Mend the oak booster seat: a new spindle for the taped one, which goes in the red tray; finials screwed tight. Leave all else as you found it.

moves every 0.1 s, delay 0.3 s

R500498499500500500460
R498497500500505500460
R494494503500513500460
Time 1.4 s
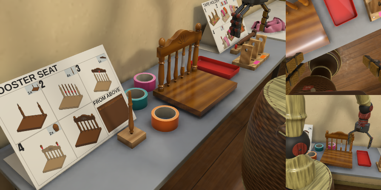C531 R605584505500600501589499546132e614442430

R489490506500524500500
R484486508500534500500
R480483510500542500500
R476482512500547500460
R475483513500549500460
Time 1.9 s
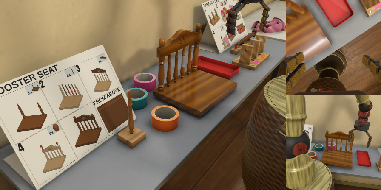C531 R603582507501600501595499530131e613442430

R474484514501550501460
R475486514501551501460
R474487514500551501460
R474489515500551501464
R472491515500550501500
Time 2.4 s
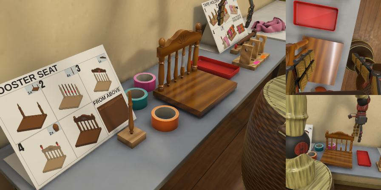C531 R590574514501600500583499445087e609442432

R472494515500550500500
R471496515501551500500
R472498515501551500500
R473499515501551501500
R475502514500549501500
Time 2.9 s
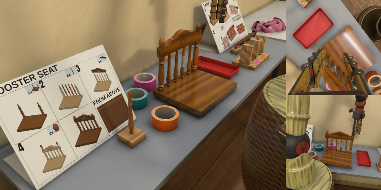C531 R576570523502600499510499401046e604445437

R476504514500546501500
R479504512501538501500
R484503508501529500500
R491501503501518500500
R497499501
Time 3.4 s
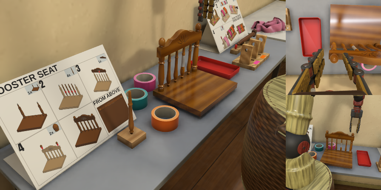C531 R563571532501600498433499426046e597450445

R501498500501502501500
hold
hold
hold
hold
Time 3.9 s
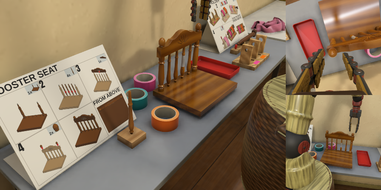C531 R559572533500600499418500443046e594452447

R502498499
hold
hold
R501498499
hold
hold
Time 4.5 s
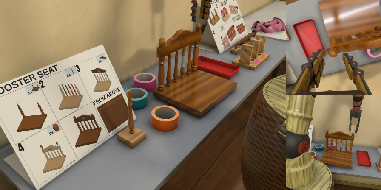C531 R560572533500600499418500442046e595452447

R501502499
R501507500
R501512500499500500500
R501514500
R501514499
R501512499
R501507499
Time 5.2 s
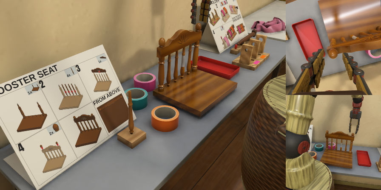C531 R560576534500600499418499442046e594453448

R501504499
R501501499
hold
hold
hold
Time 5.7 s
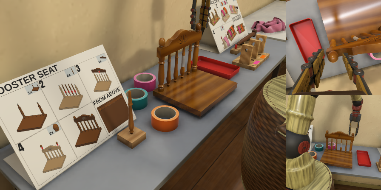C531 R560581534500600499418499442046e593455451

R501498499500500500469
hold
hold
hold
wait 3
R501499499
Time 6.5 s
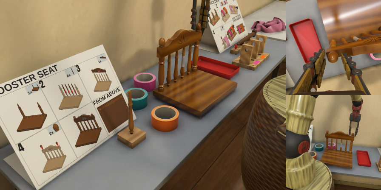C531 R560581534500600499418499442037e593455451

hold
hold
R501499499500488500500
R501498499500466500500
R501498499500447500500
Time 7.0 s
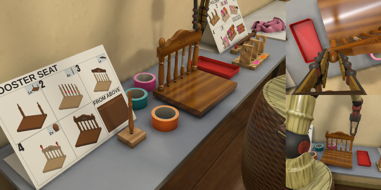C531 R560581534500600499418499442024e593455451

R501498499500440500500
R501498499500440501500
R501498499500440501500
R501498499500439500500
R501498499500439500500
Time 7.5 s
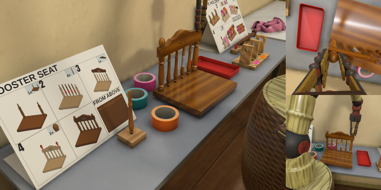C531 R560581534501600499466499406024e593455451

R501498499500440500500
R501498499500440500500
R501498499500439500500
R501498499500439500500
R501498499500440500500
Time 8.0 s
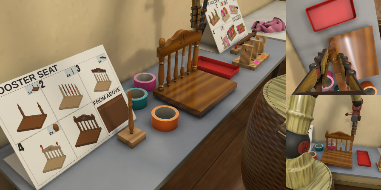C531 R559581533501600500564499423023e593455451

R501498499500440500500
R501498499500439500500
R501498499500439500500
R501498499500440500500
R501498499500440500500
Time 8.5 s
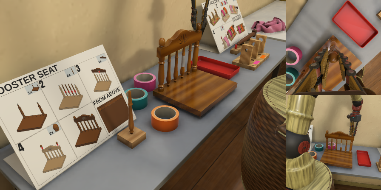C531 R560581533500600501599499517023e593455450

R501498499500439500500
R501498499500439500500
R502498499500440500500
R502498499500440500500
R502498499500439500500
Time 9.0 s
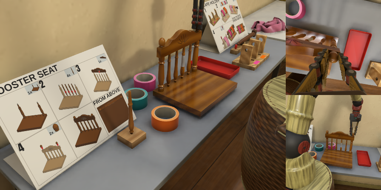C531 R560581533499600501535499594023e593455450

R502498499500439500500
R502498499500440500500
R502498499500440500500
R502498499500439500500
R502498499500439500500
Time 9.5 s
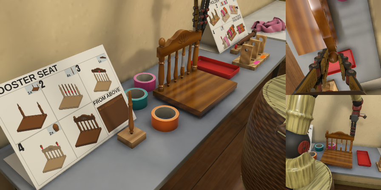C531 R560581533499600500445499583023e594455450

R502498499500452500514
R502498499500474500512
hold
hold
hold
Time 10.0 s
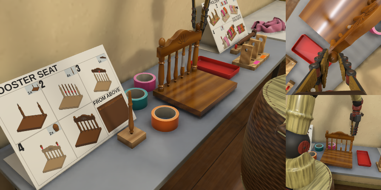C531 R560581534499600499400499495023e593455450

hold
R500499500500513500500
R500499500500535500500
R501498499500553500500
R502498499501560500500
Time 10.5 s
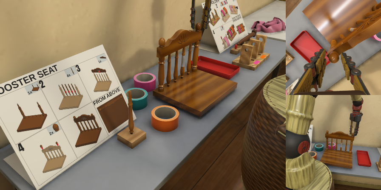C531 R560581534500600499402499481038e594455451

R502498499501560500500
R501498499500560500500
R500498500500560500500
R500499500500561500500
R501499499500561500500
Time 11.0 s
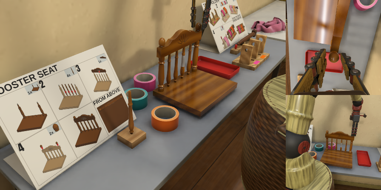C531 R561581533499600500420499559036e594455450

R501498499500560500500
R501498499500560500500
R501498499500560500500
R501499499500561500500
R501498500500561500500
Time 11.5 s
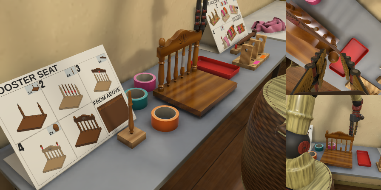C531 R560581533499600501501499600036e594455450

R501498499500560500500
R501498499500560500500
R501498499500560500500
R501499499500561500500
R501499499500561500500
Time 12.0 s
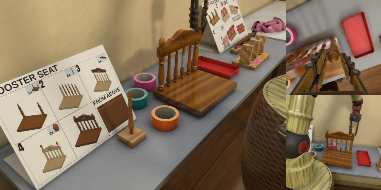C531 R560581533500600501587499549036e593455450

R501499499500560500500
R501498499501560500500
R501498499501560500500
R501498499500548500500
R501499499500526501500
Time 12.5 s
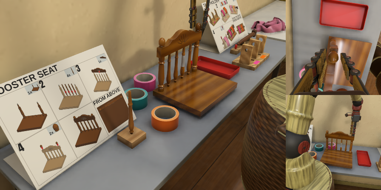C531 R559581533501600500586499449036e593456451

hold
hold
R502498499500499500479
hold
hold
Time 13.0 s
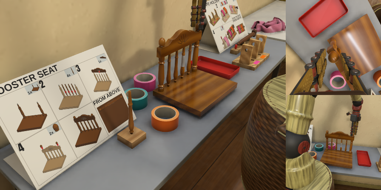C531 R559581533501600500529499404036e594455450

hold
hold
hold
hold
hold
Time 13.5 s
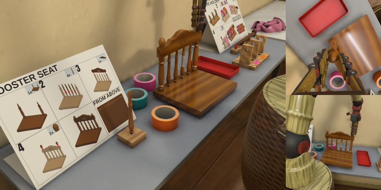C531 R560581533501600500529499404025e594455450

hold
hold
R501498499500477500500
R501498499500454500500
R501498499500441500500
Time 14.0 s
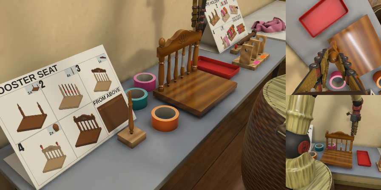C531 R560581533501600500529499404024e594455450

R500498499500440500500
R501498499500439500500
R501498499500439500500
R501498498500440500500
R501498498500440500500
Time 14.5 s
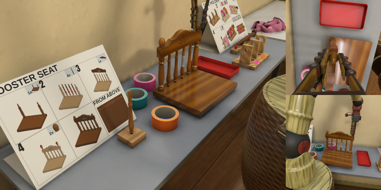C531 R560581533501600500590499456024e594455450

R501498498500439500500
R501498498500439500500
R502498498500440500500
R502498498500440500500
R502498498500439499500
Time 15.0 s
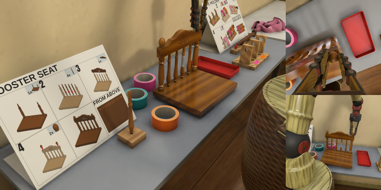C531 R560581533500600501583500556024e594455450

R502498498500439499500
R502498499500440499500
R502498499500440500500
R502498499500439500500
R502498499500439500500
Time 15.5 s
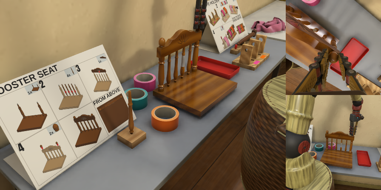C531 R560580533499600501494499600024e594455450

R502498499500440500500
R502498499500440500500
R502498499500439500500
R502498499501443500515
R502498499501463500512
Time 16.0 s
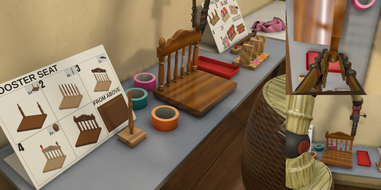C531 R560580533499600499411499545024e594456450

R501498500500484500500
Re497500507
hold
hold
R501498499
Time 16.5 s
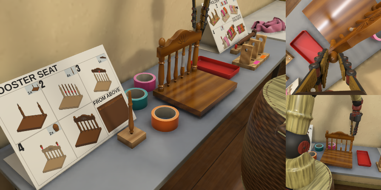C531 R560580534500600499402499481025e594456450

hold
R501498499500504500500
R501499499500524500500
R501499500500545500500
R501498500500557500500
R501498500500560500500
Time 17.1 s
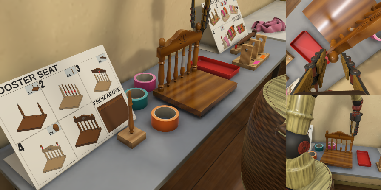C531 R560580534500600499401499483036e593455450

R501498499501561500500
R501498499501561500500
R501498499500560500500
R501499499500560500500
R501499500500560500500
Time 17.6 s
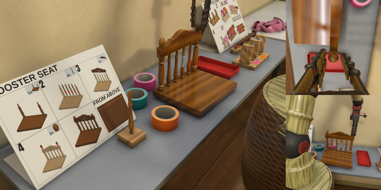C531 R560580534499600500426499567036e594455450

R501498500500561500500
R501498499500561500500
R502498499500560500500
R501498499500560500500
R501498499500560500500
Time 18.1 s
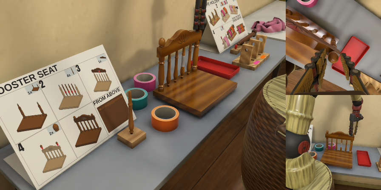C531 R560580533499600501521499598036e593455450

R501499499500561500500
R501499499500561500500
R501498499500560501500
R501498499500560501500
R502498499500560500500
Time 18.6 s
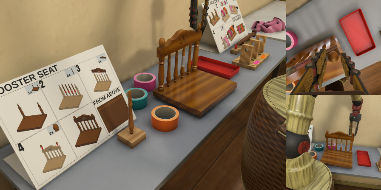C531 R560580533501600501595499531036e593455450

R501499499500561500500
R501499499500560500500
R501499499500557500500
R501498499500537500500
R501498499500516500500
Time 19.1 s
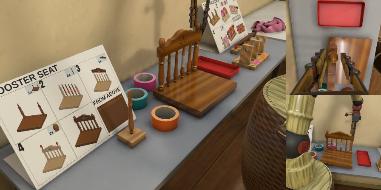C531 R560580533501600500574499433036e594455450

hold
R501499500500500500479
R501499500
hold
R501498499
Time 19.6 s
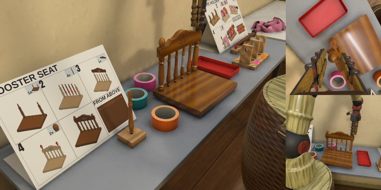C531 R560580533501600499528499404036e594455450

hold
hold
hold
hold
R501498499500496500500
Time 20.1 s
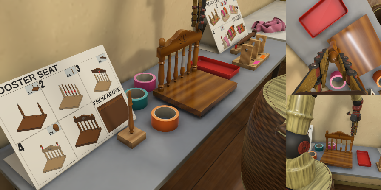C531 R560580533501600499529499404025e594455450

R501498499500476500500
R501498499500455500500
R501498499500442500500
R501498499500440500500
R501498499500440500500
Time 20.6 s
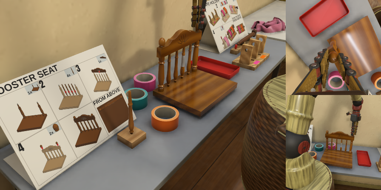C531 R560580533501600499539499408024e594455450

R501498499500440500500
R501498499500439500500
R501498499500439500500
R501498499500440500500
R501498499499440500500
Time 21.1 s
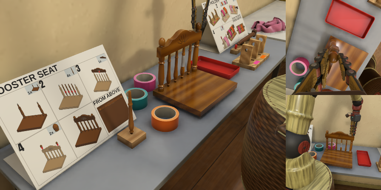C531 R560580533501600501599499485024e594455450

R501498499499439500500
R501498498500439500500
R501498498500440500500
R502498498500440500500
R502498499500439500500
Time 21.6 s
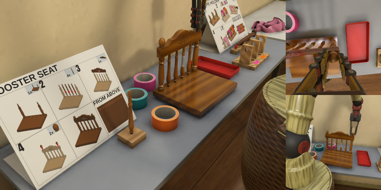C531 R560580533500600501562499578024e593455450

R502498499500439500500
R502498499500440500500
R502498499500440500500
R502498499500439500500
R502498499500439500500
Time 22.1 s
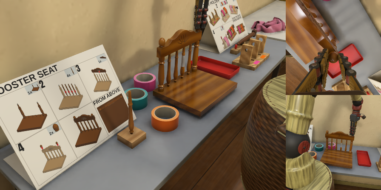C531 R560580533499600500463499593024e594455450

R502498499500440500500
R502498499500444500515
R502498499500463500512
R502498499500484500500
hold
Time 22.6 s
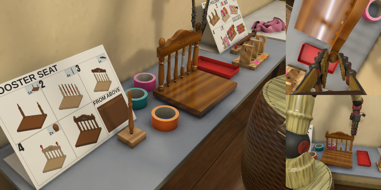C531 R560580534499600499401499515024e594455450

R501498500
hold
hold
hold
hold
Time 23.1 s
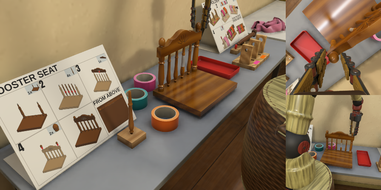C531 R560580534499600499402499482036e594455450

R501499499500523500500
R501499499500546500500
R501499499500559500500
R501498500500560500500
R501498500500561500500
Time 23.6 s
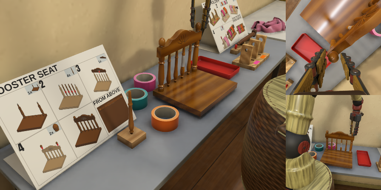C531 R560580534499600499400499501036e594455450

R501498499500561499500
R501499499500561499500
R501499499500560500500
R501499500500560500500
R501498499500560500500
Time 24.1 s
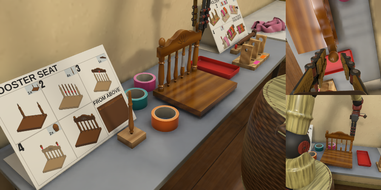C531 R560580533499600500442500581036e594456450

R501498499500561500500
R501498499500561500500
R501498499500560500500
R501498499500560500500
R501498499500560500500
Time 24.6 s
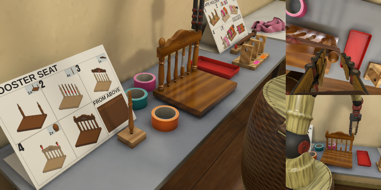C531 R560580533500600501551500586036e594456450

R501498499500561500500
R501498500500561500500
R501499500500560500500
R501499499500560500500
R501499499500560500500
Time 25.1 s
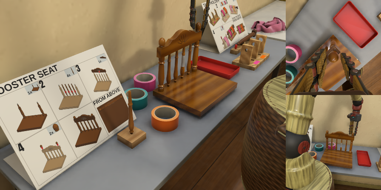C531 R560580533501600501600499499036e594456450

R501498499500560500500
R501498499500557500500
R501498499500538500500
hold
hold
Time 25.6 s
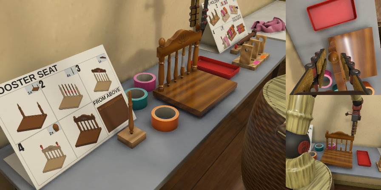C531 R559580533501600500559499419036e594456450

R501498499501500500479
Re496498507
R501498499
hold
hold
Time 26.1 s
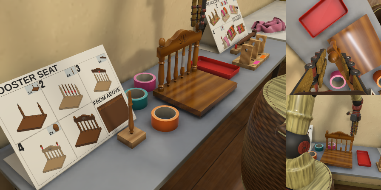C531 R559580533501600500529499404036e594456450

hold
hold
hold
hold
hold
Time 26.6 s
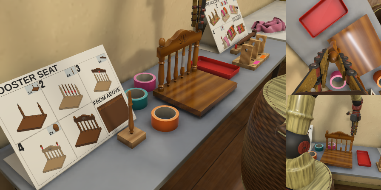C531 R559580533501600500529500404024e593455450

R501498499500496500500
R501498499500476500500
R501498499500455500500
R501498499500442500500
R501498499500440500500
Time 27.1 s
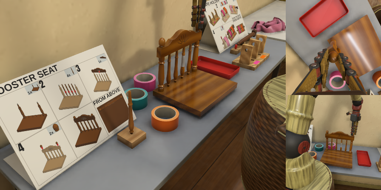C531 R559580533501600500533499405024e593455450

R501498499500440500500
R501498499500440500500
R501498499500439500500
R501498499500439500500
R501498499500440500500
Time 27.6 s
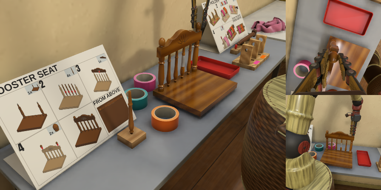C531 R560580533501600501597500475024e594455450

R501498499500440500500
R501498499500439500500
R501498499500439500500
R501498499500440499500
R501498499500440499500
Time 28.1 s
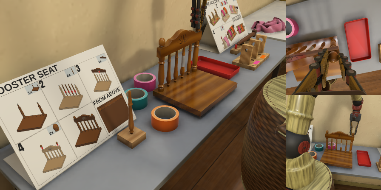C531 R560580533499600501570500571024e594455450

R501498499500439500500
R501498499500439500500
R501498499500440500500
R501498499500440500500
R501498499500439500500
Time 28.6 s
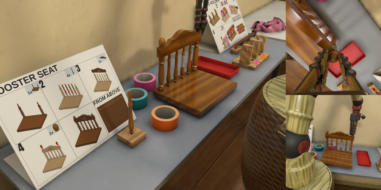C531 R560580533499600500483500599024e594455450

R501498499500439500500
R501498499500439500500
R501498499500444500500
R501496499500463500500
R501493499
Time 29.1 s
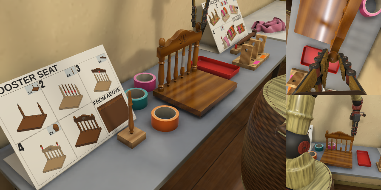C531 R560580534499600499406500535024e593455450

R501490499500497501500
R501488500
R501488500
R501489500
R501493499
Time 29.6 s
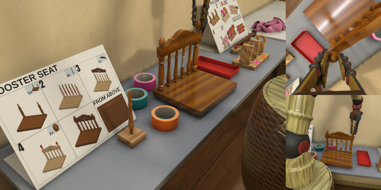C531 R560578534500600499402500482024e594454449

hold
hold
R503496496500504500500
R505494493500510500500
R509494486500519500500
R513496480500528500500
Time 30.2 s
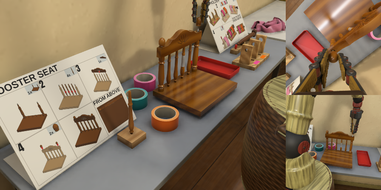C531 R560574534499600499402499482024e594453448

R516501473500538500500
R517506469500546500500
R517514469499550499500
R516521473499551499500e502497497
R515527478500551500500
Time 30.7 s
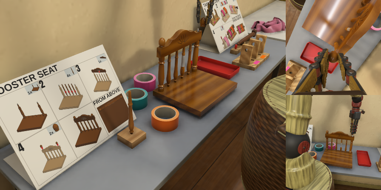C531 R564573526499600500402499520024e597449442

R513531481500551500500
R511534485500551500500
R509535488500551500500
R507537492500551500500
R505538495500551500500
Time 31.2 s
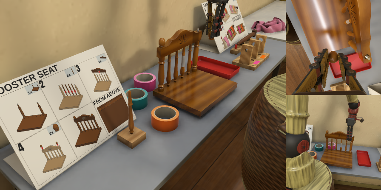C531 R571583514499600500445499583024e599447438

R504539497500552500500
R504539499501551500500
R504539500501550500500
R503537501501547500500
R503534501501540500500
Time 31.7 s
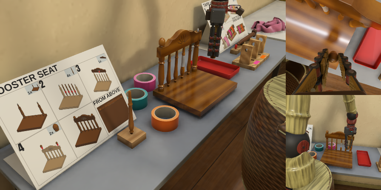C531 R574602509500600500530500596024e597455447

R502530501501530501500
R502523501501518501500
R501516500500509500500
R501509499500504500500
R500504499500502500522
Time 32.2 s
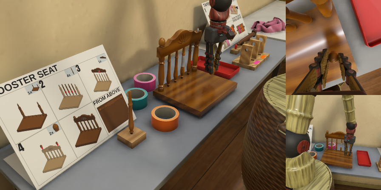C531 R575623510501600501590499543024e594466457

R501501499
hold
hold
hold
hold
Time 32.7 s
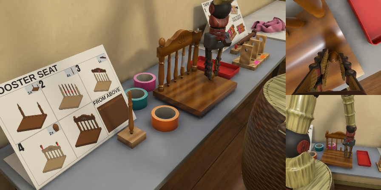C531 R575629510501600501594499534024e593469460

hold
hold
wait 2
R500493499
R500485498
R499475495501505501500
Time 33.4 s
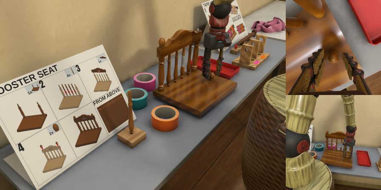C531 R575629510501600501594499534046e593469460

R499468490500511501500
R496462483500521500500
R494459476500528500500
R490457471500536500500
R488456468499540500500
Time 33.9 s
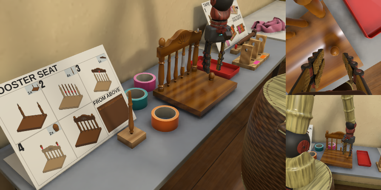C531 R574619507500600501597500525046e594463454

R485455468499542500500
R482456469499543500500
R477457472499543500500
R473458474499543501500
R469461478499543501500
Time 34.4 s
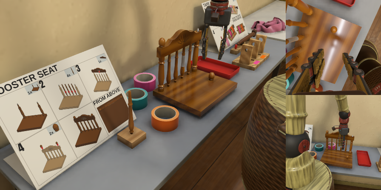C531 R567598493501600502592500461046e597449435

R464464482499543501500
R458469489498543501500
R453474494498543501500
R449481500499543500500
R447486504499542500500
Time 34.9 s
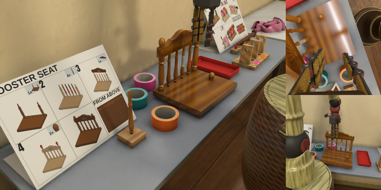C531 R551579483501600501542501409046e598440419

R450492507500540501500
R456496508500536502500
R466498507500529502500
R476499506500521501500
R488499503500511501500
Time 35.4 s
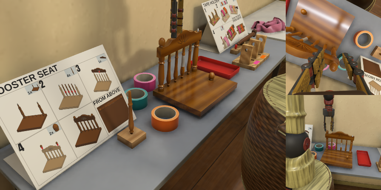C531 R526572485502600499471500404046e587442422

R496499501500504501500
hold
hold
hold
R501502500
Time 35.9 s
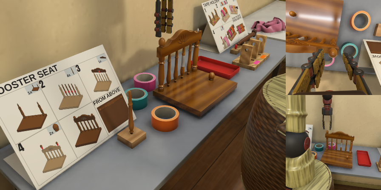C531 R517572488501600499448499415046e581446425

R501507500
R502512500
R502514500
R502513500
R501511500
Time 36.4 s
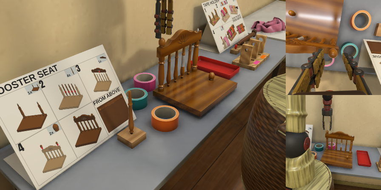C531 R517574488500600499448499414046e580446426

R502508499
R502505499
hold
hold
R501498500
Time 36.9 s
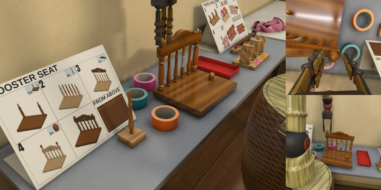C531 R517581488500600499448499414046e578449428

hold
hold
R501498499500500500469
hold
hold
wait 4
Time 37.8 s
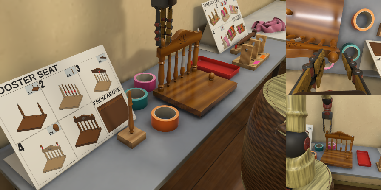C531 R517581488500600499448499414039e578449428

hold
hold
hold
R501498499500488500500
R501499500500466500500
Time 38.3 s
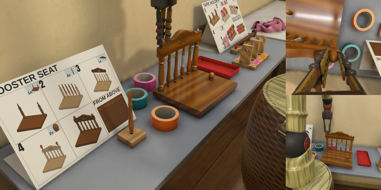C531 R517581488501600499448499415024e578449428

R501499500500447500500
R501499500500440501500
R501499500500439501500
R501499499500440500500
R501498499500440500500
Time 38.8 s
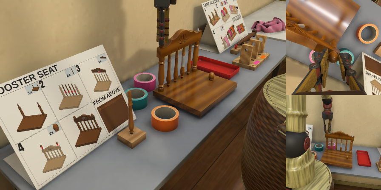C531 R517581488501600499496499400024e578449428

R501498499500440500500
R501498499500439500500
R501498499500439500500
R501498499500439500500
R501498499500440500500
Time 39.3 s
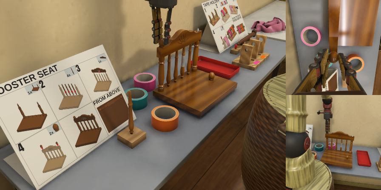C531 R517581487501600500578499437024e578449428

R501498499500440500500
R501498499500439500500
R502498499500439500500
R502498499500440500500
R502498499500440500500
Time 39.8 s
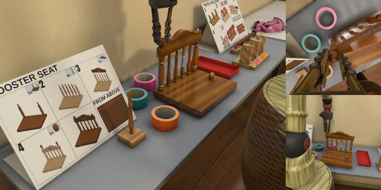C531 R517581487500600501589499546024e578449428

R502498499500439500500
R502498499500439500500
R502498499500440499500
R502498499500440499500
R502498499500439500500
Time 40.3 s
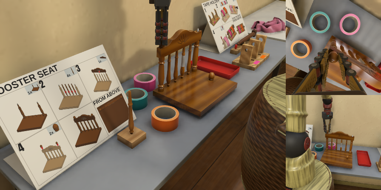C531 R518581487499600501504499600024e578449428

R502498499500439500500
R502498499500440500500
R502498499500440500500
R502498500500439500500
R502498500500439500500
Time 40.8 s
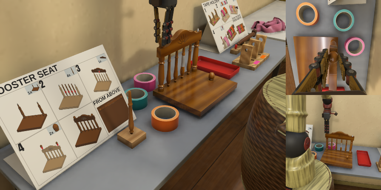C531 R518581488499600500422499562024e578449428

R501498500500440500500
R501498500500452500515
R501498500501474500512
hold
hold
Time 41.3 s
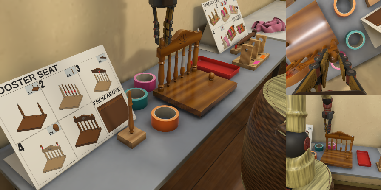C531 R517581488500600499407499464024e578449428

hold
hold
R502498499500512500500
R502498499500535501500
R502498499500553501500
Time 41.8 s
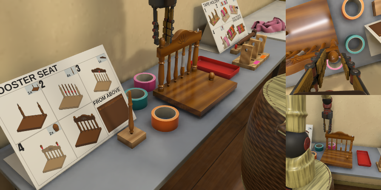C531 R517581488500600500417500444036e578449428

R502498499500560500500
R501498500499560500500
R501499500500560500500
R501499500500560500500
R502499499500561500500
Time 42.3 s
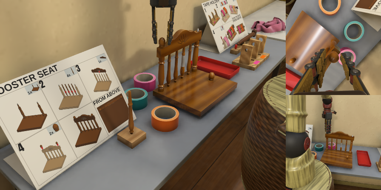C531 R518580488499600500400499501036e578449428

R502498499500561501500
R502498500500560501500
R501498500500560500500
R501498500500560500500
R501499499500561500500
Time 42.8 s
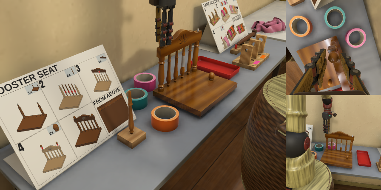C531 R518581487499600500461499592036e578449428

R502498499500561500500
R502498499500560500500
R501498500500560501500
R501498500500560501500
R502498500500561500500
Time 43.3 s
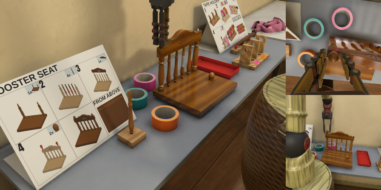C531 R517581487500600501560499580036e578449428

R502498499500560500500
R501499499500560500500
R501498499500560501500
R502498500500561501500
R502498500500548501500
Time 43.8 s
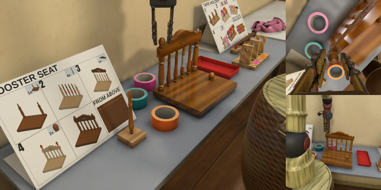C531 R517581487501600501599499489036e578449428

R502498499500526500500
R501498499
hold
R501499500500499500479
hold
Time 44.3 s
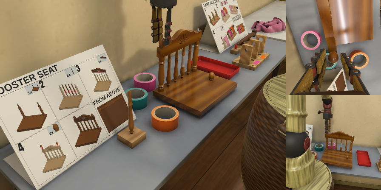C531 R517581487501600500565500424036e578449428

hold
hold
hold
hold
hold
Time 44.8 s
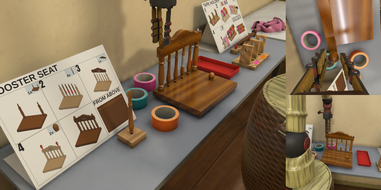C531 R517581488501600500565499424031e578449428

hold
hold
hold
hold
hold
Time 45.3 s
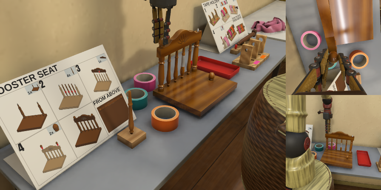C531 R517581487501600500565499424024e578449428

R501498499500477501500
R501498499500454501500
R501498499500441500500
R501498499500440500500
R501498499500439500500
R501498499500439500500
R502498499500440500500
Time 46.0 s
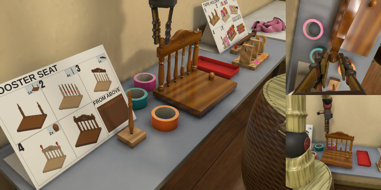C531 R517581487501600501597499475024e578449428

R502498499500440500500
R502498499500440500500
R502497499500439500500
R502497499500439500500
R502497499500439500500
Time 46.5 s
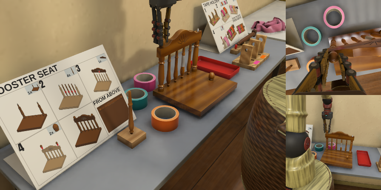C531 R517581487500600501570499571024e578449428

R502497499500440500500
R502498499500440500500
R502498499500440500500
R502498499501439500500
R502497499501439500500
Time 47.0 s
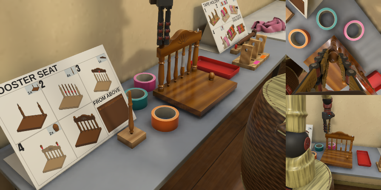C531 R518581488499600500474499596024e578449428

R502497499501439500500
R502497500500440500500
R502497500500440500500
R502497500500440500500
R502497500501443500515
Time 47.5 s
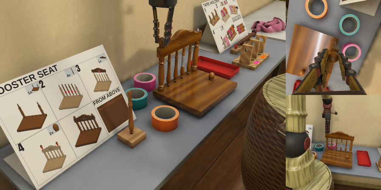C531 R517581488499600500403499525024e578449428

R502497500501462500512
hold
hold
hold
R501499499
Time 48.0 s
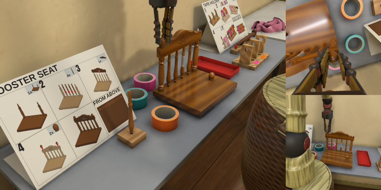C531 R517580488500600499416499446024e579449428

R501499499500504500500
R501499499500523500500
R501498499500544500500
R501498499500557500500
R501498500500560501500
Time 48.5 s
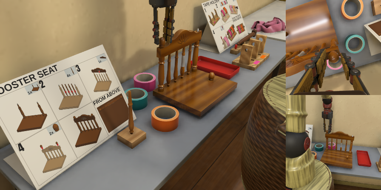C531 R517580488500600500415500447036e579449428

R502499500500561501500
R502498500500561500500
R502498499499561500500
R501498500500560500500
R502499500500560500500
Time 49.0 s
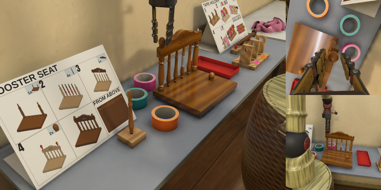C531 R518580488499600500409499542036e579449428

R501499500500560500500
R501499499500561501500
R501498499500561500500
R502498499500560500500
R502498500500560500500
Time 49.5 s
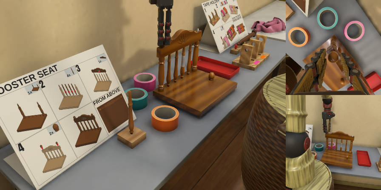C531 R518580488499600501480499598036e578449428

R502498500500560501500
R501498500500561501500
R501498499500561500500
R501498499500560500500
R501498499500560500500
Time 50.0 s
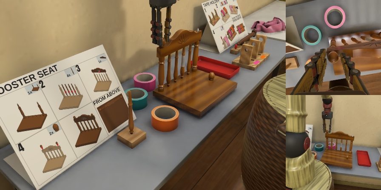C531 R517580487500600501575499566036e578449428

R502498499500560501500
R502499500500561501500
R502498500500557500500
R502499500500537500500
R501498499500515500500
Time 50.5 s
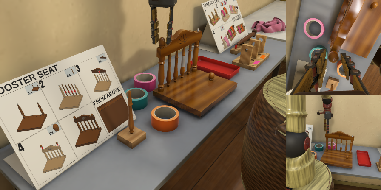C531 R517580487501600501591500459036e578449428

hold
R501498499500500501479
hold
hold
hold
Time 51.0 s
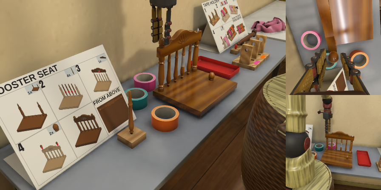C531 R517580487501600500565499424036e578449428

hold
hold
hold
hold
R501498500500496500500
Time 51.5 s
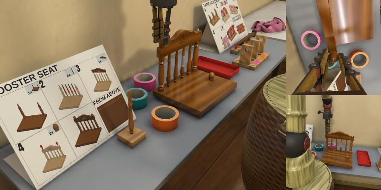C531 R517580487501600500565500424024e579449428

R501498500500477500500
R501498500500455500500
R501498500500443500500
R501498500500440500500
R501498500500440500500
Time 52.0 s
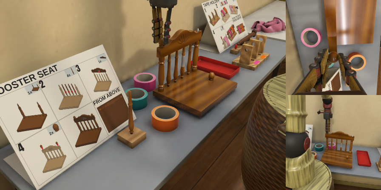C531 R517580487501600500579500438024e578449428

R501498500501439500500
R501498499501439500500
R501498499501439500500
R501498499500440500500
R501498499500440500500
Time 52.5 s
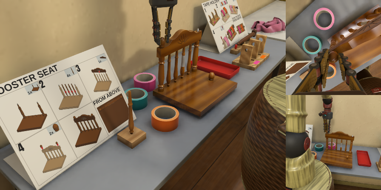C531 R517580487500600501593500537024e578449428

R501498499500440500500
R501498499500439500500
R502498499500439500500
R502498499501439500500
R502498499501440500500
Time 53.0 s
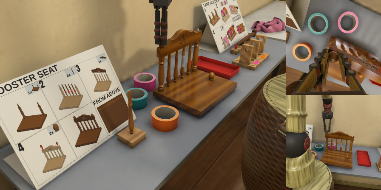C531 R518580487499600501515499599024e578449428

R502498499500440500500
R502498499500440500500
R502498499500439500500
R502498499500439500500
R502498499500439500500
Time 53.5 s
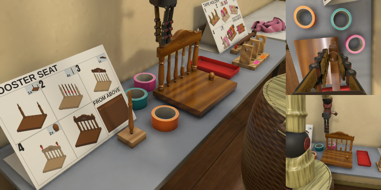C531 R518580488499600500422499563024e579449428

R502498499501440500500
R502497499501444500515
R502497499500463500512
R502498499500484500500
hold
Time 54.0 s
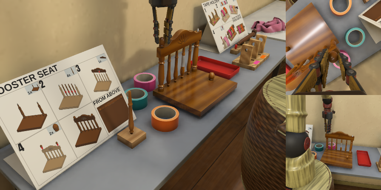C531 R517580488499600499407499464024e579449428

hold
hold
hold
R501498500
hold
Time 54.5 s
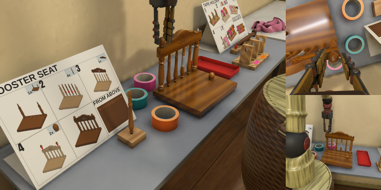C531 R517580488500600499417499444036e579449427

hold
hold
R501498500500523500500
R501498500500546500500
R501499500500559500500
R502499499500560500500
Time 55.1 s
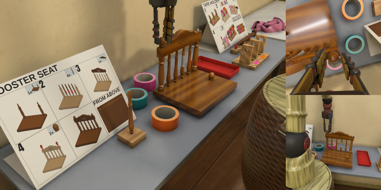C531 R517580488500600499416499445036e579449427

R502499499500561501500
R502498499500561501500
R502498499500561500500
R501498500500560500500
R501498500500560500500
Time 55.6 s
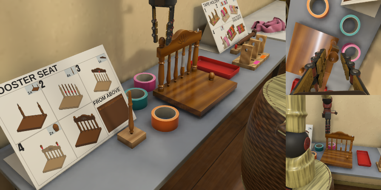C531 R518580488499600500409499542036e579449428

R501498500500560500500
R502498500500561500500
R502498499500561501500
R502499499500560501500
R502498499500560500500
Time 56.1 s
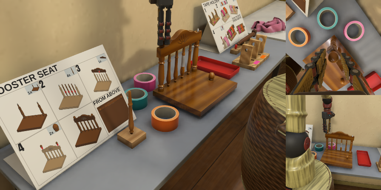C531 R518580487499600501490499600036e579449428

R501498500500560500500
R501498500500561500500
R501499499500560501500
R502499499500560501500
R502498499500560501500
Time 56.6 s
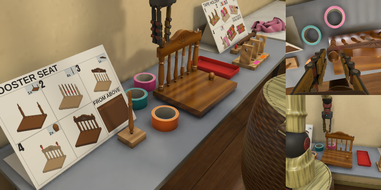C531 R517580487500600502575499566036e579449427

R502498500500561500500
R501498500500561500500
R501498500500557500500
R501498499500537501500
R502498499500515501500
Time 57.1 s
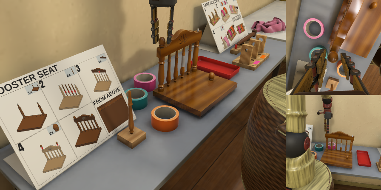C531 R517580487501600501591499458036e579449427

hold
R501498500500500500479
hold
hold
hold
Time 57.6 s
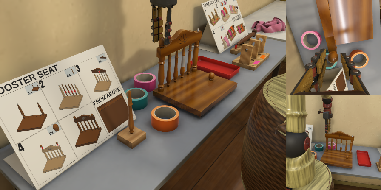C531 R517580487501600500565500424036e579449427

hold
hold
hold
hold
hold
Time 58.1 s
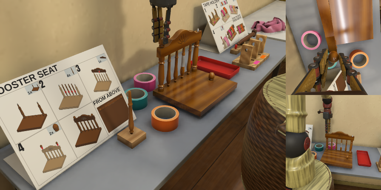C531 R517580487501600500565500424025e579449428

hold
R502498500500496500500
R502498500500477500500
R502498500500455500500
R501498500500442500500
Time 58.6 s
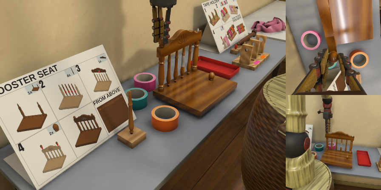C531 R517580487501600500565499424024e578449428

R501498500500440500500
R501498500500440500500
R501498500500440500500
R501498500500439500500
R501498500500439500500
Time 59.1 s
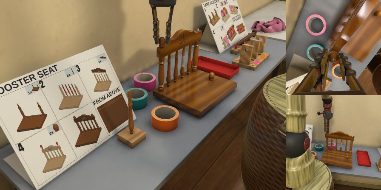C531 R517580487501600501600499495024e579449428

R501498499500439500500
R501498499500440500500
R501498499500440500500
R501498499500440500500
R501498499500439500500
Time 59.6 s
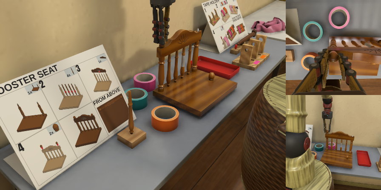C531 R518580487500600501554499584024e579449428

R501498499500439500500
R501498499500439500500
R502498499500440500500
R502498499500440500500
R502498499500440500500
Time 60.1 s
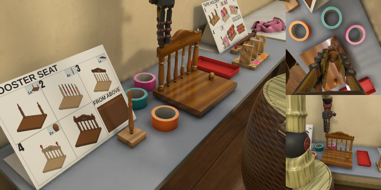C531 R518580488499600500454500589024e579449428

R502498499500439500500
R502498499500439500500
R502498499500439500500
R502498499500444500500
R502495500500463500500
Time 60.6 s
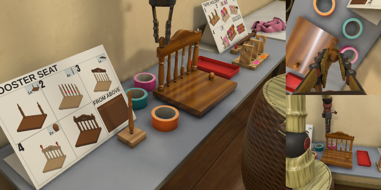C531 R517580488500600499400500505024e579449428

R502493500
R502490500500497501500
R502489499
R502487499
R501489500
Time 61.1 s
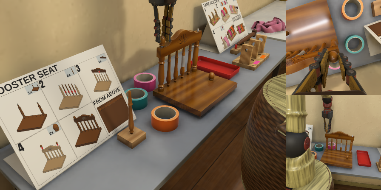C531 R517578488500600499417500444024e579449427

R500493500
hold
hold
hold
hold
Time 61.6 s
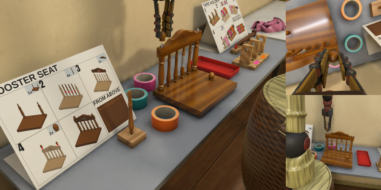C531 R517574488499600499417499444024e581447426

hold
R505496497500503500500
R509494494500506500500
R517495488500511500500
R525499483500516500500
R533508478500523500500
R536517477500527500500
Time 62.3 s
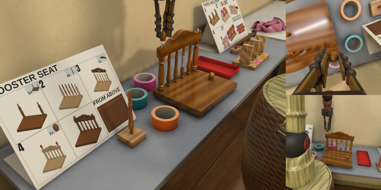C531 R518574487500600499416499446024e582447425

R533529479499530499500
R528537484499530499500
R522544489500530499500
R517547493500530500500
R513550496500531500500
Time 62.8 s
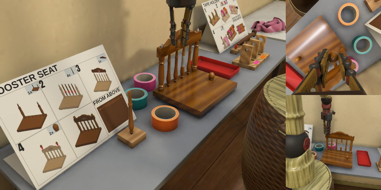C531 R533580477499600499401499484024e589443419

R509551500501530500500
R506550502501529500500
R503548502501527501500
R502543502501523501500
R501536502501517501500
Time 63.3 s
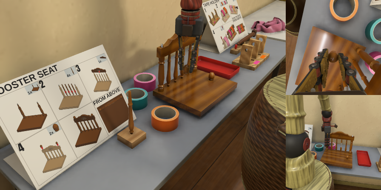C531 R540605473500600499407500536024e582452427

R501525502501510501500
R502517501500505501500
R502509501
R501505500500500500522
R501501500501500500500
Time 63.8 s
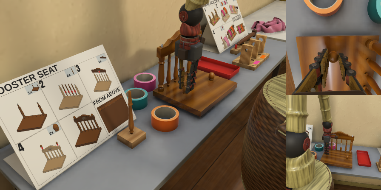C531 R541626475499600500425500566024e574464438

hold
hold
hold
hold
hold
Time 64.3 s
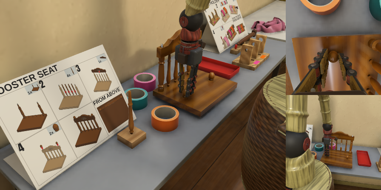C531 R541629475499600500426499567028e573466439

hold
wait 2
R501492500
R501485500
R502475500
R503467500
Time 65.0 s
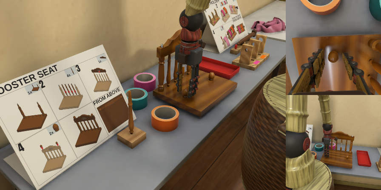C531 R541629475499600500426499567046e573466439

R505458502
R506453503
R506449505
R507447506
R506446508
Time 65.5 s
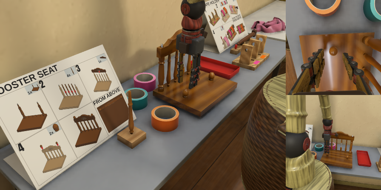C531 R542617475499600501426499567046e579458433

R506446510
R505447513
R503447518
R500452524
R497459531
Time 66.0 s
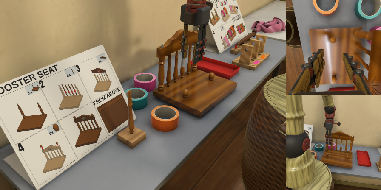C531 R545591478498600501426498567046e591446422

R493473538
R490485543
R489498543
R489506540
R491509531
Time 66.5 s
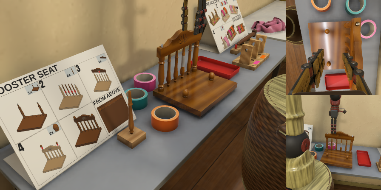C531 R544570491499600500426499567046e595441421

R494509522
R497505510
R500501503
hold
hold
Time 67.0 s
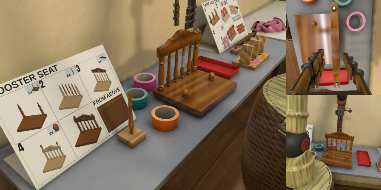C531 R539572510499600499426500567046e588448434

hold
R501503500
R502508500
R502514499
R502517499
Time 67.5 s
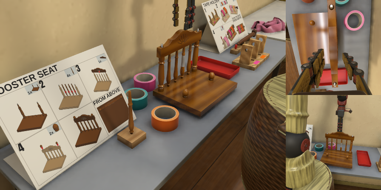C531 R539573510499600500426499567046e588448435

R501519499
R501519500
R501517500
R502513500
R502508499
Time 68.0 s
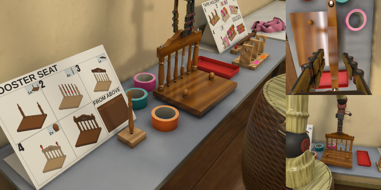C531 R539580510499600500426499567046e586451438

R502504499
hold
hold
hold
R501499500500500500466
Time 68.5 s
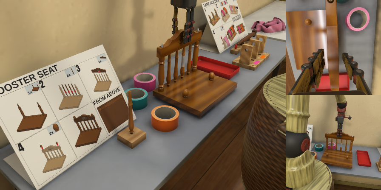C531 R539587511499600500426499567046e585454440

hold
hold
hold
hold
R502498499
hold
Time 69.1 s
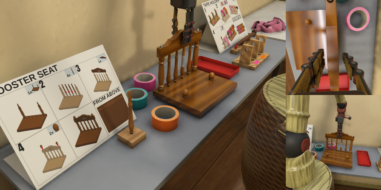C531 R539587511499600500426499567046e584454440

hold
hold
hold
hold
hold
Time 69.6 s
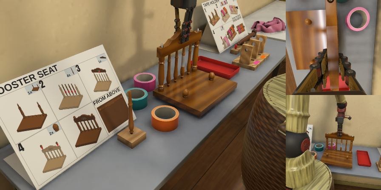C531 R539587511499600500426499567022e585454440

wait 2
R501495499
R501490499
R501482500
R502475500
R502469500
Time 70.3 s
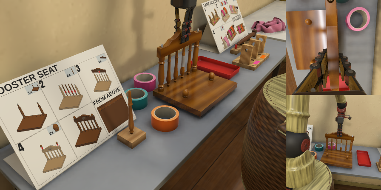C531 R539587511499600500426499567021e584454440

R501467499
R501471499
R501477500499500500500
R501487500
hold
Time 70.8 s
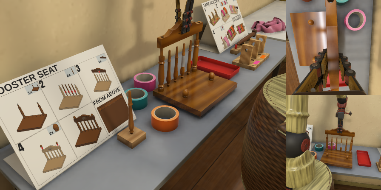C531 R539576510499600500426499567021e587449436

hold
R502497499
hold
R506498496
R512500490
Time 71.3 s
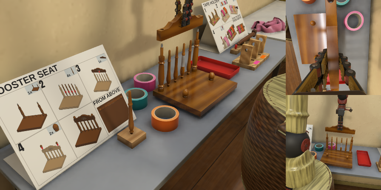C531 R539570511499600499426500567021e588448435

R521504483
R529509476
R533519471
R534528470
R532538472
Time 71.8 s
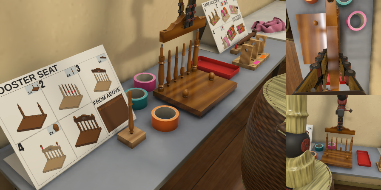C531 R542571507499600500426499567021e591446432

R529543476
R526546479
R524548480
R522550481
R520550483
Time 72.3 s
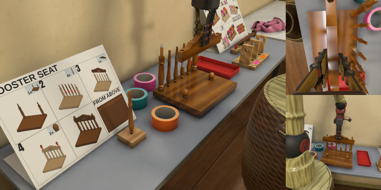C531 R558587493499600500426499567021e596446428

R516547487
R513542489
R509533493
R506523496
R503514498
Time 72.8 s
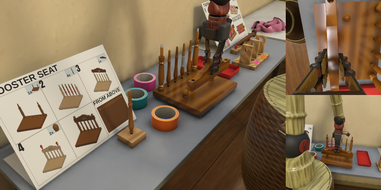C531 R567613485499600499426500567021e593454437

R502508499
R502504499501500500524
hold
hold
hold
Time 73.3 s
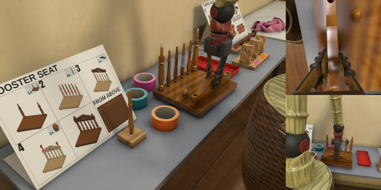C531 R569625482499600499426500567021e590461443

hold
hold
hold
hold
R501498500
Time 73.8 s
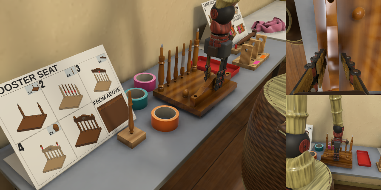C531 R570626482499600500426499567041e590462443

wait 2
R501493499
R501486499
R501476499500502501500
R502471499501503501500
R502478499
R501490500500501500500
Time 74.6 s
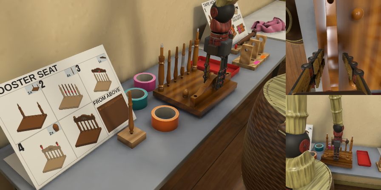C531 R569623483499600500426499567046e590460442

hold
R501493500500503501488
R502475497502508502500
R504456495505515503500
R504446494507521505500
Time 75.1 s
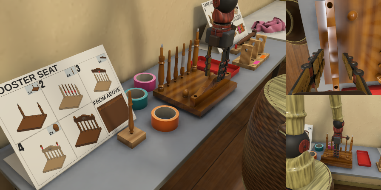C531 R570616482498600501428498569046e593455437

R504444494507524507500
R502445496506526508500
R501445498505526508500
R499445500504526509500
R497445502504526510500
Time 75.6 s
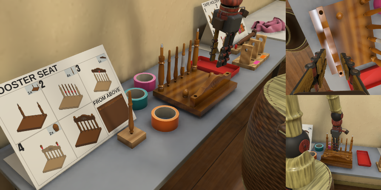C531 R571596480493599511450487585033e603443418

R492449507504526511500
R487460512504525512500
R481478518504524513500
R479498522503524514500
R479519524503524514500
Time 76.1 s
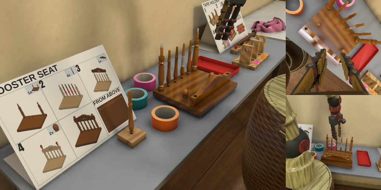C531 R570572480486596524490475596034e616435394

R482533522502523515500
R485541518502522516500
R490541514502521515500
R494534509502517512500
R496526505501512510500e485514523
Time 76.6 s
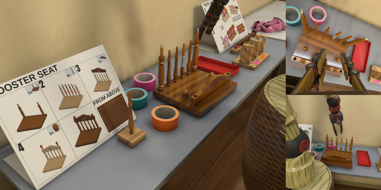C531 R559572491477589539541473587034e612437400

R497521503501509509500
R497521503501508508500
R497526505500510509500
R496534507500513512500
R496538506500514514500
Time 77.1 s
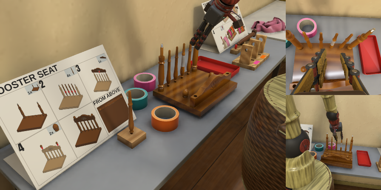C531 R555588496472583548567482572034e604444413

R496532505500512512500
R498520503500508508500
R500508501500504504500
hold
hold
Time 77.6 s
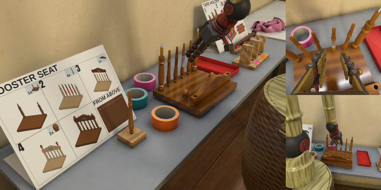C531 R552604500467578554583496556034e596454427

hold
R499501504
R496504507
R493507512
R491509515
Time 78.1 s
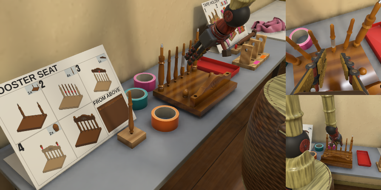C531 R552607500467576555585499553034e595456429

R490509518
R490509517
R491508515
R493505513501500501500
R496503509
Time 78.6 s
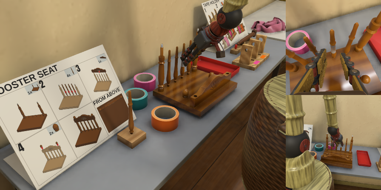C531 R548610506467577555585499553034e591461435

R498501505
hold
hold
hold
R501499500
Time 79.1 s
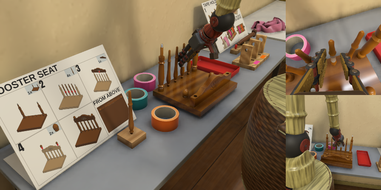C531 R544614512466576556585499553034e588465440

hold
R501499500500500500466
hold
hold
hold
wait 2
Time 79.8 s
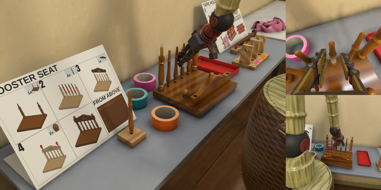C531 R544614513466576556585499553034e588465440

hold
hold
hold
hold
hold
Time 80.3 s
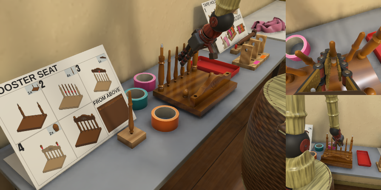C531 R544614513466576556585499553012e588465440

hold
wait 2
R501494499
R501490500
R501485500
R501482500
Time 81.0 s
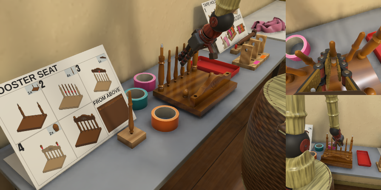C531 R544614513466576556585499553011e588465440

R501482500
R502485500
R502491500
hold
hold
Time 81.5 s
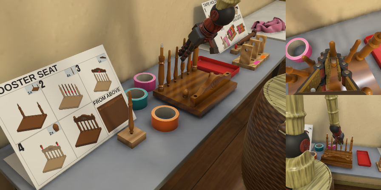C531 R544608513466576556585499553011e590461436

R506497498503494496500
R514496495506486491500
R523495492510477485500
R530495492512471481500
R536496494515466478500
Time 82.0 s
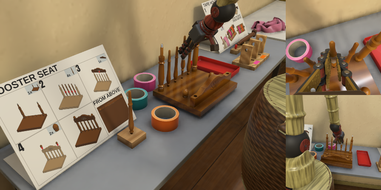C531 R544606513466576556585498553011e591459435

R539497498517464476500
R540500502518463475500
R539502507518463474500
R536505514519462474500
R533506520519462474500
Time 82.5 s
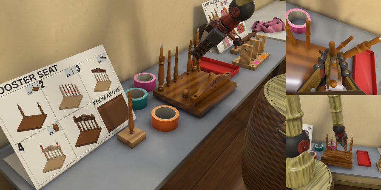C531 R559605510464576554540460583011e601457432

R530509524519462474500
R527509527519463474500
R523511529519462475500
R519511530519462475500
R516512531519461476500
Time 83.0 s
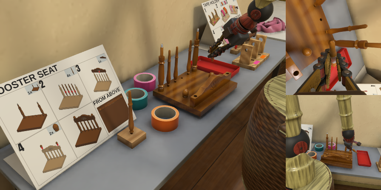C531 R577608517462576553462435566011e610460436

R514512532519461476500
R513512532519461477500
R511511532520462477500
R509510530519464479500
R508509527517467481500
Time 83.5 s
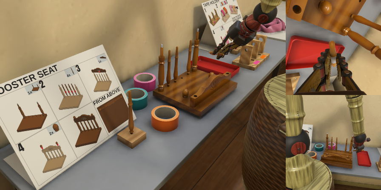C531 R586614533460577550412453501011e616470446

R506508521514473485500
R504505515511480489500
R502501508506490494500
hold
hold
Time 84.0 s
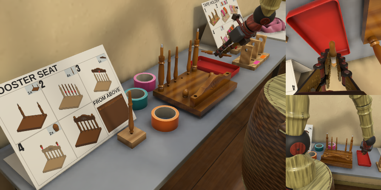C531 R591621547458577547420493440011e620481455

hold
hold
hold
hold
R498498498
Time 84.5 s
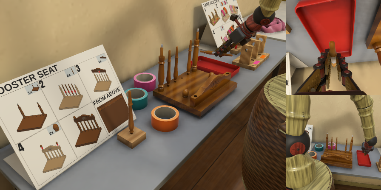C531 R592621550458577547426500433011e620482456

hold
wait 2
R500503499500499500500
R500508499
R500516499500499500500
R501520499
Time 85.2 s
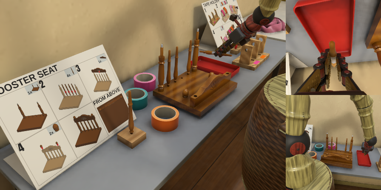C531 R591621550458577547426500433011e620482456

R501523498
R501521499
R500518498
R500514498
R500509499
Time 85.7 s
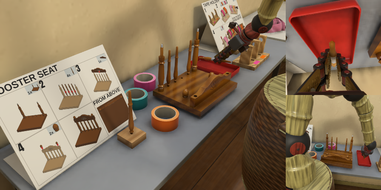C531 R592631550457577546427500432011e620489459

R500505498500500499519
R500501499
hold
hold
hold
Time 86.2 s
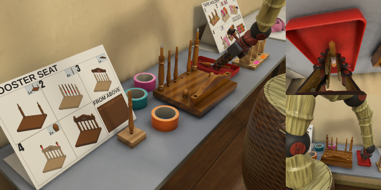C531 R592637550457578546427500432011e620495461

hold
hold
hold
hold
hold
hold
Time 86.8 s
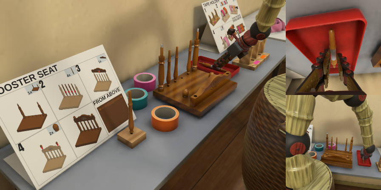C531 R592637550457578546427500432020e620495461

hold
R501493497
R502487495
R502479490499502502500
R499475484497505504504
R493472476494509506500
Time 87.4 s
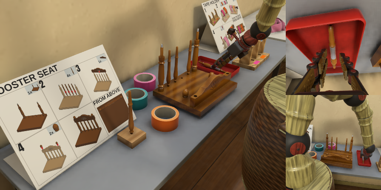C531 R592636549457578546427500432030e620495461

R486472469492513508500
R479474462489518511500
R474476458487521514500
R471478455485522515500
R471480454485522515500
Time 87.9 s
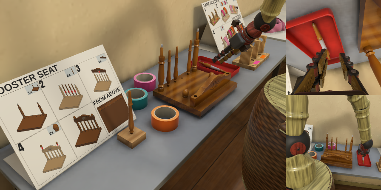C531 R589624539457577547418488444033e619483453

R470481453484521515500
R470480453485521515500
R470481453484520515500
R470483452484520514500
R469485453484519514500
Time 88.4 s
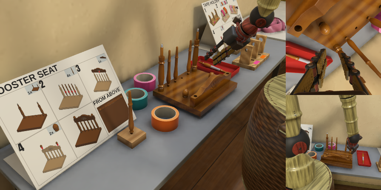C531 R575614518455577545411457484034e612470439

R468486453484519514500
R468487453483518514500
R468489452483517514500
R469491452483517513500
R469493451483516513500
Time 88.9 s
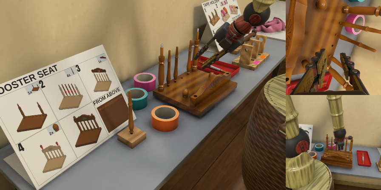C531 R559607495452577542426438527034e606459426

R469493451483516512500
R470496450482515512500
R470497450481515511500
R471498450481515511500
R470499450481515510500
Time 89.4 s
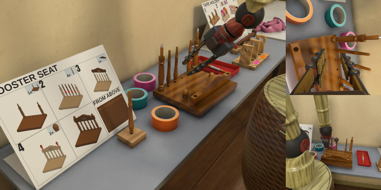C531 R542603472447576536453438563034e601454415

R470501450481515510500
R469502450480515510500
R470504450480515509500
R470506451480515508500
R470507451480514507500
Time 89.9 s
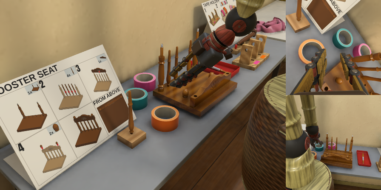C531 R528603450442576529481453586034e595452408

R471508453480514506500
R474508458482513506500
R480507466485511505500
R486505475489507503500
R492502486493504502500
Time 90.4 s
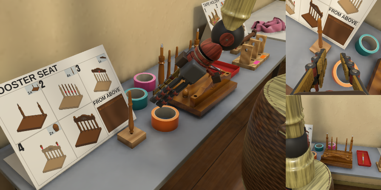C531 R511607425439576520514485598034e584454402

R498500494497501501500
hold
hold
hold
hold
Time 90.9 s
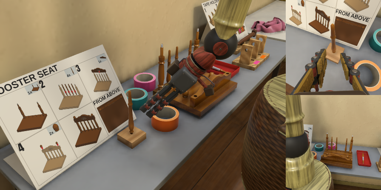C531 R505610416437576516524498597034e578456399

hold
hold
R502498501
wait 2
R501499499
hold
R499500500
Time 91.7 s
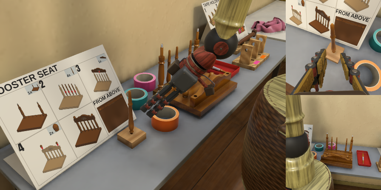C531 R505609417437576516523499597034e578456399

R495501502
R490504503
R484506504
R480508504
R478509505
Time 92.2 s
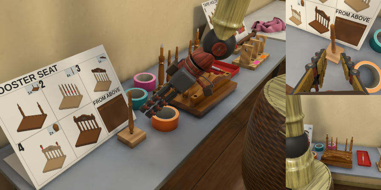C531 R504610417437576516523499597034e577457399

R480509504
R483507504
R488504502
R493502501
R497500500
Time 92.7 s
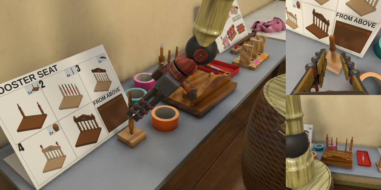C531 R493616420437576516523499597034e568462401

hold
hold
R501498500
hold
R501498500500500500466
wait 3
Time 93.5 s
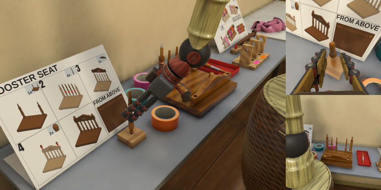C531 R490617420437576516523499597034e565465402

hold
hold
hold
hold
hold
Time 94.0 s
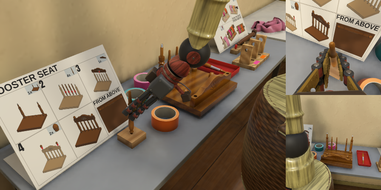C531 R490617421437576516523499597017e565465402

hold
hold
hold
R501495500
R501490500
R502485500
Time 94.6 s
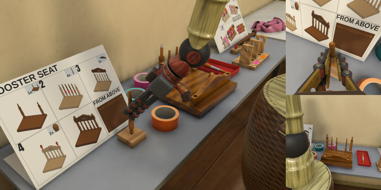C531 R490617421437576516523499597011e565465402

R503482499
R502483499
R501485499
R501491500
hold
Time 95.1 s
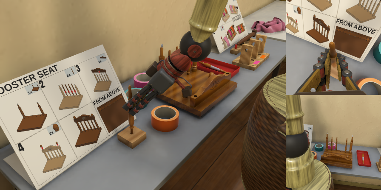C531 R491613421437576516523499597011e569461401

hold
hold
hold
R506490502500501500500
R511481505500502500500
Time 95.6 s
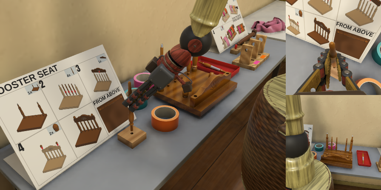C531 R491609421437576516523499597011e571459401

R519472510500503500500
R528469514500505500500
R535469520500507500500
R541473526500509500500
R544478531501511500500
R546484534501512500500
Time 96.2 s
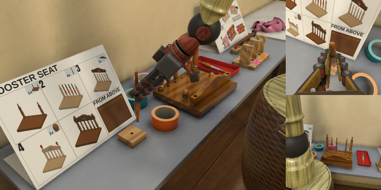C531 R497600424438576518527499596011e582452400

R547488536501513499500
R547491539500514499500
R546494541501516499500
R544498544501517500500
R540500547501517500500
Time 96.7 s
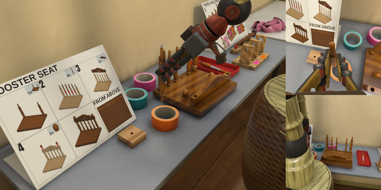C531 R519591438441576528543499590011e601445398

R537502549501517499500
R534505551501517499500
R530508552501516499500
R524510554501515500500
R518511556501513499500
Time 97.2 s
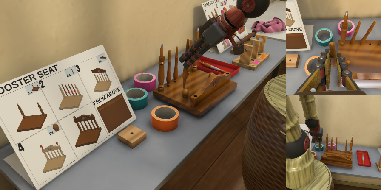C531 R539590459451576542565500576011e607444399

R510512556501511499500
R503514556501509500500
R496515554501508500500
R491516551501506500500
R487515544
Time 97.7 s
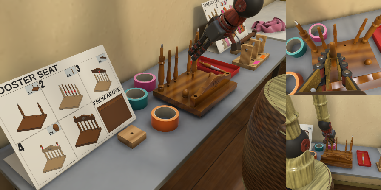C531 R550595482461576551579499561011e602448413

R487514536
R490511525
R494509516
R497507507
R499504503500501500500
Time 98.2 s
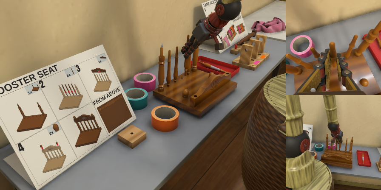C531 R546604509466576555584499554011e594457431

hold
R501499500
hold
hold
R501501500
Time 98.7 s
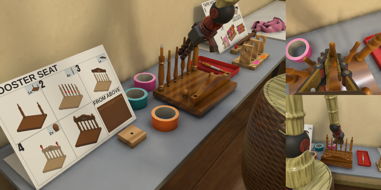C531 R544608513467576556585498553011e591461435

R501503500
R502504499
R502503498
R503501499
R502500501
R501499502
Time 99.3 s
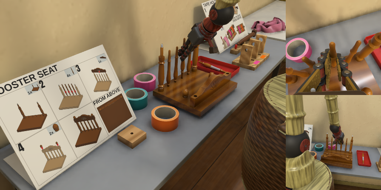C531 R544609513467576556585498553011e590462436

R499500501
R499500499
R500499497
R502498497
R503498498500500501500
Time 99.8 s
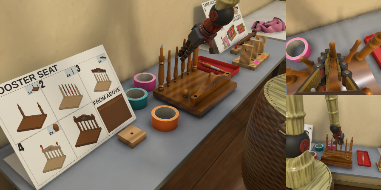C531 R544610514467576556585498553011e590462437

R504499500
R503499501
R501499501
R500499500
R500500499
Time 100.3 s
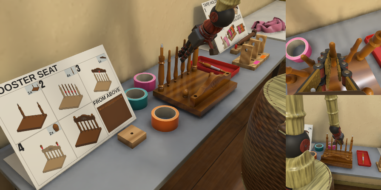C531 R544610513466576556585499553011e590463437

hold
R501499500
hold
hold
hold
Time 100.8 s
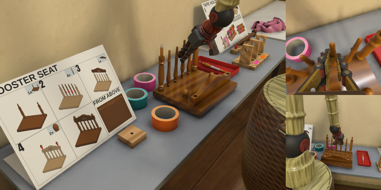C531 R544611513467576556585499553011e590463437

R501501499
R501504499
R501506500
R501506500
R501505500
R502504499
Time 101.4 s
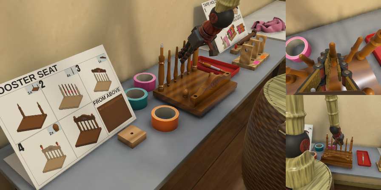C531 R544612513467576556585499553011e589464438

hold
hold
hold
hold
hold
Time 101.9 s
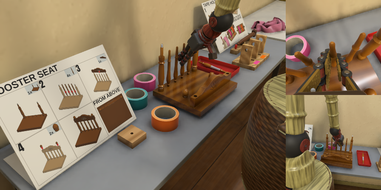C531 R544615513466576556585499553011e589466439

R502500499
hold
hold
R502500499500500500522
hold
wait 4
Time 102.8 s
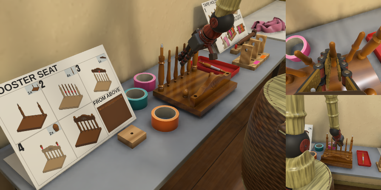C531 R544615513466575556585499553011e589466439

hold
hold
R501498500
hold
hold
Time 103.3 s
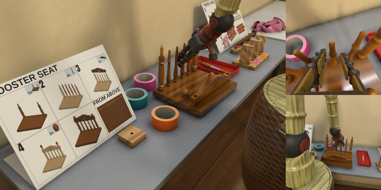C531 R544615513466576556585499553034e589466440

hold
hold
hold
R501497500
hold
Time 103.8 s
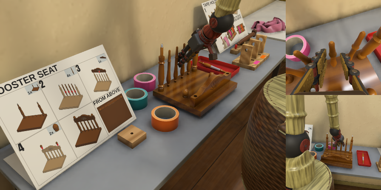C531 R544615513466576556585499553034e588466440

hold
R501499499
hold
hold
R504495495
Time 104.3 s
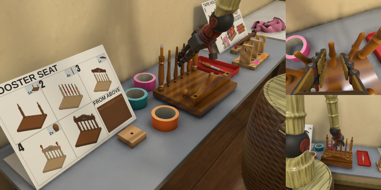C531 R544615513466576556585499553034e589466439

R508492490499500500500
R513488484497502500500
R516485480495505501512
R520482476489512503500
R522481473482520504500
R525482473475529505500
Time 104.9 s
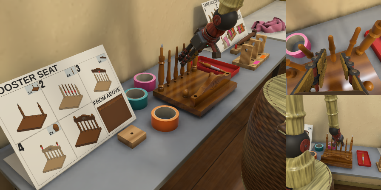C531 R547612509467577555586500551034e590463437

R525486473472535504500e511480485
R523493477474535502500
R519499480479531500500
R519503482481528499500
R520507481481530498500
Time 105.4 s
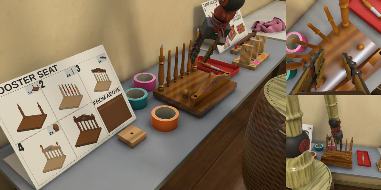C531 R557604495480591537598518507045e597451426

R521511479480535496500
R520515480482533495500
R515513485486527495500
R510509490491517496500
hold
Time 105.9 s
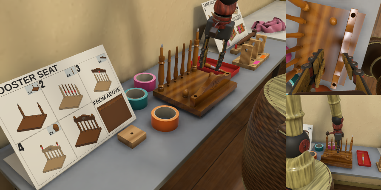C531 R565607486494599514589512456046e597450429

hold
R501498499500500500500
hold
R501500500
R501503500
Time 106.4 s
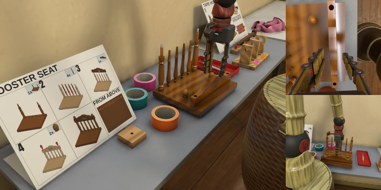C531 R569611482501600500574499433046e595453434

R501508499
R501514499
R501518499
R501520500
R500518500
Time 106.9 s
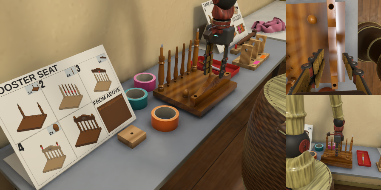C531 R569614482501600500574499433046e594454435

R501516499
R501511499
R501507499
R501503500
R502501499
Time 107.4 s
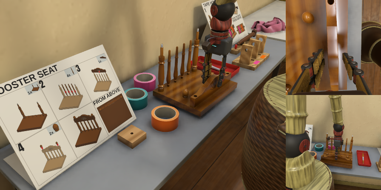C531 R569624482501600500574499433046e591460441

hold
hold
hold
R501499500500500500466
hold
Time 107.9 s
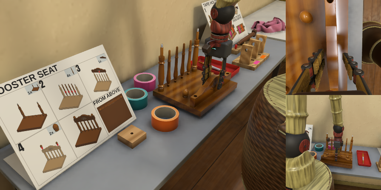C531 R569625482501600500574499433046e590462443

hold
hold
hold
hold
R501498500
hold
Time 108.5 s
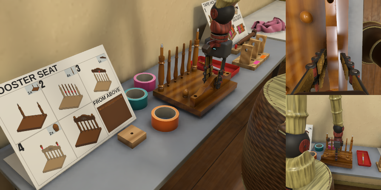C531 R569626482501600500574499433030e590462443

hold
hold
hold
hold
R501496499
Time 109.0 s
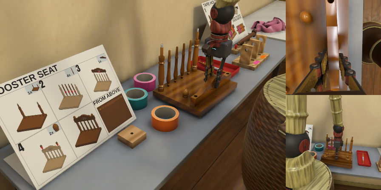C531 R569625482501600500574499433022e590462443

R501493499
R501489500
R501486500
R501484500
R501486500
R501491500
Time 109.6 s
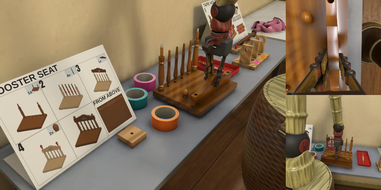C531 R569623482501600500574499433022e591460442

hold
R501498499
hold
hold
R499489502
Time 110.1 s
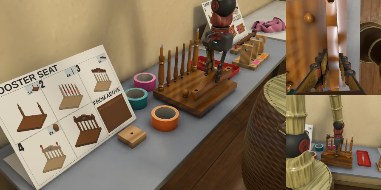C531 R569619482501600500574499433022e592458439

R496479504
R492467509
R489459511
R485452514
R482449516
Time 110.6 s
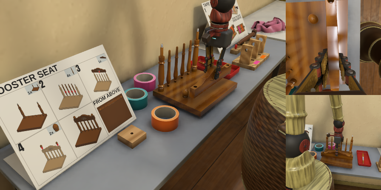C531 R567614483501600500574499433022e593456437

R480448518
R480449519
R478451520
R476454522
R472459525
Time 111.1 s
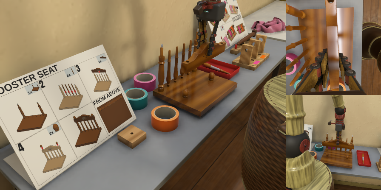C531 R559591491501600500574499433022e596447429

R470466527
R470476527
R474485523
R482495516501501501500
R489500510
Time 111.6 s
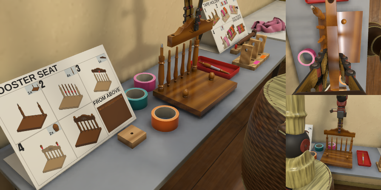C531 R545572503502600500574499433022e593445429

R497503504
R500502501
hold
hold
R501498500
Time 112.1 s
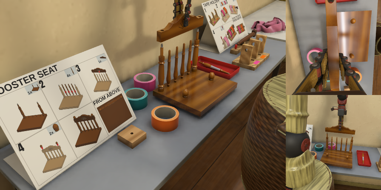C531 R538571510501600500574500432022e589448434

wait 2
R501499499500499500500
R501501499
R501504499
R501505499
R501506499
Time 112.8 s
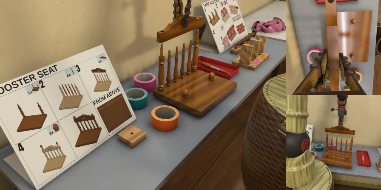C531 R538572510501600500574500433022e588448435

R501506499
R502507500
R502507500
R502508500
R502509499
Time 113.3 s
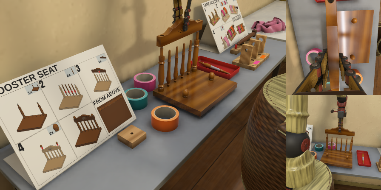C531 R538576510501600500574499433022e587449436

R502510499
R501510500
R501509500
R501508499
R501506499
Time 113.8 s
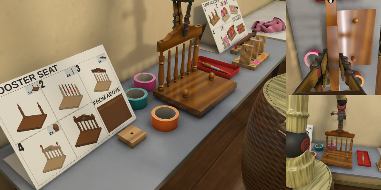C531 R538581510501600500574500433022e586451438

R501505499
R501504499
R501503499
hold
hold
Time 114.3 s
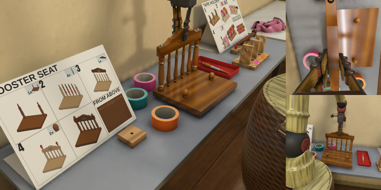C531 R538586510501600501574500433022e585453440

hold
R501499499500500500524
hold
hold
hold
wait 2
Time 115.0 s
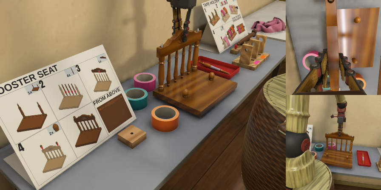C531 R538587510501600500574499433023e584454440

hold
hold
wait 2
R501492500
R501485499500499500500
R501474497500496500500
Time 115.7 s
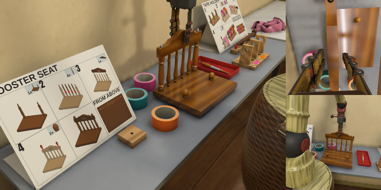C531 R538587510501600500574499433046e584454440

R502468493500492500500
R503464486500486501500
R504467477500481500500
R505477466500476500500
R505489460500473500500
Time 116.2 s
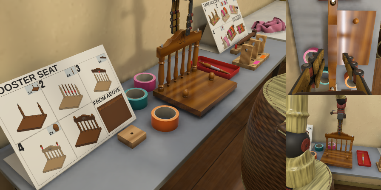C531 R538577509501600501579500439046e587450436

R506508457499471500500
R506523459499471499500
R505537463499471499500
R504543469499471500500
R504547476500472500500
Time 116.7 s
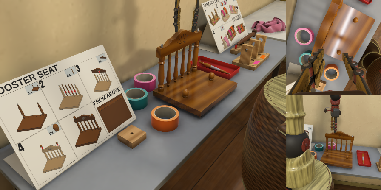C531 R539572490500600501598500479046e592443423

R504550481500472500500
R503551485500471501500
R503552489499471501500
R503549493500473501500
R503545495500476500500
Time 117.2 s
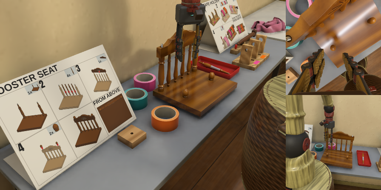C531 R540596477501600501596499528046e587447424

R502535496501481501500
R501525498501486501500
R501513498
hold
R501498500500500500500
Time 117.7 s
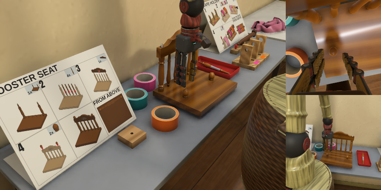C531 R541619474500600501576499565046e578459434

hold
hold
hold
R502503499
R502507499500500501500
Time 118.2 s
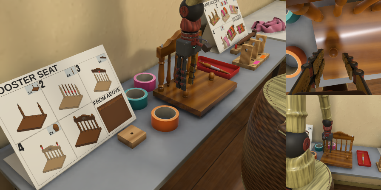C531 R541621474500600501574499568046e576461435

R502512500
R501513500
R501513500
R501511500
R501508499
R501505499
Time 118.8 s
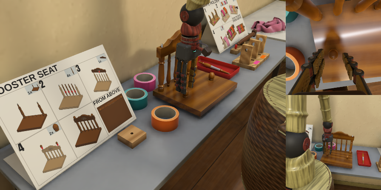C531 R541625474500600501574500568046e575464438

hold
hold
hold
R502498500500500500469
hold
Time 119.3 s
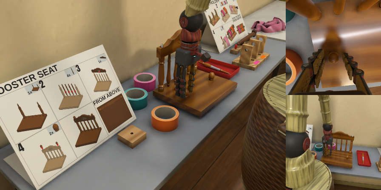C531 R541630474500600501574500568046e573467440

hold
hold
hold
hold
hold
hold
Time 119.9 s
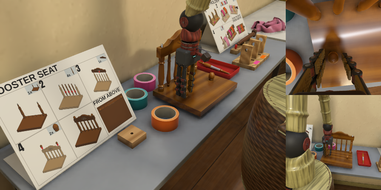C531 R541630474500600501574500568041e573467440

hold
hold
hold
hold
R501495499
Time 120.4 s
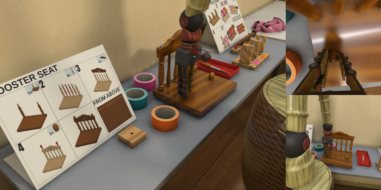C531 R541630474500600501574500568024e573467440

R501492499
R501488500
R501486500
R501486500
R501488499
hold
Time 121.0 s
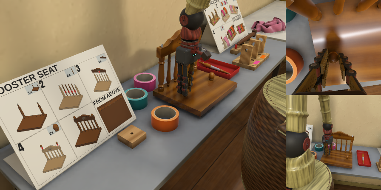C531 R541628474500600501574500568024e574465439

R501496500
hold
hold
hold
R501492500500491500500
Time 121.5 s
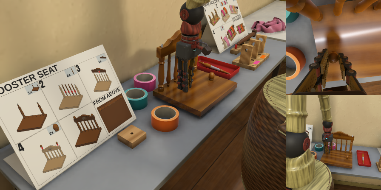C531 R541623474500600501574500568024e575463437

R500485501500481500500
R499475501500469500500
R499470501500461500500
R497464502500453500500
R495462503500449500500
R494461503500446500500
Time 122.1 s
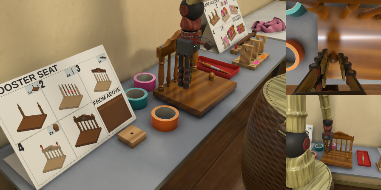C531 R541619475499600501556500583024e577460435

R493461503500446500500
R492461504500446499500
R490461505500446500500
R488463506500446500500
R486465507500446500500
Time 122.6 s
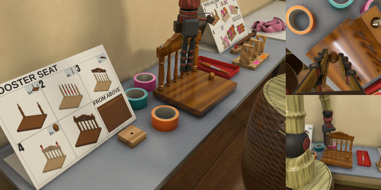C531 R538601476499600500472499596024e584451427

R483466509500446500500
R480468511500446500500
R478473512500447500500
R476479513500448500500
R477486512500455500500
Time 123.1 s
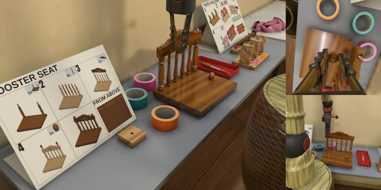C531 R532584480499600500410499543024e586446422

R481493509500464500500
R488499506500476501500
R494504504500486501500
R498505502500494501500
R500504500
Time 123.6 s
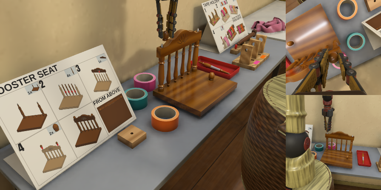C531 R519574487501600499410500456024e582447425

R501501499
hold
hold
hold
R502500499
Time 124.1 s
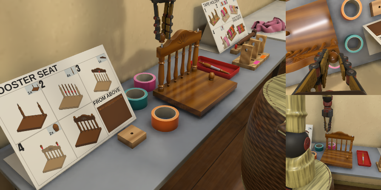C531 R517576488500600499417499444024e580448427

R502501499
R502503499
R502504499
R502505499
R501504499
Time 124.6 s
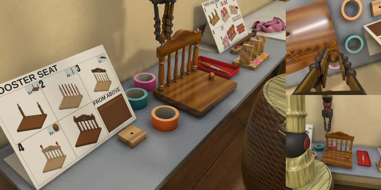C531 R517577488500600499417499444024e580448427

hold
hold
R502498500
hold
hold
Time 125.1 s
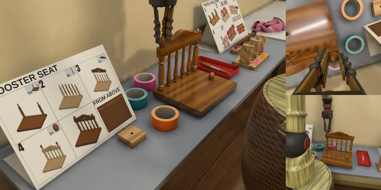C531 R517580488500600499417499444024e579449427

R501501499
R501502499500504500500
R501502499500523500500
R502500500500544500500
R501500500500558500500
R501500500500561500500
R501500500500561500500
R501500500500561500500
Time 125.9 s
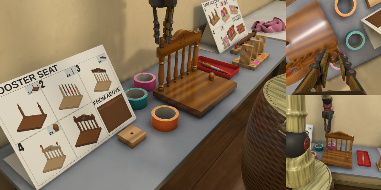C531 R517580488499600499404499471024e578450428

R502500500500561500500
R502500500500561500500
R502500500500561500500
R502500500500561500500
R502500500500561500500
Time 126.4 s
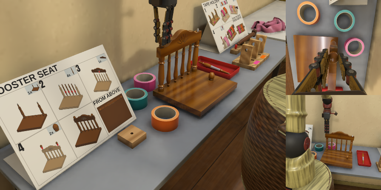C531 R517580488499600500426499568024e578450428

R502500500500562500500
R502500499500562500500
R502500499500561500500
R502500499500561500500
R502500499500561500500
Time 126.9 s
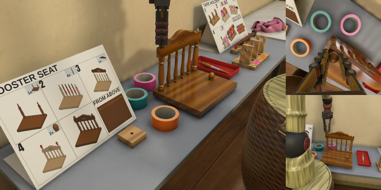C531 R517580487499600501522499598024e578450428

R502500499500561500500
R502500499500561500500
R502500499500561500500
R502499499500561500500
R502499499500561500500
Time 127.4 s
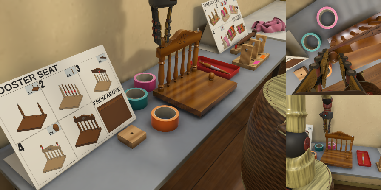C531 R517580487501600501595499530024e578450428

R502499499500561500500
R502499499500561500500
R501499499500561500500
R501499499500561500500
R501499499500560500500
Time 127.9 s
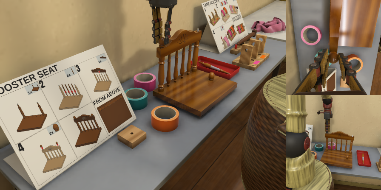C531 R517581487501600500574499432024e578450428

R501499499500560500500
R501499499500557500514
R501499499500538500512
hold
hold
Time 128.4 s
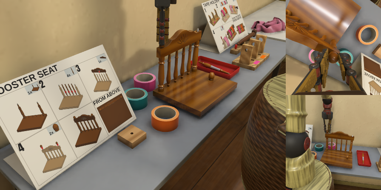C531 R517581488501600499478499402024e578450428

R502499499500500500500
hold
R502498500
hold
R501498500500496500500
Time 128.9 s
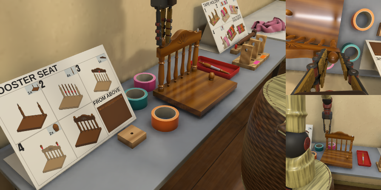C531 R517581488501600499447499415034e578450428

R501498500500477500500
R501498500500455501500
R501498500500442501500
R502498499500440500500
R502498499501440500500
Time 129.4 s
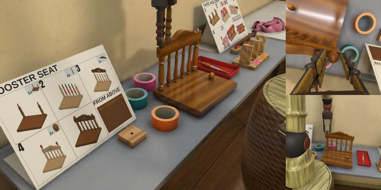C531 R517581488501600499465499406036e578450428

R502499500500439500500
R502499500500439500500
R501498500500440500500
R501498499500440500500
R501498499500440500500
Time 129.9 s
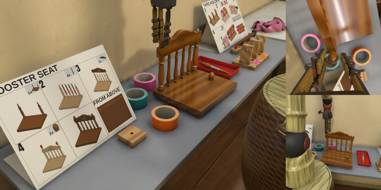C531 R517581487501600500563499423036e579450428

R502498500500439500500
R502498500500439500500
R502498500500440500500
R501498500500440500500
R501498500500440500500
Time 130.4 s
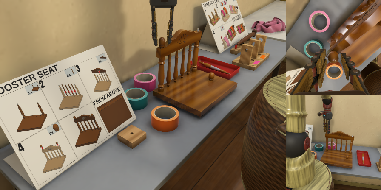C531 R517581487500600501599499516036e578450428

R501499500500440500500
R502499500500440500500
R502498500500439500500
R501498499500439500500
R501498499500440500500
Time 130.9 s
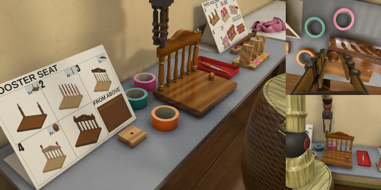C531 R518581487500600501536499593036e578450428

R501499499500440500500
R502498500500440501500
R502498500500439501500
R502498500500443500500
R501498500501463500500
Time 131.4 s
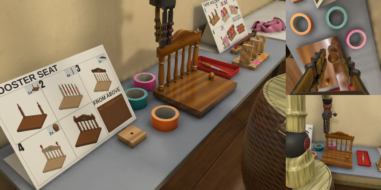C531 R518581488499600500437500578036e578450428

R501498499500485500500
R501498499
R501499500500500500479
R501499500
hold
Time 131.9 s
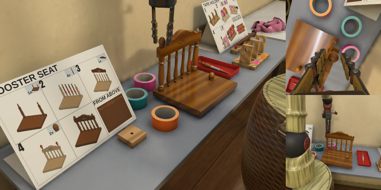C531 R518581488499600499403500524036e578450428

R502498499
hold
hold
hold
hold
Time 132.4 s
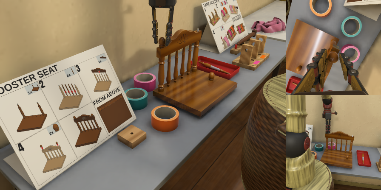C531 R517581488499600499403500524027e578450428

hold
hold
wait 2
R501498500500523500500
R501498500500546500500
R501498500500560501500
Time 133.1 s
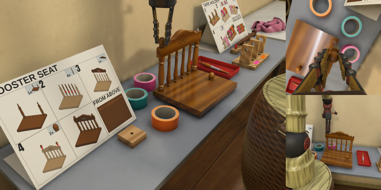C531 R518581488499600499403500524024e578450428

R501498500500560501500
R501498500500561500500
R501498500500561500500
R501498500500561500500
R501498500500560501500
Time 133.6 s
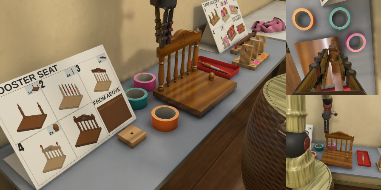C531 R518581488499600500443499582024e578450428

R501498500500560500500
R501498500501560500500
R501498500501561500500
R501498500501561501500
R501498501500560501500
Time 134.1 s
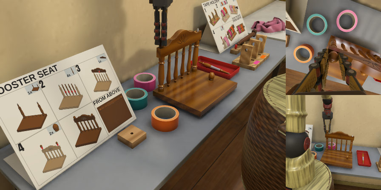C531 R518581487500600501542500591024e578450428

R501499501500560501500
R501499501500561501500
R501499501501561500500
R501499501501560500500
R501499501501560500500
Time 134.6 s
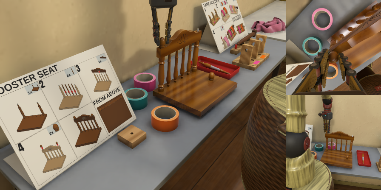C531 R517581487501600500598499520024e578450428

R502499501500561500500
R502499501501561500500
R502499500501560500500
R502499500501560500500
R502499500501561500500
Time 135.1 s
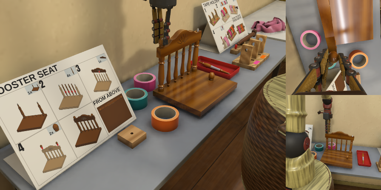C531 R517581487501600499558499418024e578450428

R502499500501557500515
R502499500501537500512
R502498500500516500500
hold
hold
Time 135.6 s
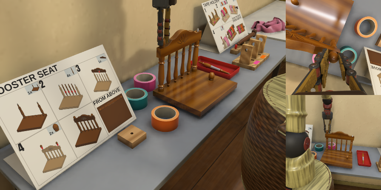C531 R517581488500600499459499409024e578450428

R502499499501499500500
R502499499501495500500
R501498499500476500500
R501498500500455500500
R501498500500443500500
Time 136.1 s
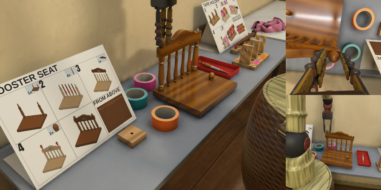C531 R517581488500600499447499415036e578450428

R502499499500440500500
R502498499500440500500
R502498499500440500500
R501498500500440500500
R501498500500439500500
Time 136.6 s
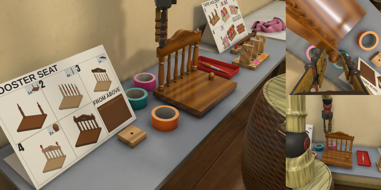C531 R517581488501600500516499401036e578450428

R501499500500439500500
R501499500500439500500
R502498499500440500500
R502498499500440500500
R502498499500440500500
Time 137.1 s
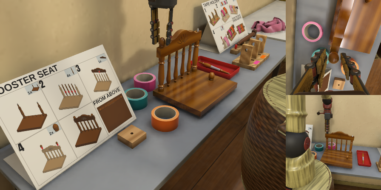C531 R517581487501600501593499464036e578450428

R501498500500440500500
R501498500500440500500
R501498500500439500500
R502499499500439500500
R502498499500440500500
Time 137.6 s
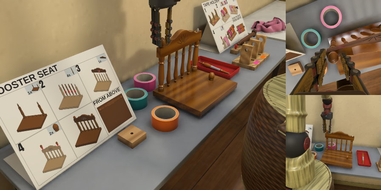C531 R517581487500600501578499563036e578450428

R502498499500440500500
R501498500500440500500
R501498500500439500500
R501498500500443500500
R502498500500463500500
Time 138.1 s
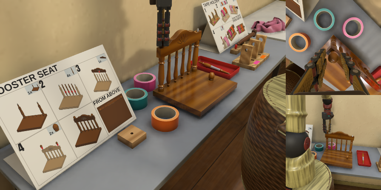C531 R518581487499600500485499599036e578450428

R502499499500485500500
hold
R501498499500500501479
hold
hold
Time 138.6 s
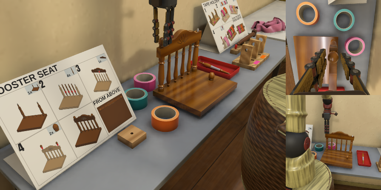C531 R518581488499600499421500562036e578450428

hold
hold
hold
hold
hold
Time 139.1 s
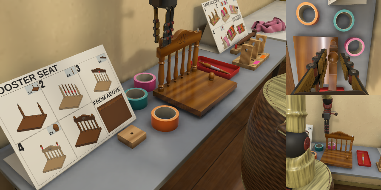C531 R518581488499600499421499562028e578450428

hold
hold
R502499500500523500500
R502499500500546500500
R502499500500559500500
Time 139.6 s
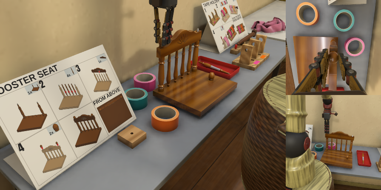C531 R518581488499600499421499562024e578450428

R502499500500560500500
R501499500500561500500
R501499500500561500500
R501499500500561500500
R501499500500560500500
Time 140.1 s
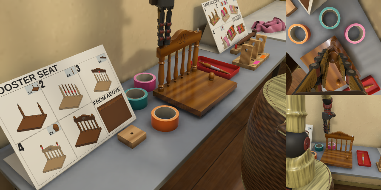C531 R518581488498600500470499596024e579450428

R501499500500560500500
R501499500500560500500
R501499500500561500500
R501499500500561501500
R501499500500561501500
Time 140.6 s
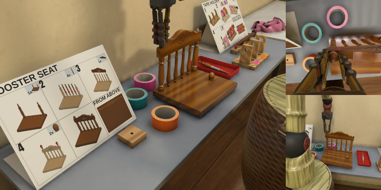C531 R517581487500600501575499566024e578450428

R501499500500560500500
R501499500500560500500
R501499500500561500500
R501499500500561500500
R502499500501561500500
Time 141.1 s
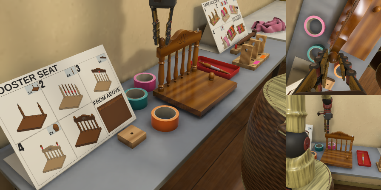C531 R517581487501600500595499468024e578450428

R502499501501560500500
R502499501500560500500
R502499501500561500500
R502499500500557500514
R502499500501537500512
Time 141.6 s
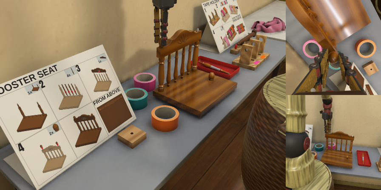C531 R517581488501600499520499402024e578450428

R502499500501516500500
hold
hold
R501498500500499500500
R501498499500495500500
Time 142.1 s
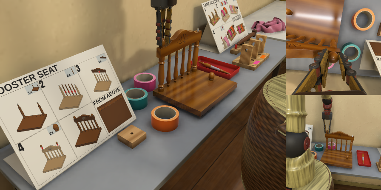C531 R517581488500600499447499415024e578450428

R501498499500476500500
R502498499500455500500
R501498500500443500500
R501498500500440500500
R501499499500440500500
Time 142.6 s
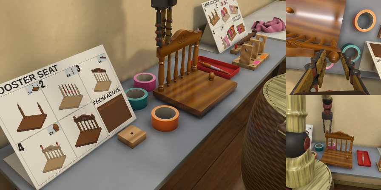C531 R517581488501600499457500410036e578450428

R502498499500439500500
R502498499500439500500
R501498500500440500500
R501499500500440500500
R501499500500440500500
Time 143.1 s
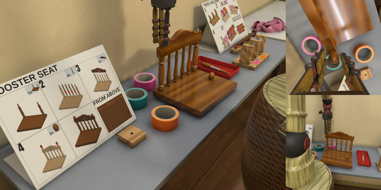C531 R517581488501600500555500416036e578450428

R502498499500439500500
R502498499500440500500
R502498500500440500500
R502498500500440500500
R501498500500439500500
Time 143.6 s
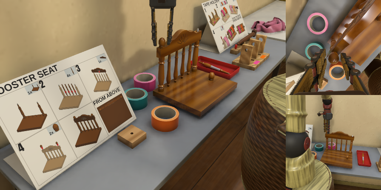C531 R517582487501600501600499505036e578450428

R501498499500439500500
R501498499500440500500
R502498499500440500500
R502499500500440500500
R502499500500439500500
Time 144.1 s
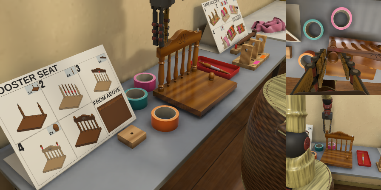C531 R517581487499600501545499589036e578450428

R501499500500439500500
R501498499500443500500
R501498499500463500500
hold
hold
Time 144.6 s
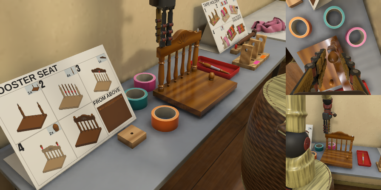C531 R518581488499600500455500589036e578450428

R502498500500500501479
hold
hold
hold
hold
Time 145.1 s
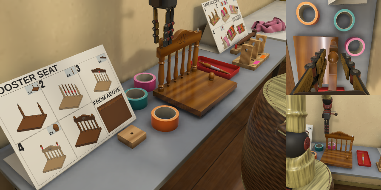C531 R518581488499600499421500562036e578450428

hold
hold
hold
R501499499500504500500
R501499499500523500500
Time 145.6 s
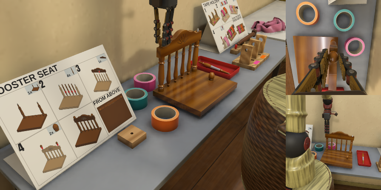C531 R518581488499600499421499562025e578450428

R501499499500545500500
R501499499500558500500
R501499499500560500500
R501499499500560500500
R501499499500561500500
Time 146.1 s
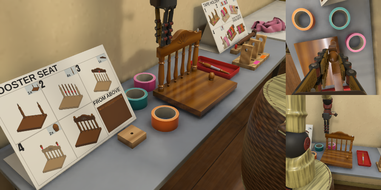C531 R518581488499600500443499582024e578450428

R501499500500561500500
R501499500500560501500
R501499500500560501500
R500499500500561501500
R500499500500561500500
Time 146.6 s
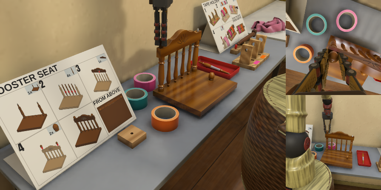C531 R518581487500600501542499591024e578450428

R501499501500561500500
R501499501500560501500
R501499501501560501500
R501499501501560500500
R501499501501561500500
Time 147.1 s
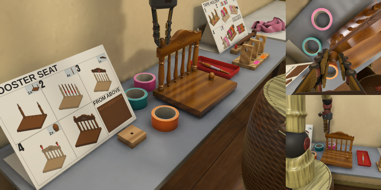C531 R517581487501600501600499509024e578450428

R502499501500561501500
R502499501500561501500
R502499501500561500500
R501499500501561500500
R501499500501561500500
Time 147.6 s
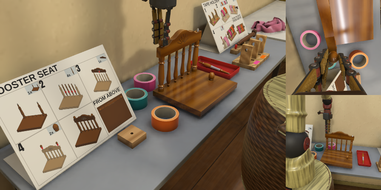C531 R517582487501600500558499418024e578450428

R502498500501557500521
R502498500500538500500
R501498500500517500500
R502498500
hold
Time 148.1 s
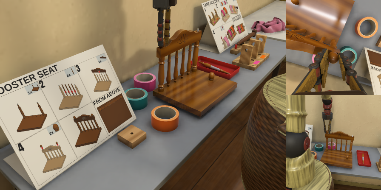C531 R517582488500600499460500408025e578450428

hold
hold
hold
hold
hold
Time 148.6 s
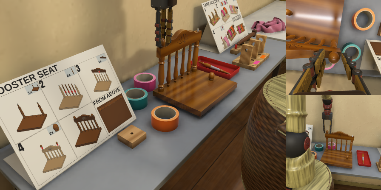C531 R517582488500600499447499415045e578450428

R502493500
R503487500
R508480499
R516479499
R527483500
R538490501500499500500
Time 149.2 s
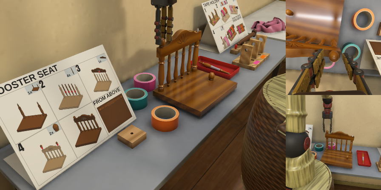C531 R517580488500600499447500415046e579449427

R546499502500496500500
R549506505500491500500
R548514507500482499500
R545519509500473499500
R539522511500463499500
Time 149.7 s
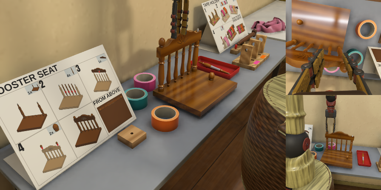C531 R534574488500600500450499413046e589444423

R535524513500455499500
R531526514501451499500
R529528514501449500500
R526530514500449500500
R524530515500449500500
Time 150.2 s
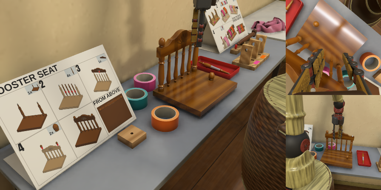C531 R553585493501600499506499400046e595445426

R522532516501449500500
R520533517501449500500
R519533517501449500500
R517532517501450500500
R516531516501453500500
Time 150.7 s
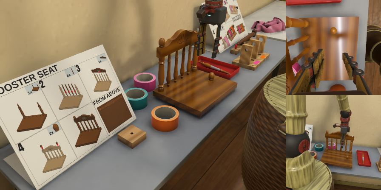C531 R565601500500600499581499441046e595452437

R514528515501457500500
R511523512502465500500
R507516508501475500500
R504507504501486500500
hold
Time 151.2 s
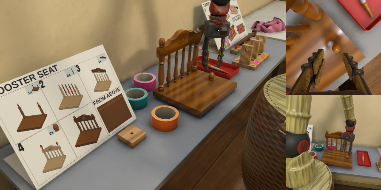C531 R573618508500600500598500518046e595462451

hold
hold
hold
hold
R500499500
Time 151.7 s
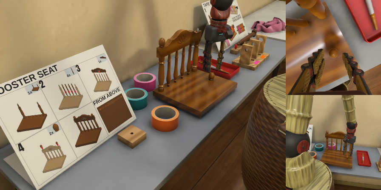C531 R575621510500600501594500535046e595465454

hold
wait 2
R501503499
R501507499
R501512499
R500513500
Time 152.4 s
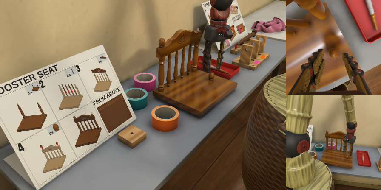C531 R575621510500600501594500535046e595465454

R501514500
R501512499
R501508499
R501504499
hold
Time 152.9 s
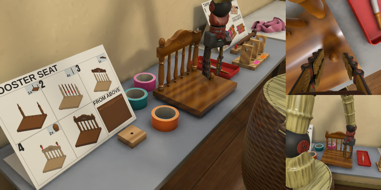C531 R575628510500600501594500535046e594469458

hold
hold
R500499499500500500469
hold
hold
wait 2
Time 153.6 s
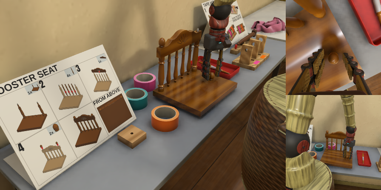C531 R575630510500600501594500535046e593471459

hold
hold
hold
R501498499
hold
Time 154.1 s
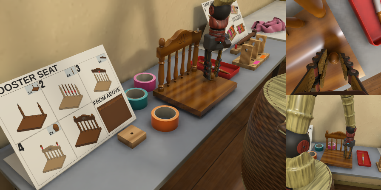C531 R575630510500600501594499535026e593471459

hold
hold
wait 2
R501495500
R501492500
R501487499
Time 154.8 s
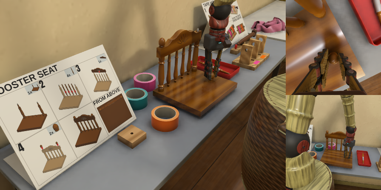C531 R575630510500600501594499535024e593471459

R501486498
R500486499
R500489500
hold
hold
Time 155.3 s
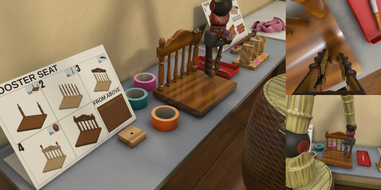C531 R575625510500600501594499535024e594468457

R501498500
hold
hold
hold
R500492500500491500500
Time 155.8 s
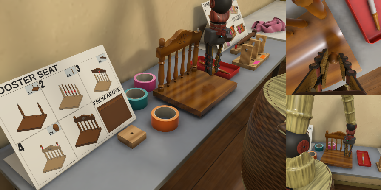C531 R575624510500600501594499535024e594467456

R500485501500481500500
R499475502501469500500
R499469501500461500500
R498464502500453500500
R498462504500449500500
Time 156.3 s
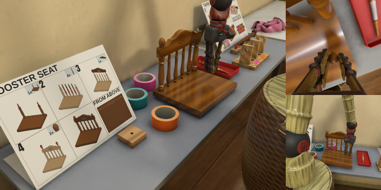C531 R574620510500600501587499550024e595466454

R497461506500447500500
R496461506499447499500
R494461508500446499500
R493462510500446500500
R492463512500446500500
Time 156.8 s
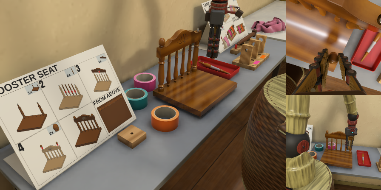C531 R574604512499600501530499596024e598457446

R491464514500447500500
R489466517500447500500
R487469518500447500500
R485474521500447500500
R484479523500449500500
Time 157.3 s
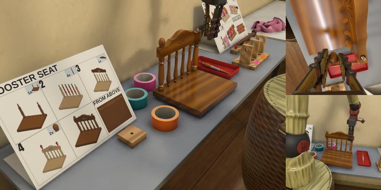C531 R569584519499600500434499575024e599451441

R486486522500455500500
R488493519500464500500
R492500512500476500500
R496504506501486501500
R499505502501494501500
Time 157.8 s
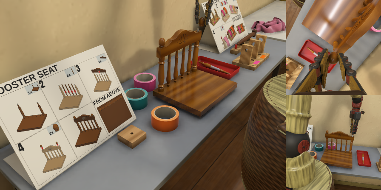C531 R562574531500600499400500500024e596452445

R501503500
R501501499
hold
hold
hold
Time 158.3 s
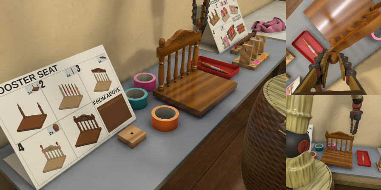C531 R560576533499600499402499482024e594454448

R501500500
R501502500
R501504500
R501504499
R501504499
R501503499
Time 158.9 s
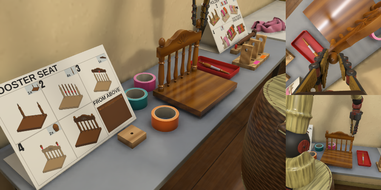C531 R560578533499600499402499482024e594455449

hold
hold
R501499498
R501496498
R501494499
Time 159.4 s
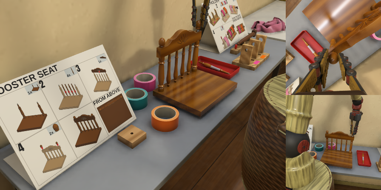C531 R560579533499600500402499482024e594455449

hold
R500499499
R500499498
R501499498
R503499498
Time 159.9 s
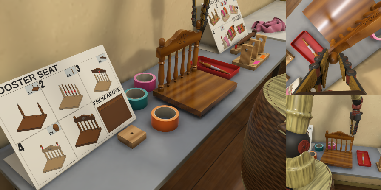C531 R560578533499600499402499482024e594455449

R503499499
R502500500
hold
R501501500
R501501499
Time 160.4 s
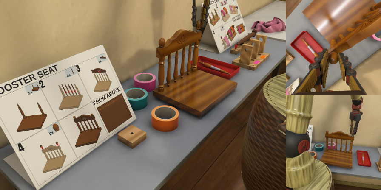C531 R560579533499600500402499482024e594455449

hold
R501499499
hold
hold
R501501499
R501503499500504500500
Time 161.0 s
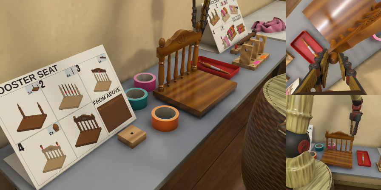C531 R560580533499600499402499482024e594455449

R501503499500523500500
R500500499500545500500
R500499499500558500500
R501499499500560500500
R501499499500560500500
R501499499500560500500
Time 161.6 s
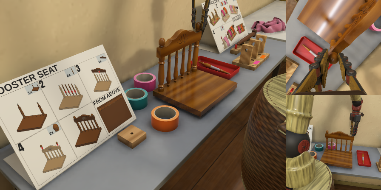C531 R560581533499600500401499512024e594456450

R501499498500561501500
R502499498500561501500
R502499498500560501500
R502499498499560500500
R502499497499561500500
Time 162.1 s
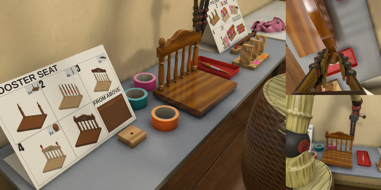C531 R560581533499600501460499592024e593456450

R502499497499561500500
R502499497499561500500
R501499497499560500500
R501499497499560501500
R501499497499560501500
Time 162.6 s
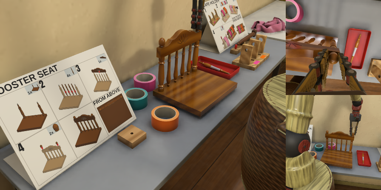C531 R560581533500600502551499586024e594456450

R501499497499561501500
R500499496499561500500
R500499496500561500500
R500499496500560501500
R500499497500560501500
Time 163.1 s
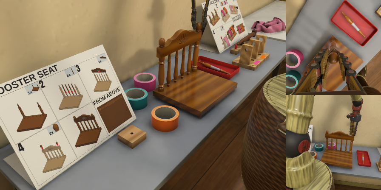C531 R560581533501600501600499500024e594456450

R499499497499561501500
R499499497499561501500
R499499497500560501500
R499499497500560500500
R499499497500561500500
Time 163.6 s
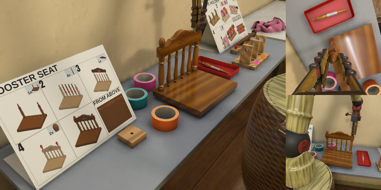C531 R560581533501600500540500408024e594456450

R499499498500561501500
R499498498500557501514
R499498498500537500512
R500498498500515500500
hold
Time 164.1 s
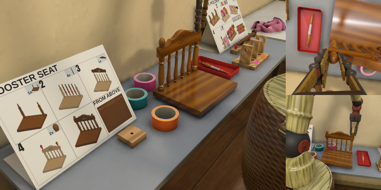C531 R560581533501600499441500419024e594456450

R501498499500500501500
hold
R501499500500496500500
R501499500500477500500
R500498500500455500500
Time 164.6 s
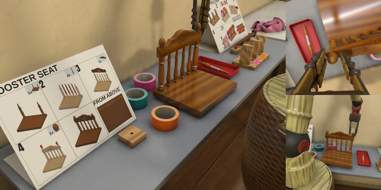C531 R560581533500600499418500443036e594456450

R501498500500442500500
R501498499500440500500
R501499499500440500500
R501498499500440500500
R501498499500439500500
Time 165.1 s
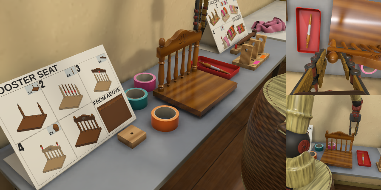C531 R559581533500600499447499415036e593456450

R501498499500439500500
R501499500500440500500
R501499500500440500500
R501498500500440500500
R501498499500439500500
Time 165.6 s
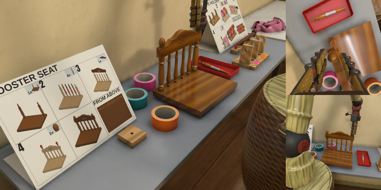C531 R559581533501600500546499411036e593456450

R501498499500439500500
R501499499500440500500
R501499500500440500500
R501499500500440500500
R501498500500439500500
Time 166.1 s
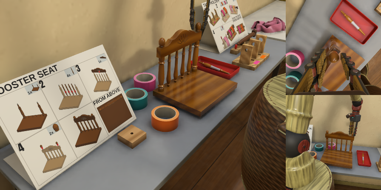C531 R559581532501600501600499506036e593456450

R501498500500439500500
R501498499500440500500
R501499499500440500500
R501498499500440500500
R501498500500440500500
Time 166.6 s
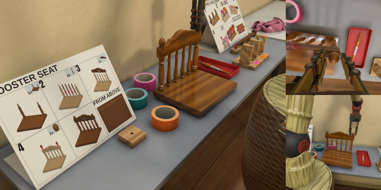C531 R560581533499600501544499590036e593456450

R501498500500440500500
R501499500500443500500
R501499499501462500500
R501498499
hold
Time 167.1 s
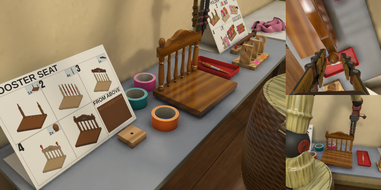C531 R560581533499600500454500589036e593456450

R501498499500500501479
hold
hold
hold
hold
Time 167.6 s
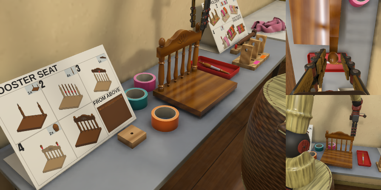C531 R560581533499600500421499561036e593456450

hold
hold
hold
R500498500500500500500
hold
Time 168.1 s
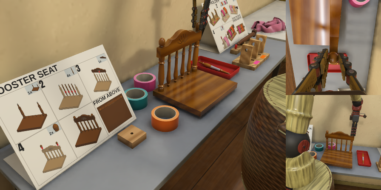C531 R560581533499600500421499561024e594456450

hold
R500498500500523500500
R500498500500547500500
R500498499500560500500
R500498499500561500500
R500498499500561500500
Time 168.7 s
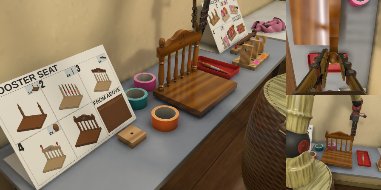C531 R560581533499600500427499568024e593456450

R500498499500561500500
R500498499500561500500
R500498499500561501500
R500498498500561501500
R500498498500561501500
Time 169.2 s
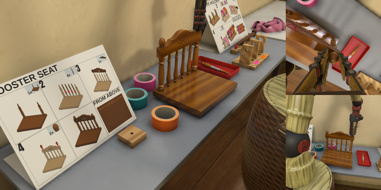C531 R560581533500600501521499598024e593456450

R500498498500562500500
R500498498500562500500
R500498498500561501500
R499498498500561501500
R499498498500561500500
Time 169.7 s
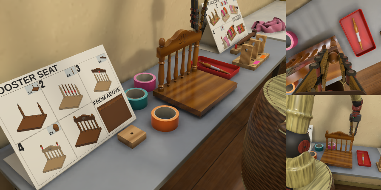C531 R560581533500600501591499541024e593456450

R499499499500561501500
R499499499500561501500
R499499499500561500500
R499498499500561500500
R499498499500562500500
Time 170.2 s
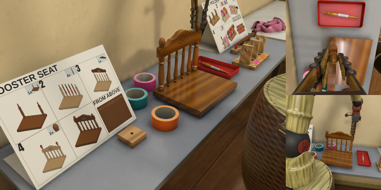C531 R560581533501600500574499433024e593456450

R499498499501562501500
R499498499501561501500
R499498499501561500500
R499498499500557500514
R499498499500538500512
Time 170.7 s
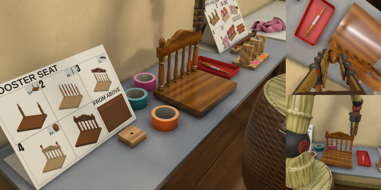C531 R560581533501600499489499401024e593456450

R500498499501517501500
hold
hold
R501499499
R501499500500496500500
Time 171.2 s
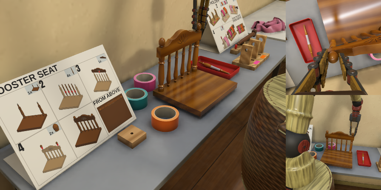C531 R559581534500600499418499442027e593456450

R501499500500477500500
R501498499500455500500
R501498499500442500500
R501498499500440500500
R501499499500440500500
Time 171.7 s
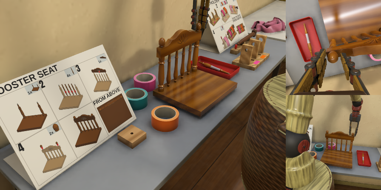C531 R559581534500600499424499434036e593456450

R501499499500439500500
R501498499500439500500
R501498500500440500500
R501498500500440500500
R501499499500440500500
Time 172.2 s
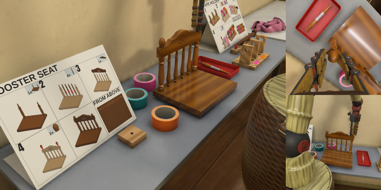C531 R559581533501600500517500401036e593456450

R501498499500439500500
R501498499500439500500
R501498499500440500500
R501499499500440500500
R501498499500440500500
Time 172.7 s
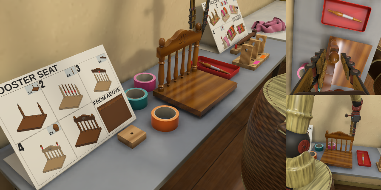C531 R559581533501600500594499465036e593456450

R501498500500439500500
R501498500500439500500
R501499499500440500500
R501499499500440500500
R501498499500440500500
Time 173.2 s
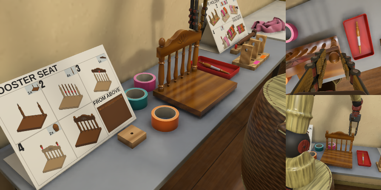C531 R559581533500600501577499564036e593456450

R502498499500439501500
R501498499500443501500
R501499499500463500500
R501499500501485500500
hold
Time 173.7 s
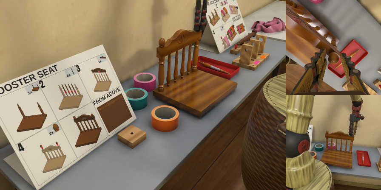C531 R560581533499600500484500599036e593456450

R501498499500500500479
hold
hold
hold
hold
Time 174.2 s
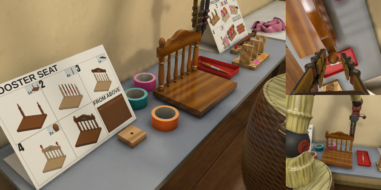C531 R560581533499600500452499588036e593456450

hold
hold
hold
hold
hold
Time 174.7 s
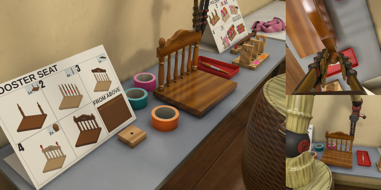C531 R560581533499600500452500588025e593456450

hold
hold
R501498500500523500500
R501498500500546500500
R501498500500560500500
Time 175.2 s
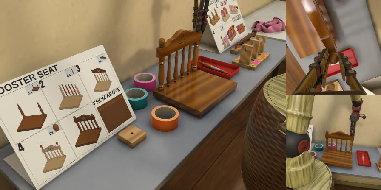C531 R560581533499600500452500588024e593456450

R501498499501560500500
R501498499501561500500
R501498498500561500500
R501498498500561501500
R501498498500560501500
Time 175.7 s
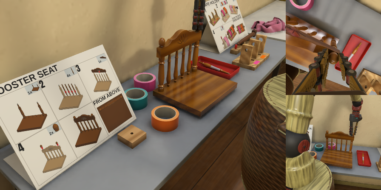C531 R560581533500600501531499595024e593456450

R501498498500560500500
R501498498499560500500
R500498498500561500500
R500498497500561500500
R500498497500561501500
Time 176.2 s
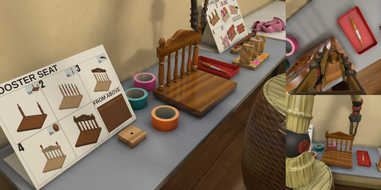C531 R560581533501600501598499520024e593456450

R499498498500560501500
R499498498500560501500
R499498498500560501500
R499498498500561501500
R499498498500561501500
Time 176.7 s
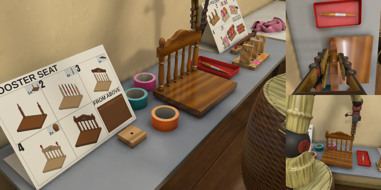C531 R560581533501600500567499425024e593456450

R499498498500561501500
R499498499500560500500
R499498499500560500500
R499498499500557500514
R499498500501538501512
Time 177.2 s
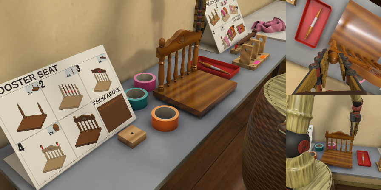C531 R560581533501600499468499405024e593456450

R499498500
hold
hold
hold
R501499498500500500500
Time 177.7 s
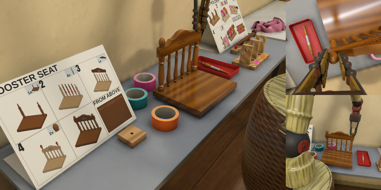C531 R560581534500600499418499443025e593456450

hold
R501499499500496500500
R501498500500477500500
R501498500500455500500
R501498499500442500500
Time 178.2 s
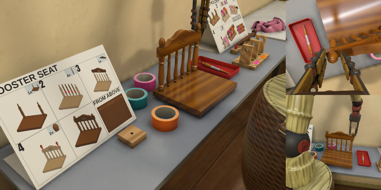C531 R559581534500600499418499443036e593456450

R502499499500440500500
R502498499500440500500
R501498499500440500500
R501498499500439500500
R501499499500439500500
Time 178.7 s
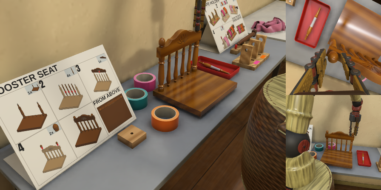C531 R559582534501600499485500401036e593456450

R501499499500439500500
R501498499500440500500
R501498500500440500500
R501498500500440500500
R501499500500440500500
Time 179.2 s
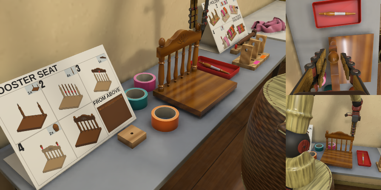C531 R559582533501600500579499438036e593456450

R502499499500440500500
R502498499500439500500
R502498499500439500500
R501498500500440500500
R501499500500440500500
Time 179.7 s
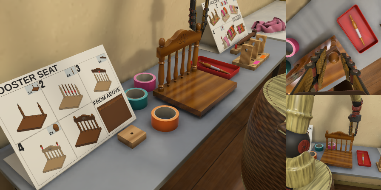C531 R560582533500600501593499536036e593456450

R501498500500440500500
R501498499500439500500
R501498499500439500500
R501499499500443500500
R501499499501463500500
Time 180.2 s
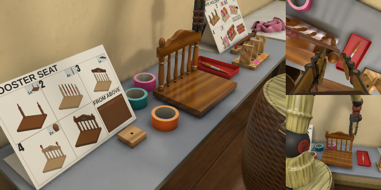C531 R560581533499600500515500599036e593456451

hold
R501498499500498500500
R501498499500500500479
hold
hold
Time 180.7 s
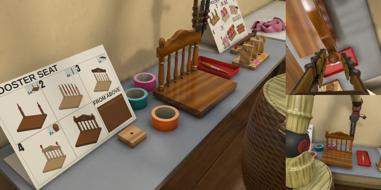C531 R560582533499600501452499588036e593456450

hold
hold
hold
hold
hold
hold
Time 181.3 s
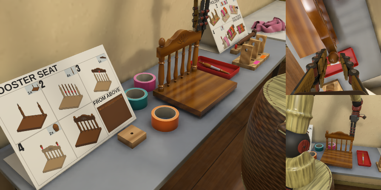C531 R560581533499600501452499588032e593456450

hold
R501498499500504500500
R501498499500523501500
R501498499500545501500
R501498499500558500500
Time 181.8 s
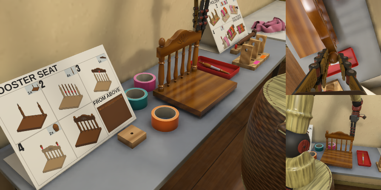C531 R560581533499600500452499588024e593456450

R501498499500560500500
R501498499500560500500
R501498499500560501500
R501498499500561501500
R501499499500561500500
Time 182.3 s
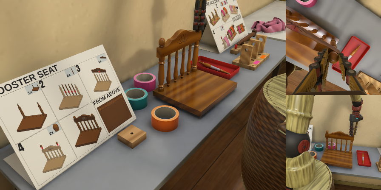C531 R560582533500600501512499599024e593456450

R501499499500560500500
R501499499500560500500
R501499499500561500500
R501499499500561500500
R500499499500560500500
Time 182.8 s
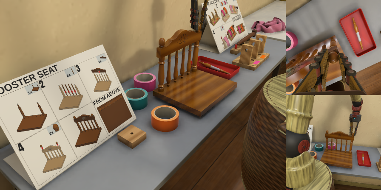C531 R560582533500600501592499540024e593456450

R500499499500560500500
R500499500500561500500
R500499500500561500500
R500499500500560500500
R500499500500560500500
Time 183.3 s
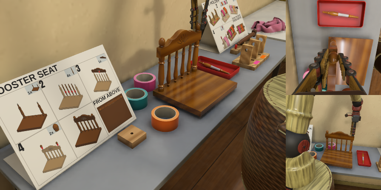C531 R559582533501600500581499441024e593456451

R500499500501561500500
R501499500501561500500
R501499500501561501500
R501498500500557501521
R501498499500538500500
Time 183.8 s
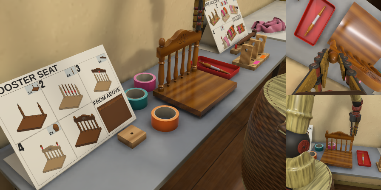C531 R559582534501600499479499402024e593457451

R501498500500517500500
hold
hold
hold
hold
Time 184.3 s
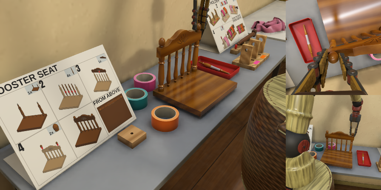C531 R560582534500600499418499442027e593457451

hold
R501493499
R501485498
R501476496
R501471492501500500524
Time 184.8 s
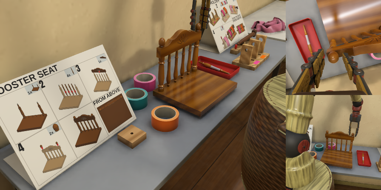C531 R560582534500600499418499443046e593456451

R502467485
R502465476
R502465467
R502467461
R503469460
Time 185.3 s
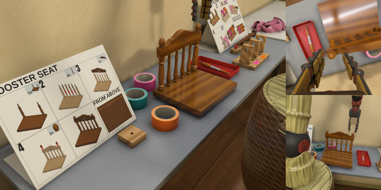C531 R560569530500600500418500443046e595451444

R503472463
R502478470
R502485478
R502492489
hold
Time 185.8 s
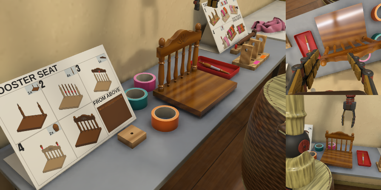C531 R560554512500600501418500443070e601441426

hold
R501499499499500500500
hold
hold
R502498499
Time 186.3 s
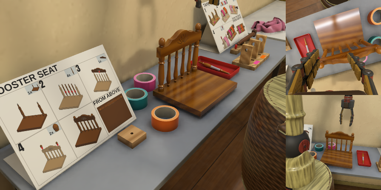C531 R560552508500600500418500443070e602439421

hold
hold
hold
hold
hold
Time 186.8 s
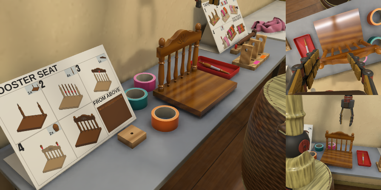C531 R560552508500600499418500443070e602439421

hold
hold
hold
hold
hold
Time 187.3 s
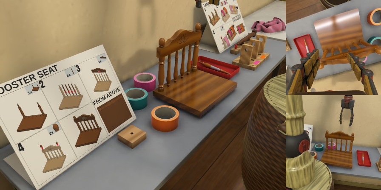C531 R560552508500600499418499443070e602439421

done
